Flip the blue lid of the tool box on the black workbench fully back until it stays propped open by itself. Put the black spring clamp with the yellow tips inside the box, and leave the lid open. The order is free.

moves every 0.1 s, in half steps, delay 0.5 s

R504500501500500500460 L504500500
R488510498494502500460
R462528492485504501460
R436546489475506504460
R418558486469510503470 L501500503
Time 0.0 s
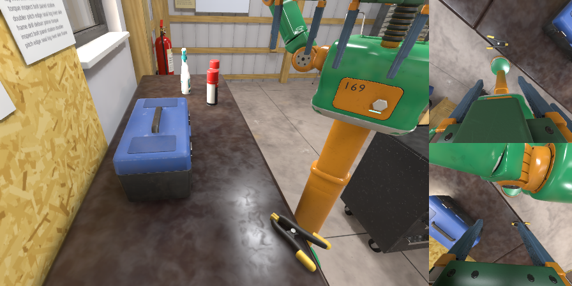C535 R548530392501600500579499439080e543495436 L570530349500600501420500560080e614495342

R409566487464512504500
R410570490464514506500
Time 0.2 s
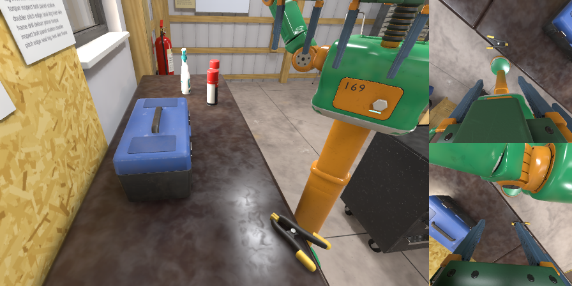C535 R548530392501600499579499439058e543495436 L570530349500600501420500560080e614495342

R415572492467518509500
R423572490471520510500e466652489 Le499500502
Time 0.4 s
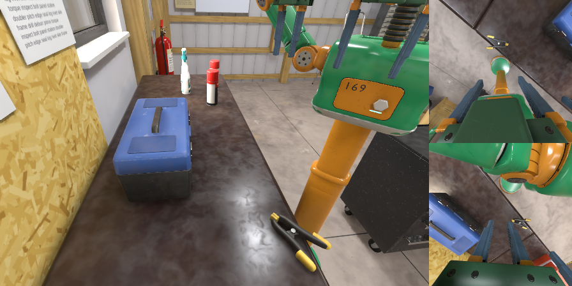C535 R543533390501600493578495438019e540499438 L571530349500600501420500560080e614495342

R427576496474522512500e493646491
R427584507477526515500e523632502
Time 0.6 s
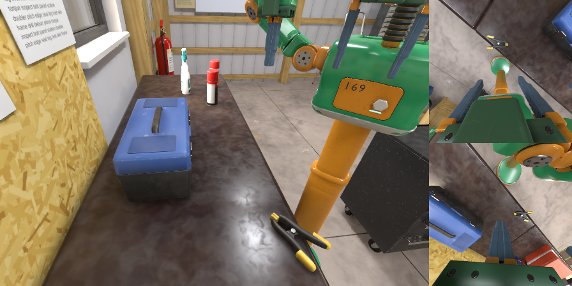C535 R533540389500598481576487436000e534507442 L570530349500600501420500560080e614495342

R430588516482530519500e548614516
R436590523485532522500e569598526
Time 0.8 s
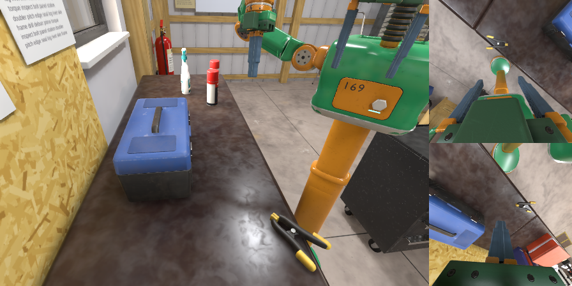C535 R524548388498595468573479434000e528521445 L570529349500600501420500560080e614495342

R445590528492534527500e585576536
R453586534498532529500e594562535
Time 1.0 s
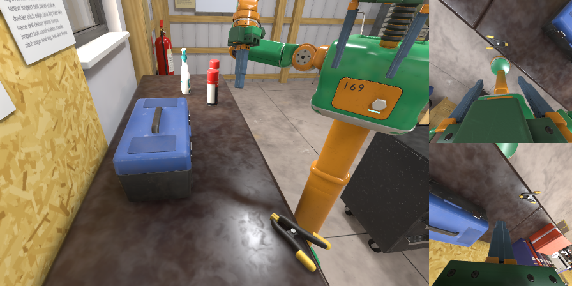C535 R515555387493590458569474432000e524537444 L570529349500600501420500560080e614494342

R463580535501530530500
R471576536503528533500
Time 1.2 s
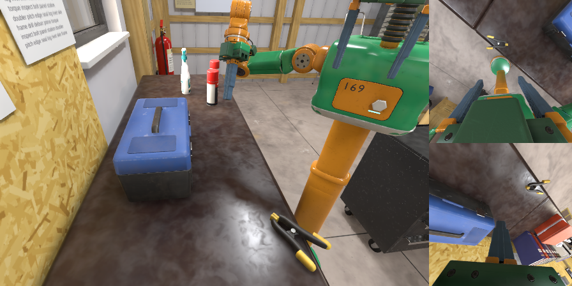C535 R508564388485586451564471429000e526551444 L570529349500600501420500560080e615494342

R480572537504526534500e610544503
R487568540506526534500e611522505
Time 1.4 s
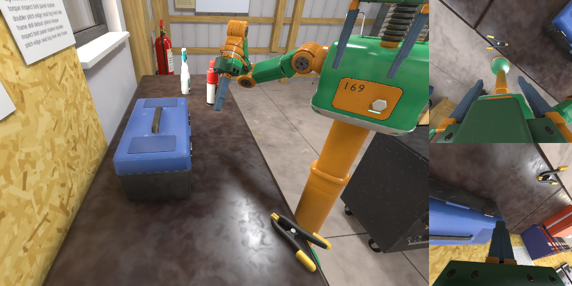C535 R501574390473582449558471424000e533562446 L570529349500600501420500560080e615494342

R493564542509524533500e607508506
R499560542509522533500e603508487
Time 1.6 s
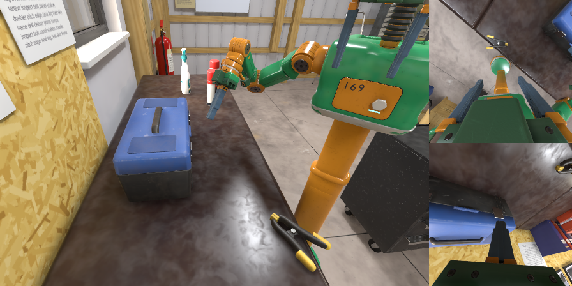C535 R496583393460578451552476418000e543569450 L570529349501600501420500560080e615494342

R502550535507516528500e588512471
R506534524505510521500e564514466
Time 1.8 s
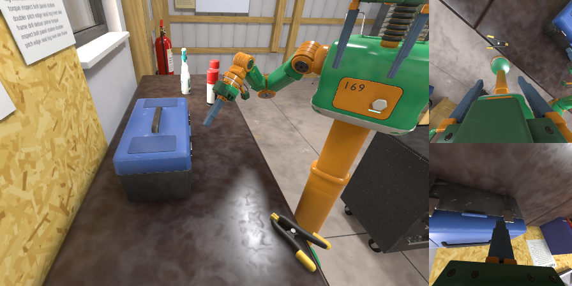C535 R493590397447572456547482413000e553575451 L570529349501600501420500560080e615494342

R505520515504506512500e537510475
R504510508
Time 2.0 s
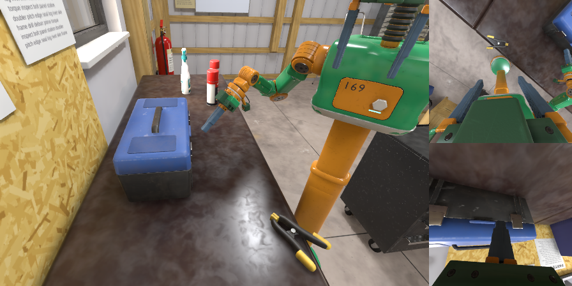C535 R491597401435566463540489409000e565578451 L570530349501600501420500560080e614494342

hold
hold
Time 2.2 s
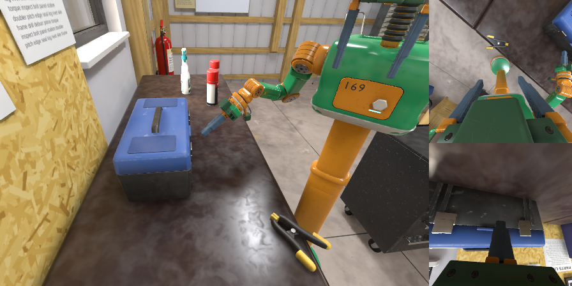C535 R491604405425559469535495406000e576579451 L570529349501600501420500560080e614494342

hold
hold
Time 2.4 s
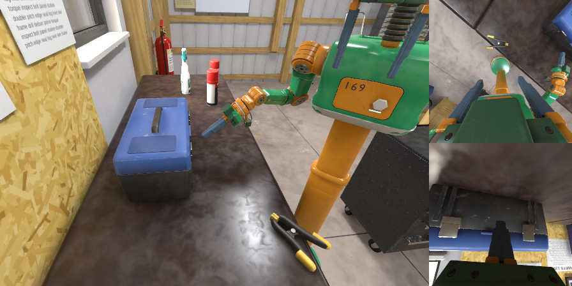C535 R491606407421554472532499405000e583580447 L571530349501600501420500560080e614494342

R504498500
R507498498
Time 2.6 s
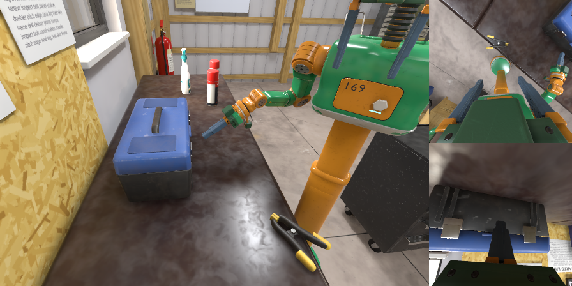C535 R491607408420553473532500405000e585581446 L570530349501600501420500560080e614494343

hold
hold
hold
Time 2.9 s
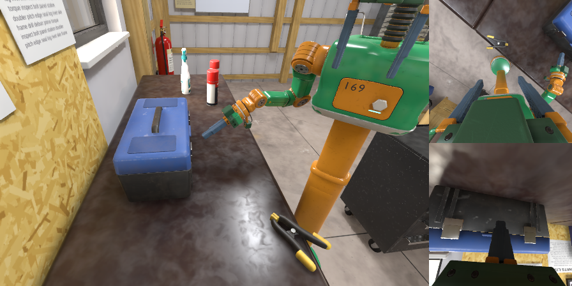C535 R491607408420554473532500405000e585581446 L570530349501600501420500560080e614494343

R481498499
R463498497
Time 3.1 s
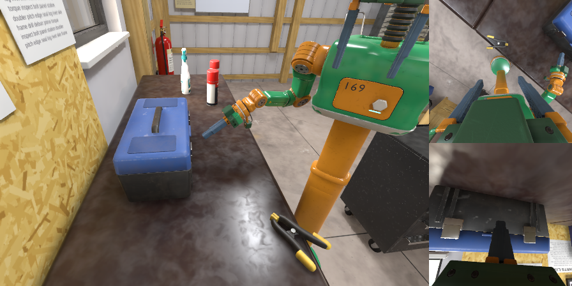C535 R491607408420553473532500405000e585581446 L570530349500600501420500560080e614494343

R456498497
R463498497
R473498498500500500500
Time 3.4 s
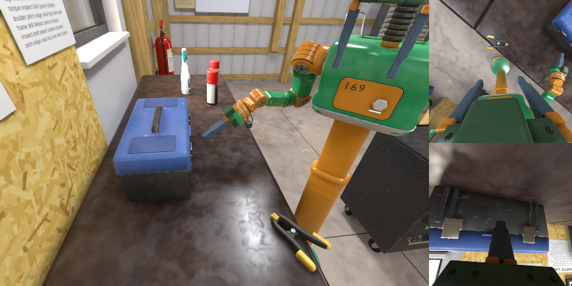C535 R492607408420554473532500405000e585580446 L570530349500600501420500560080e614494343

R484498498e474496507
R492498499
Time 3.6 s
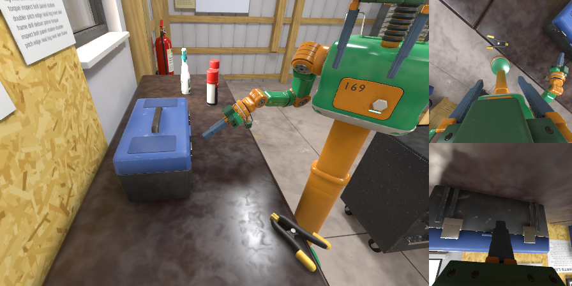C535 R490607408420554473532500405000e584581446 L571530349500600501420500560080e614494343

hold
hold
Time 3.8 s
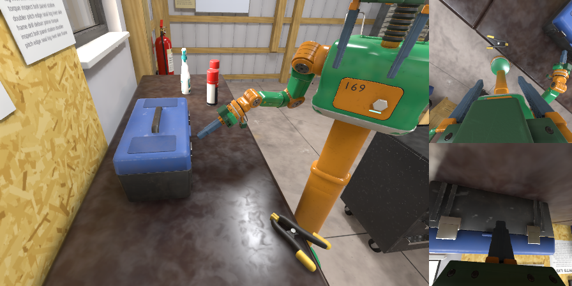C535 R485607407420554473532500405000e578582446 L570530349500600501420500560080e614494343

hold
R501482503
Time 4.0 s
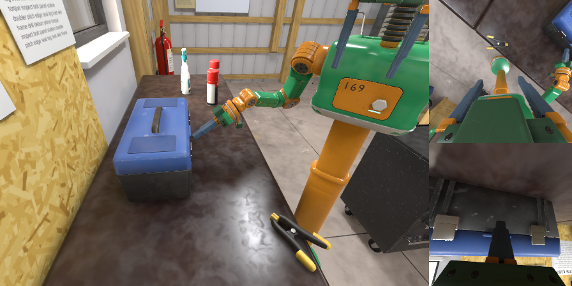C535 R482607407420554473532500405000e575583446 L570530349500600501420500560080e614494343

R499464504
R499454504
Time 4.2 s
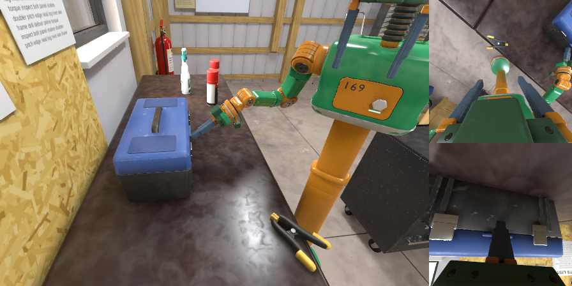C535 R480607407420554473532500405000e573582447 L570529349500600501420500560080e615494342

R497446501e473482522
R492430499499504502500e455476524
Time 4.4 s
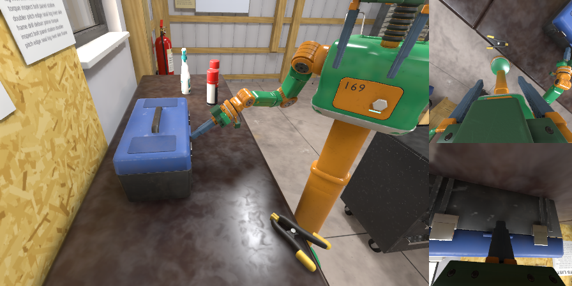C535 R480607407420554473532500405000e573582447 L570529349500600501420500560080e614494342

R484416498499506502500e436476517
R472410496500510500500e416478503
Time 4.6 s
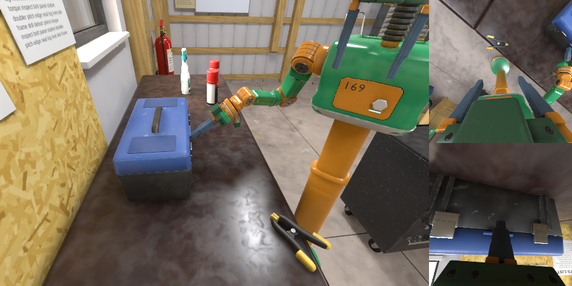C535 R480605407420554473532500405000e572582447 L570530349501600501420500560080e614494342

R463408495500514500500e401474491
R454410491500516500500
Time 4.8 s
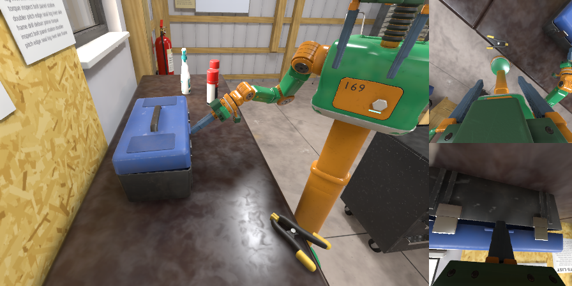C535 R480600407420554473532500405000e571581449 L570530349501600501420500560080e614494342

R448414491500516500500
R441418491500516500500
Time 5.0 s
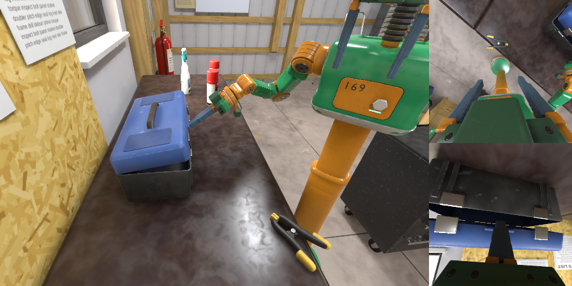C535 R479593407420554474531500405000e566578451 L571529349500600501420500560080e614494342

R436424489499516502500
R430432489499516502500
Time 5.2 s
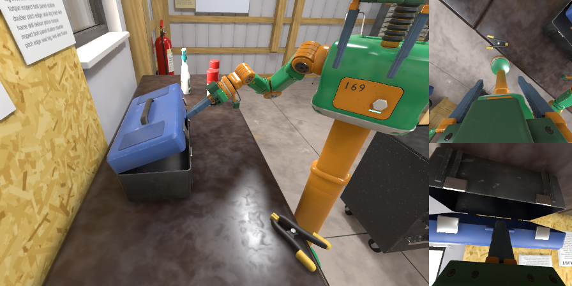C535 R476584406420555477527500404000e558576452 L571529349500600501420500560080e614494342

R428440488500514500500
R428450488500514500500
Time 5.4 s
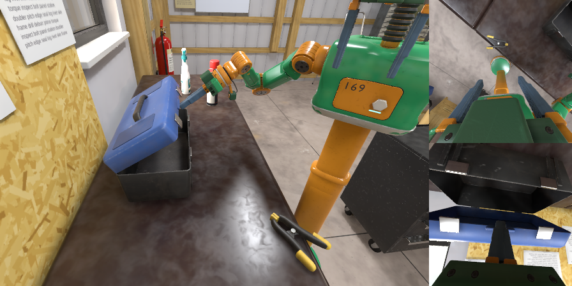C535 R471575406419556482521500402000e547572450 L571529349500600501420500560080e614494343

R429460490499514502500
R432470494499512502500
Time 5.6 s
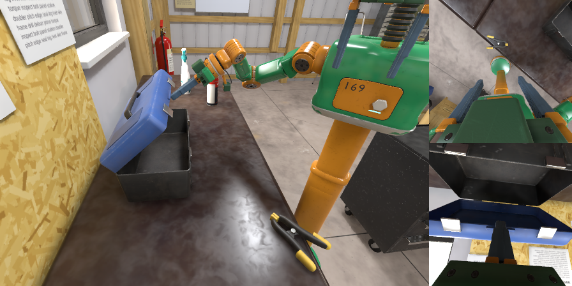C535 R464567405419557487515500401000e536565448 L570529349500600501420500560080e614494343

R441476493499510502500
R466484494
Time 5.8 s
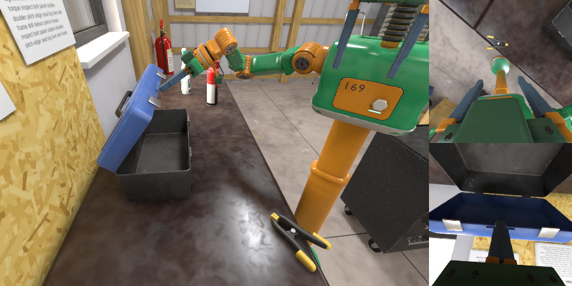C535 R457560403418557492510500400000e529555446 L571529349500600501420500560080e614494342

hold
hold
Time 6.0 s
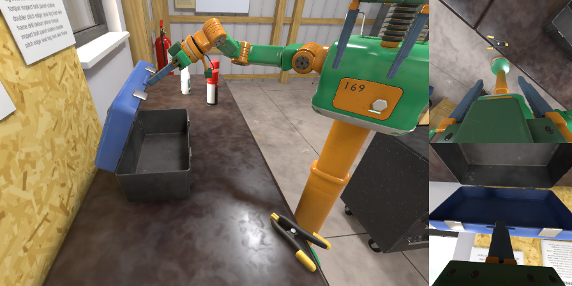C535 R447555402419558498503500400000e524536443 L570530349500600501420500560080e615494342

hold
hold
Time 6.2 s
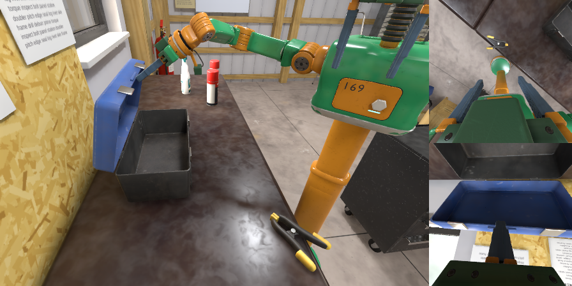C535 R441553402419558501499500400000e523530441 L570530349500600501420500560080e615494342

R503500499
R503500499
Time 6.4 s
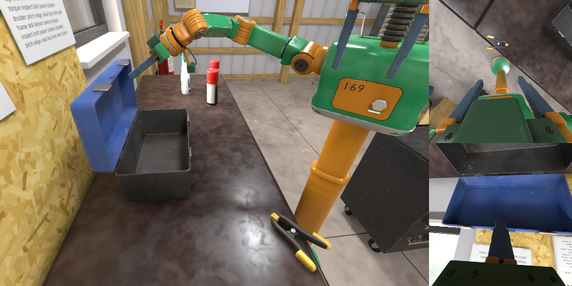C535 R438552401419558502498500400000e523523437 L570530349500600501420500560080e615494342

hold
R506500500
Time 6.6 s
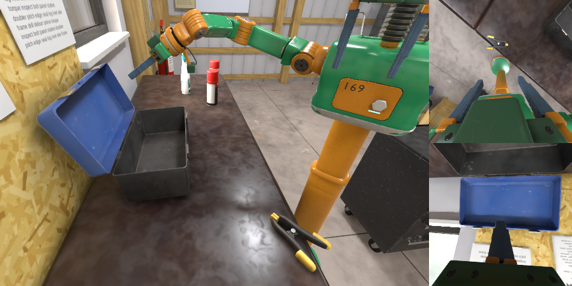C535 R438552401418558502498500400000e523523437 L570529349500600501420500560080e615494342

R525510496493502497500
R548526492484502492500
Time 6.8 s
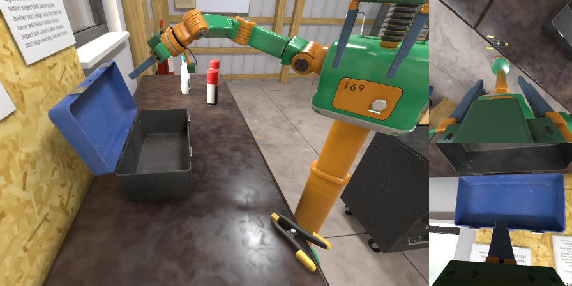C535 R438552401418558501498500400000e523524437 L570529349500600501420500560080e615494342

R575540483477500487500
R593550475472500483500
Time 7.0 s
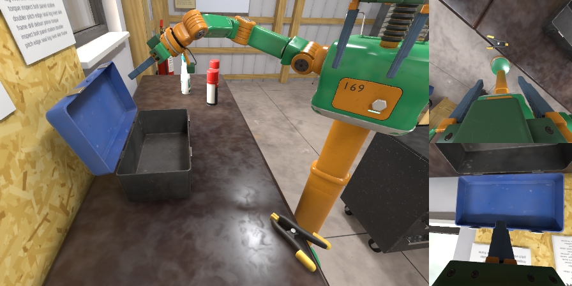C535 R438552401418558501498500400000e523523437 L570529349501600501420500560080e615494342

R600554467469500480500
R599556462468500477540
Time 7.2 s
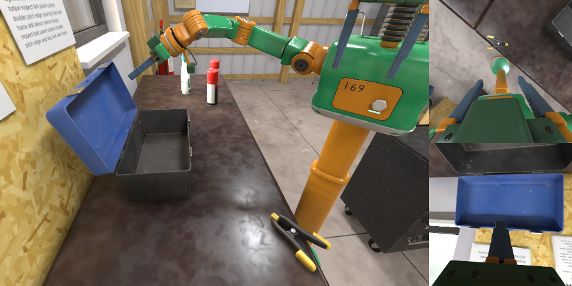C535 R438552400418558501498500400000e523523437 L570529349501600501420500560080e615494342

R599556458469500475540
R598554454469500474540
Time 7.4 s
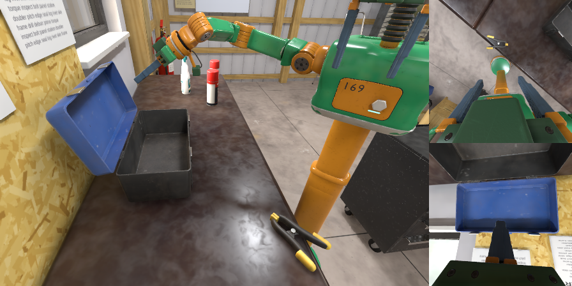C535 R444555399420560498497493400000e523527440 L570529349501600501420500560080e615494342

R598552449473498471540
R598550445476498467540
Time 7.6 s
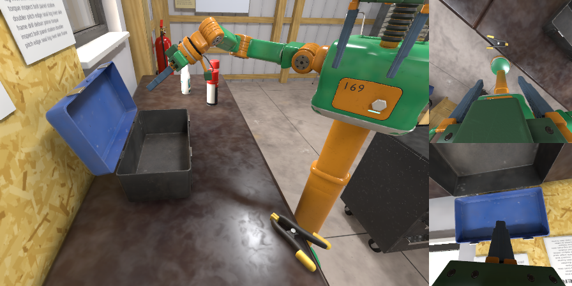C535 R454560397424564491497482402000e524536443 L570529349501600501420500560080e615494342

R595548439479500464500
R594546432482500463500
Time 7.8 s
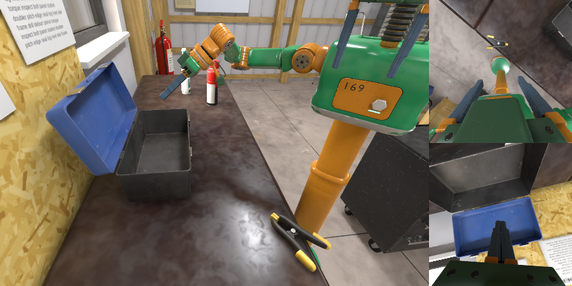C535 R466567391430569481494469405021e526550444 L570529349501600501420500560080e615494342

R593544428484500462500
R593542428489502462500e477492466
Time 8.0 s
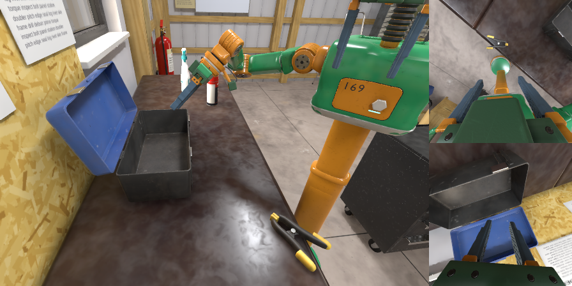C535 R473571388435572476492462408050e526553444 L570529349501600501420500560080e615494342

R591540429491506460500e479524437
R590538425494506459500
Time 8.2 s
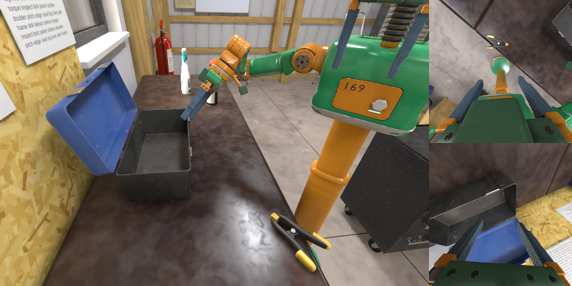C535 R483577382443577470487455411080e527556443 L570529349501600501420500560080e615494343

R592538425498508461500e491542409
R591536427501510462500e493522416
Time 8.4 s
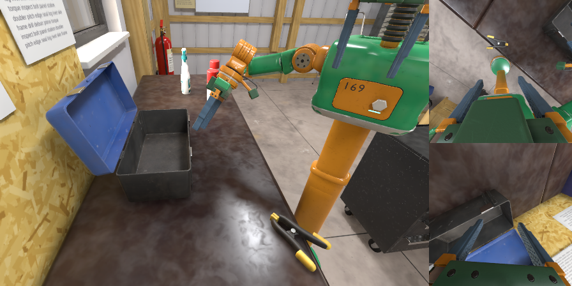C535 R492581375453581465481452414080e526555442 L570529349501600501420500560080e614494343

R590534431503512463500e495508423
R589534433505512463500e503510424
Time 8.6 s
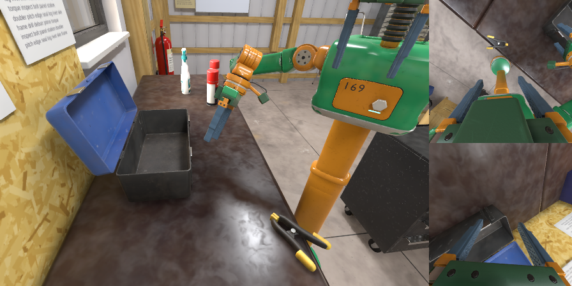C535 R501586368463586464473453416080e524553438 L570529349501600501420500560080e614494343

R590536436504514465500e511512425
R592536436504516465500e518514428
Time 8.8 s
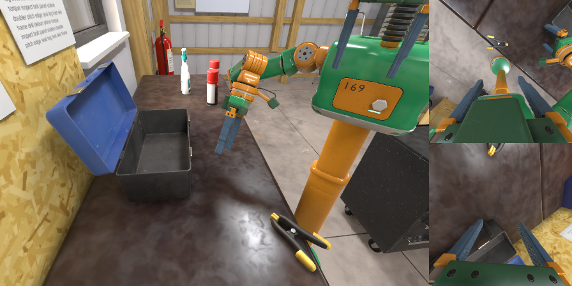C535 R510590361474589463464456418080e522558429 L570529349501600501420500560080e614494343

R594536437506518466500e528522430
R594536437506520468500
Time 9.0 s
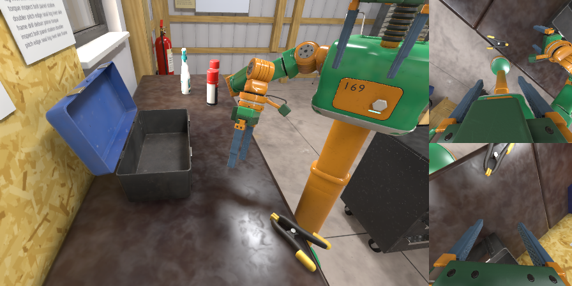C535 R519594353485593466454462419080e521561420 L570529349501600501420500560080e615494343

R590536442505518470500
R583532450505516474500
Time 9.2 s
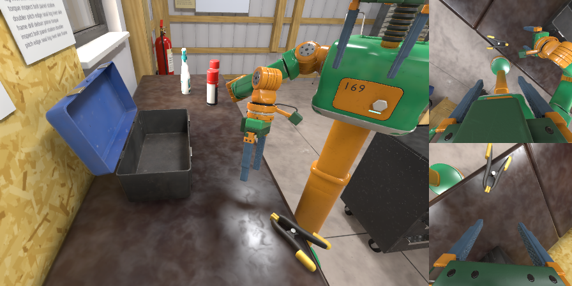C535 R528598346495595469446471421080e521562412 L570529349501600501420500560080e615494343

R565524464503514480500
R543514477500510487500
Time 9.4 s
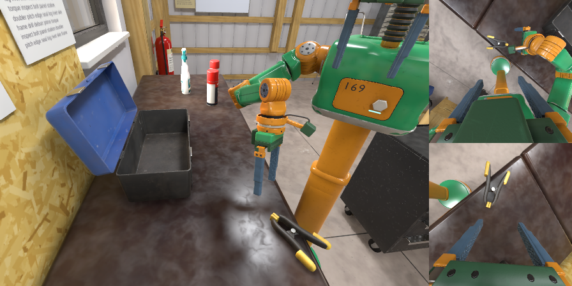C535 R537602340504596471438480424080e523564404 L570529349501600501420500560080e614494343

R521508491
R510502497
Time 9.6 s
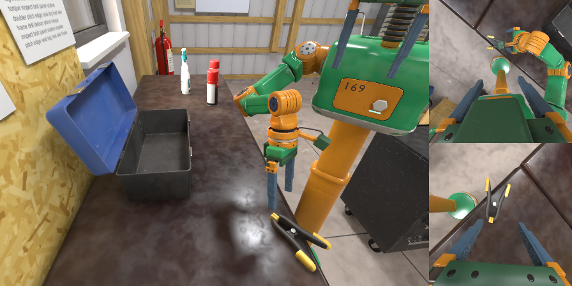C535 R546606333513596473431489428080e527566396 L570529349501600501420500560080e614494343

R504500501
R502500501500500500500
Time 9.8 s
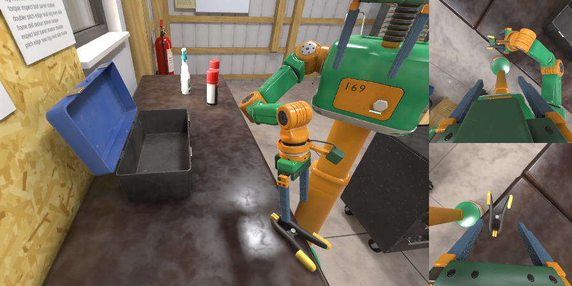C535 R554609328519595475427497432080e531568391 L570530349501600501420500560080e614494343

hold
hold
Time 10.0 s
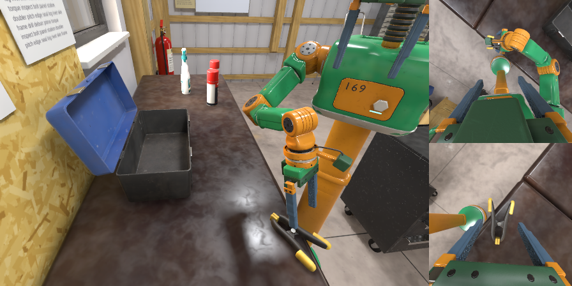C535 R557610326522594475425500434080e533569388 L571529349500600501420500560080e614494343

hold
hold
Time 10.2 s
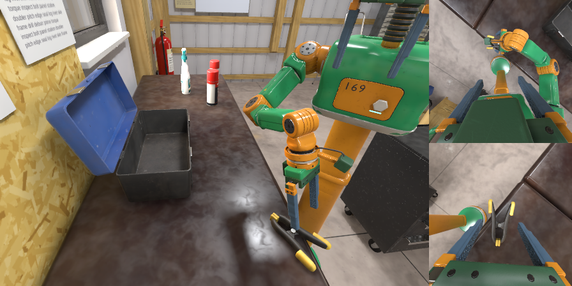C535 R558610326522594474425500434080e534569388 L570529349500600501420500560080e614494343

R501500503
hold
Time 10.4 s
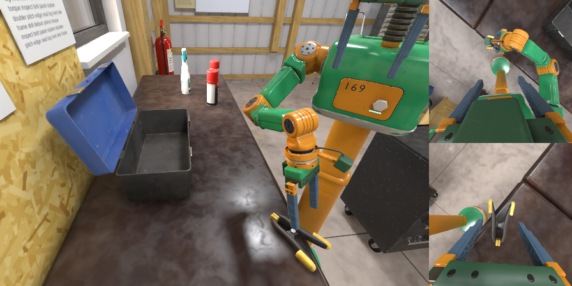C535 R558610326522594475425500434080e534569388 L570529349500600501420500560080e614494343

R501500503
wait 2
R500524506
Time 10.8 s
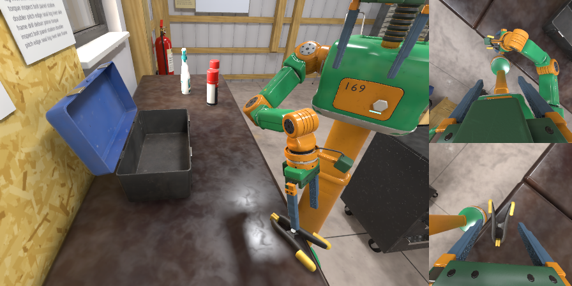C535 R558610326522594474425500434080e534569388 L570530349500600501420500560080e614494343

R498548510
R498564510500502500500
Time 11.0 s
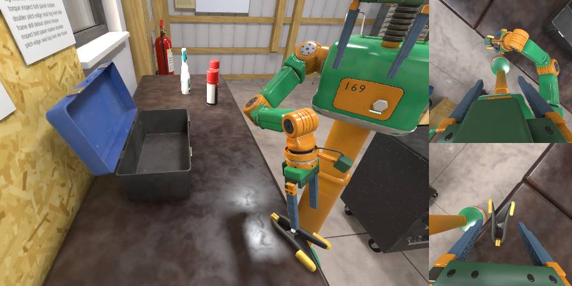C535 R557610326522594474425500434080e534569388 L570529349500600501420500560080e614494343

R499566508
R500558504
R504544500
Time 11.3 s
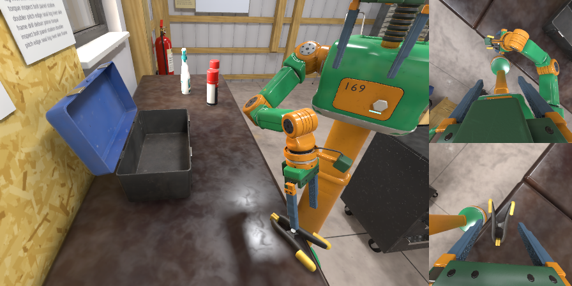C535 R557610326522594474425500434080e534569388 L570529349500600501420500560080e614494343

R508534496
R508528495
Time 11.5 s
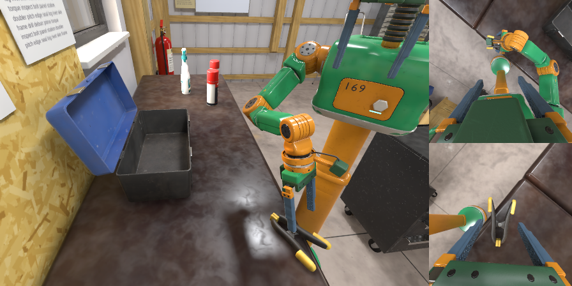C535 R557615327522594475425500434080e534571390 L571529349500600501420500560080e614494343

R505516498
hold
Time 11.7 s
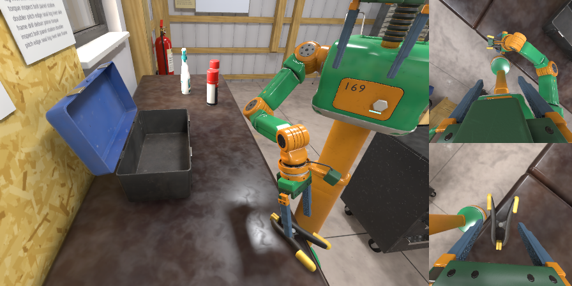C535 R557624328523594475424501435080e536574393 L570529349500600501420500560080e614494343

hold
hold
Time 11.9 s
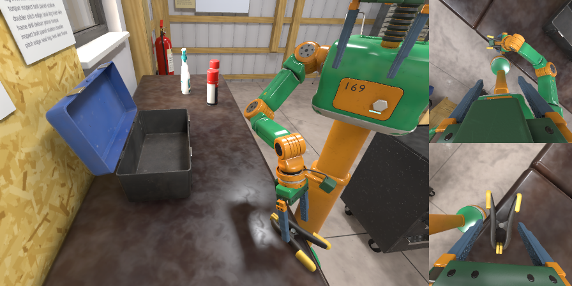C535 R557627328522594475424500435080e536575393 L570529349500600501420500560080e614494343

R502500501500500500460
R502500501500500500460
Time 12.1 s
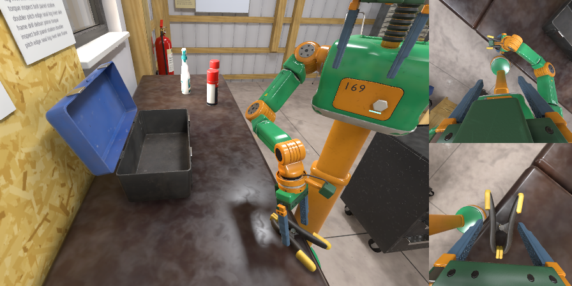C535 R557631327522594475424500435080e537576393 L570529349500600501420500560080e614494343

R503498499500500500460
R502498501500500500460
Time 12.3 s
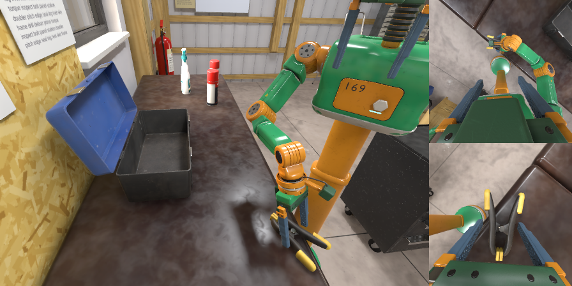C535 R557631327522594475424500435080e537576393 L571530349500600501420500560080e614494343

R504496501500500500490
R504486501500500500490
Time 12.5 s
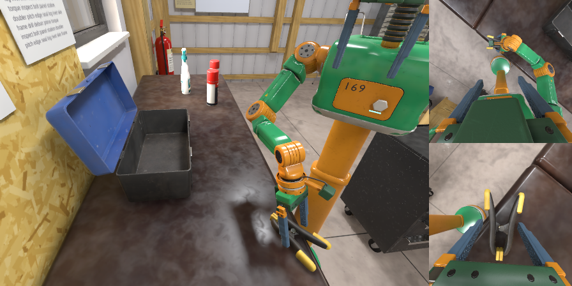C535 R557631327522594474424500435080e537576393 L570529349500600501420500560080e614494343

R502472501500500500490
R501454503
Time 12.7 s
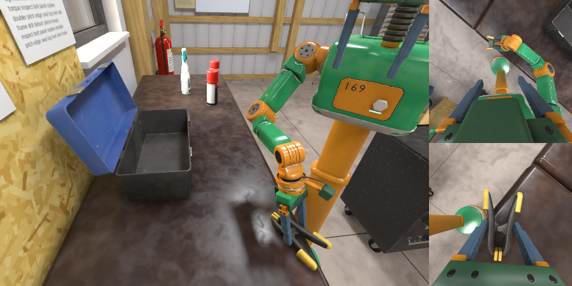C535 R557631327522594475424500435057e537576393 L570530349500600501420500560080e614494343

R501440503e492488493
R504432501
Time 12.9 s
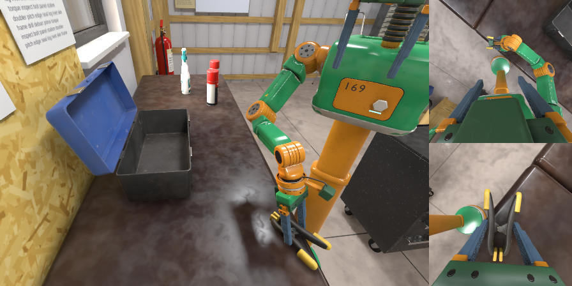C535 R557631327522594475424500435057e537576392 L570530349500600501420500560080e614494343

R504436501500500500500
R504458501
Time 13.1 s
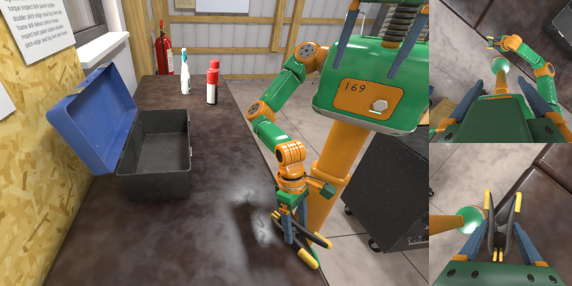C535 R557629327522594475424500435057e537576392 L570530349500600501420500560080e614494343

R504484501
hold
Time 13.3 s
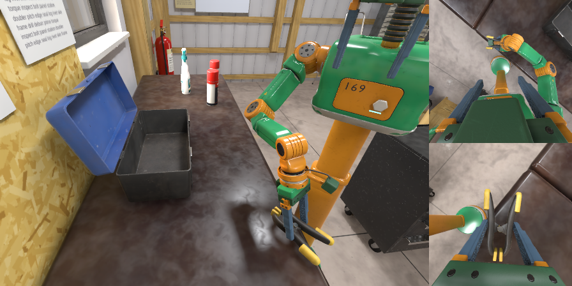C535 R557624327522594474424500435057e536574392 L570530349500600501420500560080e614494343

hold
R486490510499510502500
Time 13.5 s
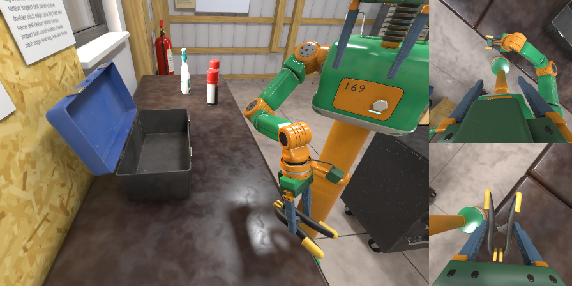C535 R557616327522594474424500435057e534572391 L570530349500600501420500560080e614494343

R469480520499522502500
R450472530499532502500
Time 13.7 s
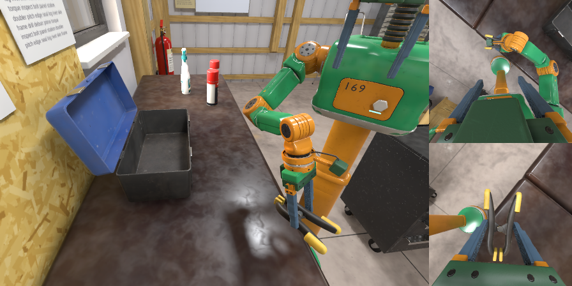C535 R557614327522594474424500435057e534571390 L570530349500600501420500560080e614494343

R439470537499536502500
R431468541499540502500
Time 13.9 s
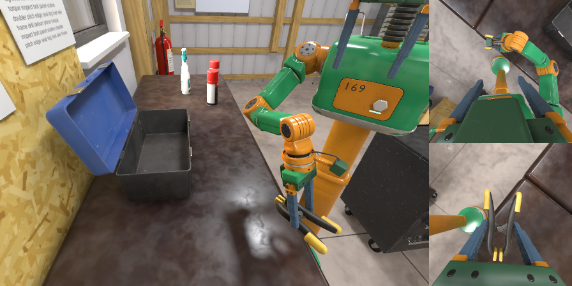C535 R557614327522594474424500435057e534571390 L570530349500600501420500560080e614494343

R429470542501540503500
R426474543501540503500
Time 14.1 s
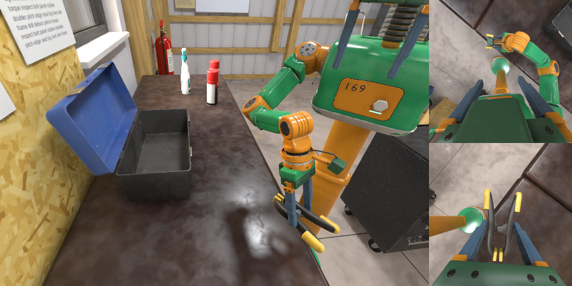C535 R555612328521594473421499439057e534571391 L571530349500600501420500560080e614494343

R426476545499540502500
R426476545499542502500e485488546
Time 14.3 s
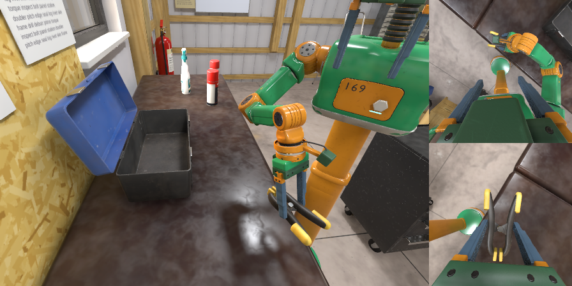C535 R550609331517594470414499448057e531571395 L571529349500600501420500560080e614494343

R423478546499542502500e489488541
R423480546501542503500
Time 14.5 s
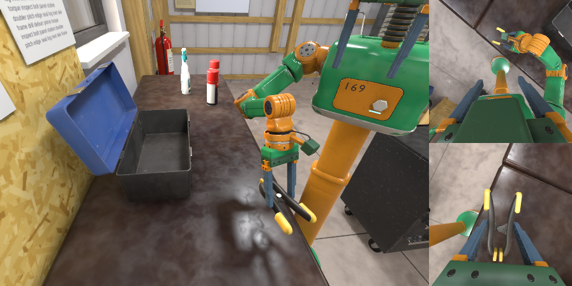C535 R542606336512594467408498461057e528570400 L570529349500600501420500560080e614494343

R423482546501542503500
R423484546499542502500
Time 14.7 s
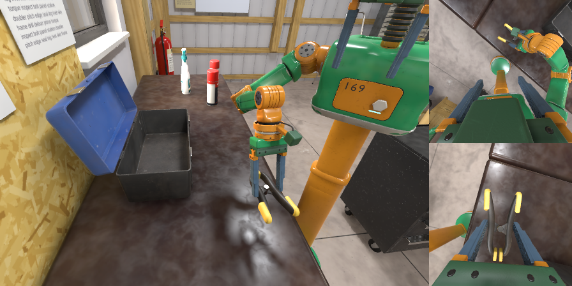C535 R534603340507594466403498474057e526568405 L570530349500600501420500560080e614494343

R425484547499540502500
R427486545499540502500
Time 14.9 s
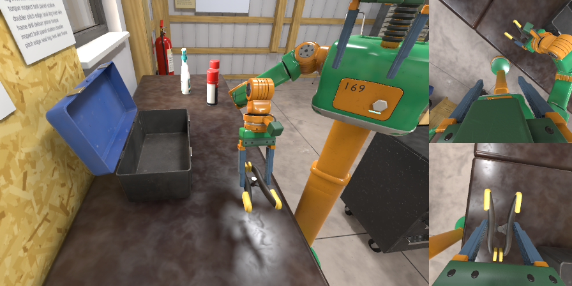C535 R524600346501594465400498493057e523566412 L570529349500600501420500560080e614494343

R428488544499542502500
R428490544499542502500
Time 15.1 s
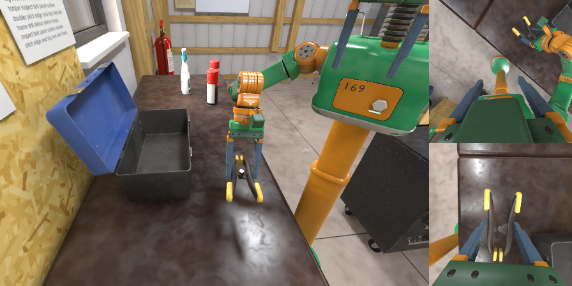C535 R518599349497594465400498503057e523565414 L570529349500600501420500560080e614494343

R430490544499542502500
R433490543499542502500
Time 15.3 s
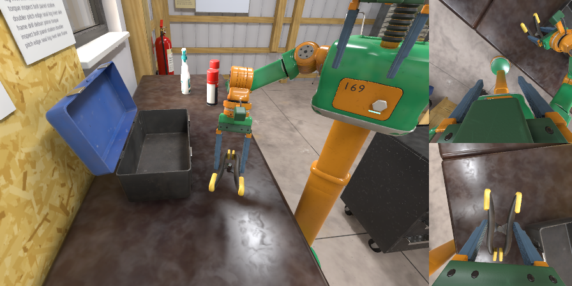C535 R508597355490593466402498521057e522562421 L570529349500600501420500560080e615494343

R435490542499542502500
R435492542499542502500
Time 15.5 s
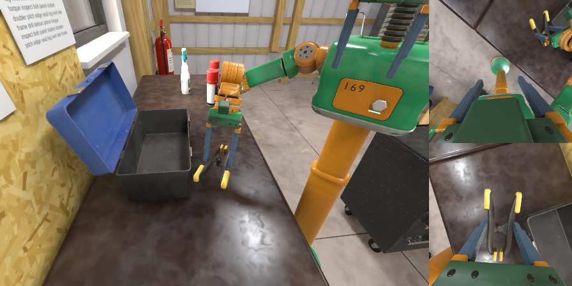C535 R502596358487593467405498532057e521561422 L570529349500600501420500560080e615494343

R438494541499540502500
R440494540499540502500
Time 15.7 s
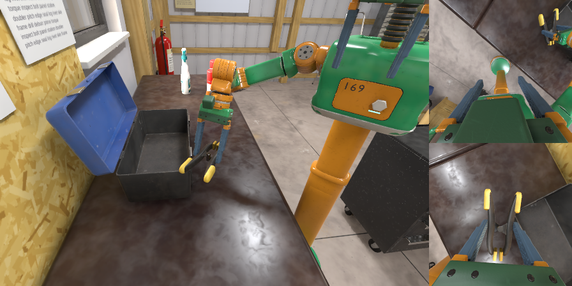C535 R494595363482593469411498545057e521560425 L570529349500600501420500560080e615494343

R444494537499542502500
R446494535499542502500
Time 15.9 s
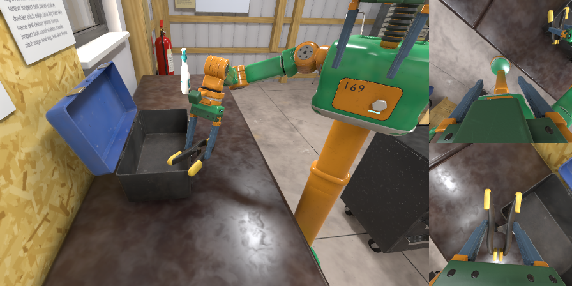C535 R487594367478593471418498558057e521558426 L570529349500600501420500560080e615494343

R449496534499542502500
R451496533499542502500
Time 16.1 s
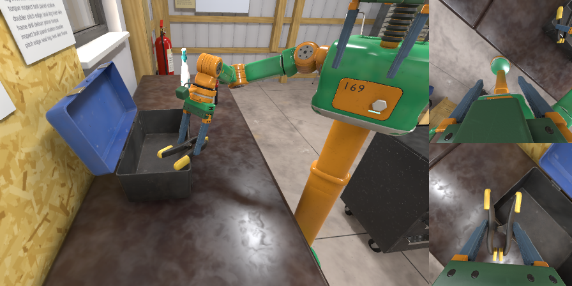C535 R478594372473593475430499571057e520556427 L570529349500600501420500560080e615494343

R455496530499540502500
R460496528499538502500
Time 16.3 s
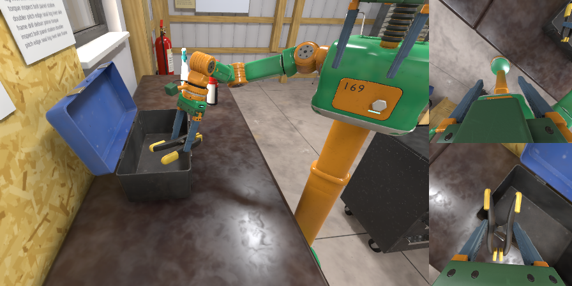C535 R472593376470593479441499581057e520556426 L570529349500600501420500560080e615494343

R467496524499534502500
R478496518501526503500
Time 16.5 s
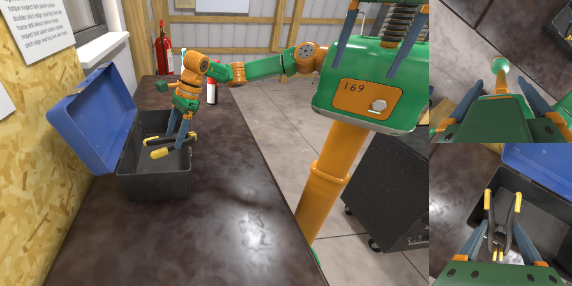C535 R468593379468593482450500587057e519555425 L570529349500600501420500560080e615494343

R489498511501516503500
R498498506
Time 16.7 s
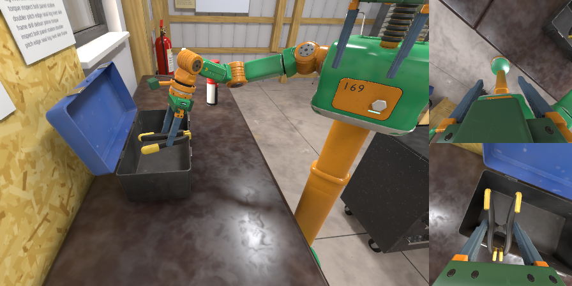C535 R462593382466593487464500593057e519555423 L570529349500600501420500560080e615494342

R501498503500502500500
hold
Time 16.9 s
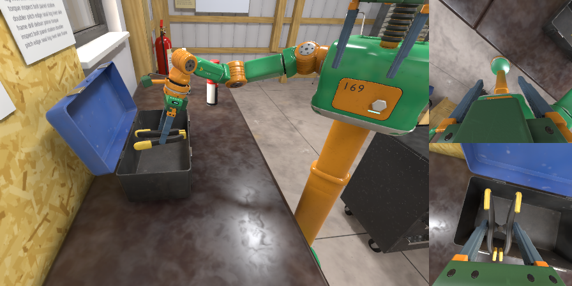C535 R457593385464593492479501598057e518553419 L570529349500600501420500560080e615494343

hold
R504526501
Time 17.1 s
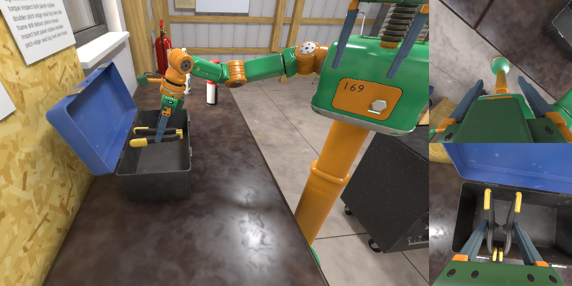C535 R456593386463593494484500599057e518553418 L570529349500600501420500560080e615494342

R501556503
R501580503
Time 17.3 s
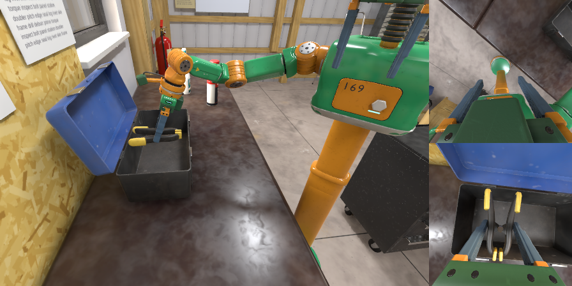C535 R455593386463593495486500599057e518552418 L570529349500600501420500560080e615494342

R504590501
R504594501
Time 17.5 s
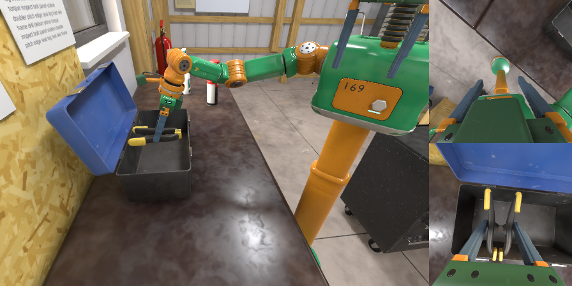C535 R455593386463593495486500599057e517552417 L570529349500600501420500560080e615494343

R504592500
R506576500
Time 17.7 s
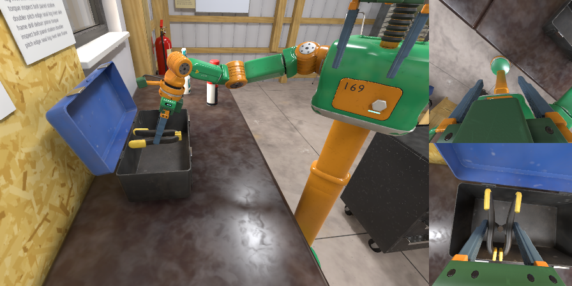C535 R455597387463593495486500599057e518553417 L570529349500600501420500560080e615494343

R506558500
R506542502
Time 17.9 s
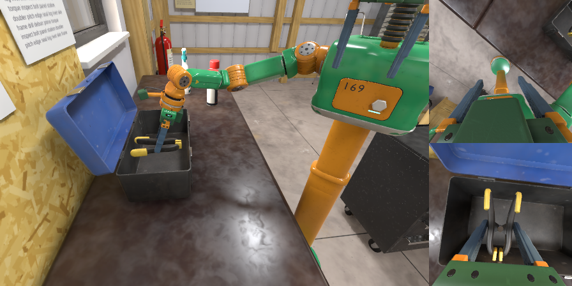C535 R454606387464593495486500599057e519556418 L570529349500600501420500560080e615494343

R504530500
R504516500
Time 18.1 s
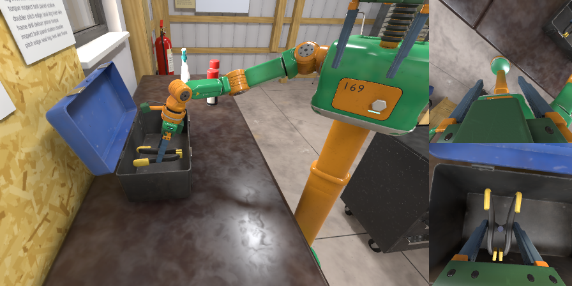C535 R454616387464593495486500599057e520559417 L570529349500600501420500560080e615494343

hold
R506496502
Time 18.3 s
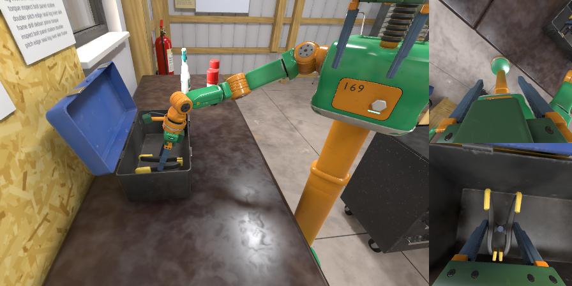C535 R454624387463593495486500599057e521562415 L570529349500600501420500560080e615494342

hold
hold
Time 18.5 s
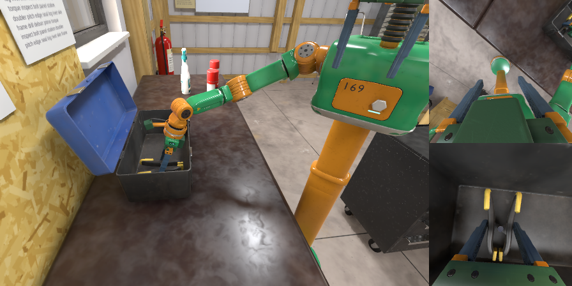C535 R454628387463593495486500599057e522563413 L570529349500600501420500560080e615494342

hold
hold
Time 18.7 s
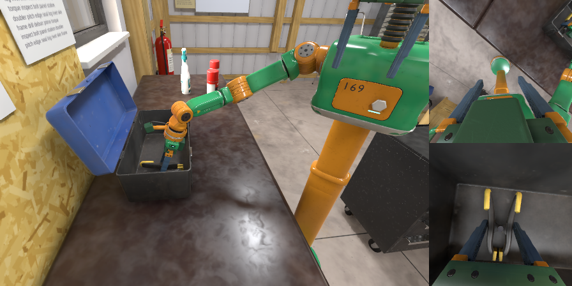C535 R454630387463593495486500599057e522563412 L570529349500600501420500560080e615494343

hold
R506496500
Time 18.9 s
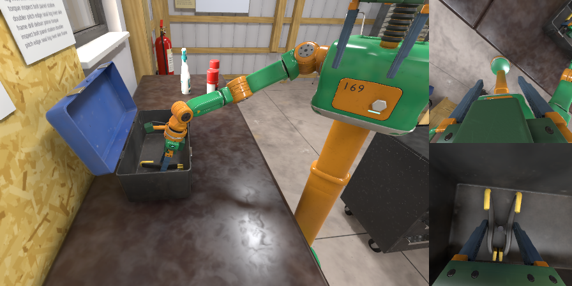C535 R454629387463593495486500599057e522563412 L570529349501600501420500560080e615494343

hold
hold
R506496502500500500517
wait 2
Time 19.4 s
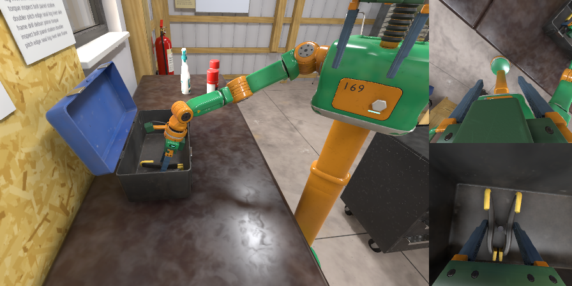C535 R454629387463593495486500599057e522563412 L570529349501600501420500560080e615494343

hold
R506494500
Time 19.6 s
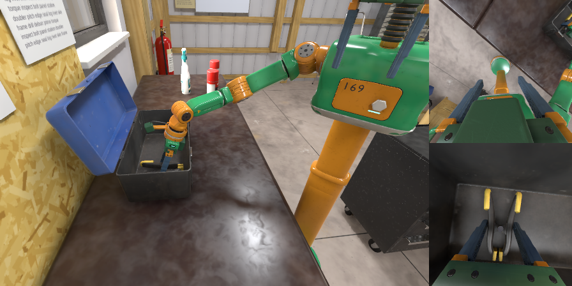C535 R455629387463593495486500599057e522563412 L570529349501600501420500560080e615494343

R506472500
R506444502e496492516
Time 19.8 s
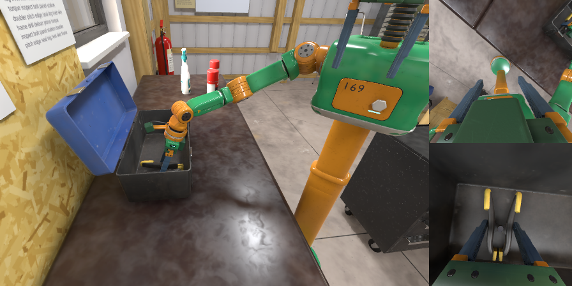C535 R455629387463593495486500599059e522563412 L570529349501600501420500560080e615494343

R505420504e494486517
R505408504
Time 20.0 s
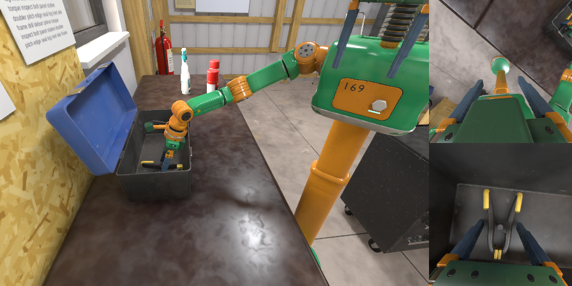C535 R455629387463593495486500599074e522563412 L570529349500600501420500560080e615494343

R504402501
R504400500
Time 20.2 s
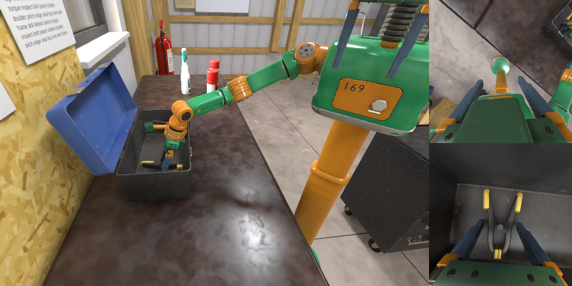C535 R455628387463593495486500599074e522563414 L570529349501600501420500560080e615494343

R508400501
R516402504
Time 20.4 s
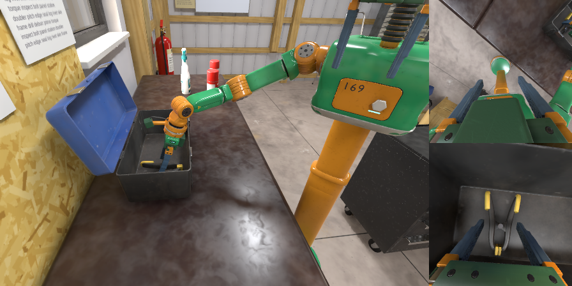C535 R455623387463593495486500599074e521563415 L570529349501600501420500560080e615494343

R530406507
R544414508500502500506e494468521
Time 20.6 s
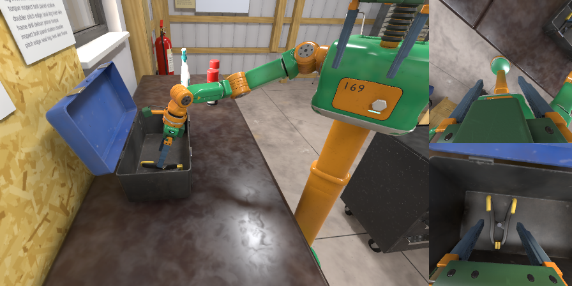C535 R455614387463593495486500599074e521561417 L570529349501600501420500560080e615494342

R552430509e498472529
R550448508500500500500e501476532
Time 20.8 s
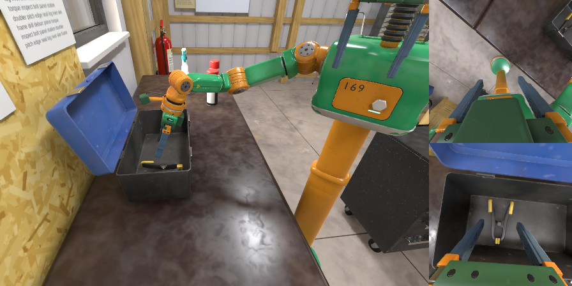C535 R455604387463593495486500599074e519557418 L570529349501600501420500560080e615494342

R534472506e499482519
hold
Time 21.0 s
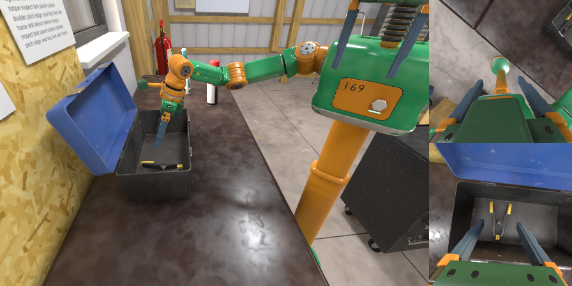C535 R456594387463593495486500599074e518553418 L570530349501600501420500560080e615494342

hold
hold
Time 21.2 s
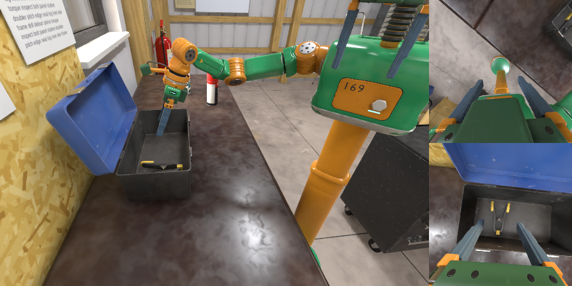C535 R460585387463593495486500599079e517550421 L570530349501600501420500560080e615494342

hold
hold
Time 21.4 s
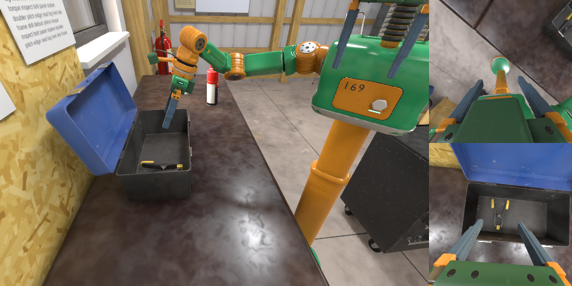C535 R465579388462592495486500599080e517548424 L570529349501600501420500560080e615494342

hold
hold
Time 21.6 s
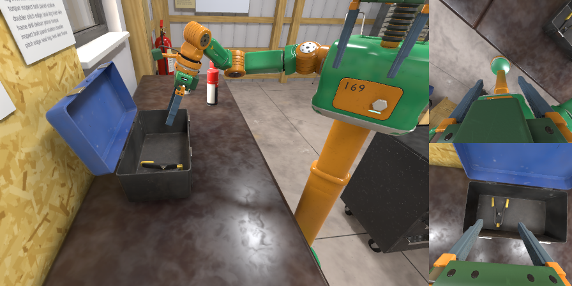C535 R466578389462592495486500599080e517547425 L571529349500600501420500560080e615494342

hold
hold
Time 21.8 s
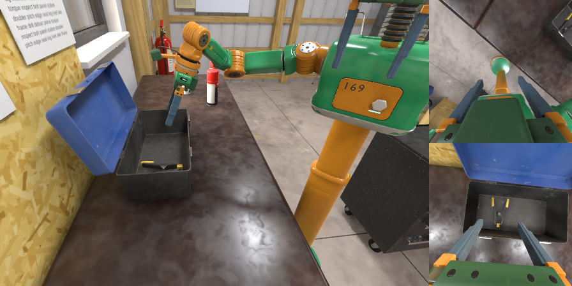C535 R466578388463593495486500599080e517547425 L570530349501600501420500560080e615494342

hold
hold
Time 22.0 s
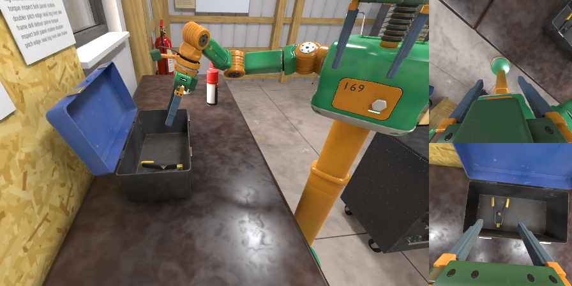C535 R466578388463593495486500599080e517547425 L570529349501600501420500560080e615494342

hold
hold
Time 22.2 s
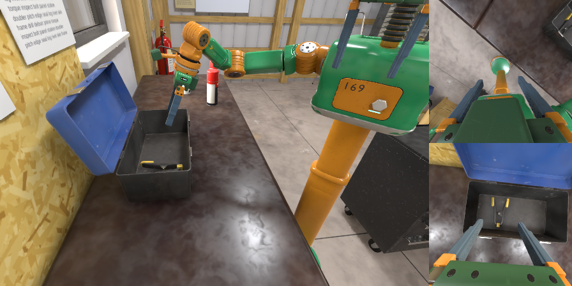C535 R466578388463593495486500599080e517547425 L570529349500600501420500560080e615494342

hold
hold
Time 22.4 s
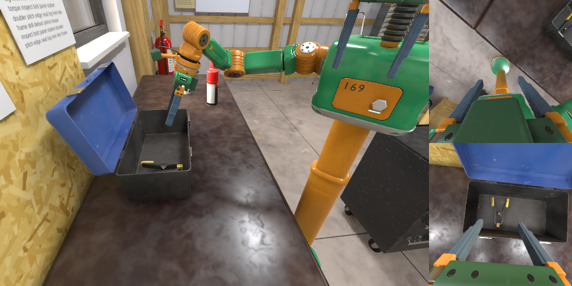C535 R466578388463593495486500599080e517547425 L570529349501600501420500560080e615494342

hold
hold
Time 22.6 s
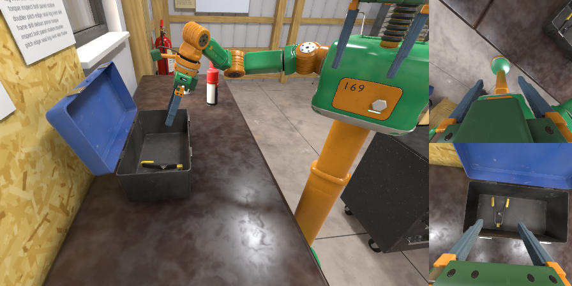C535 R466578388463593495486500599080e517547425 L570529349501600501420500560080e615494342

hold
hold
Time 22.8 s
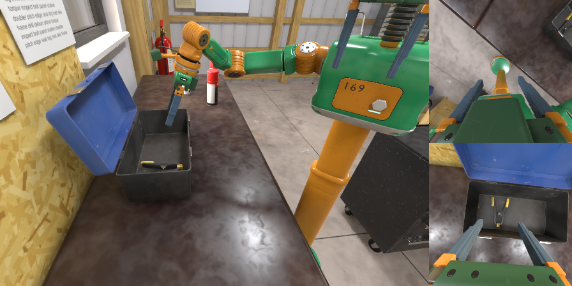C535 R466578388463593495486500599080e517547425 L570529349500600501420500560080e615494342

hold
hold
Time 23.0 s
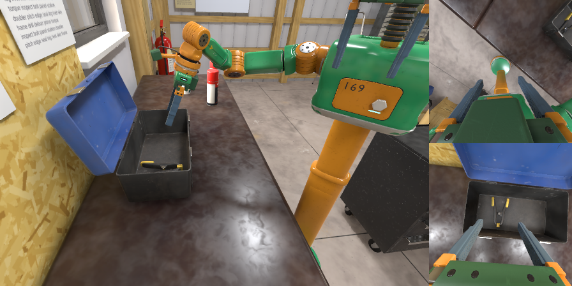C535 R466578388463593495486500599080e517547425 L570529349500600501420500560080e615494342

done
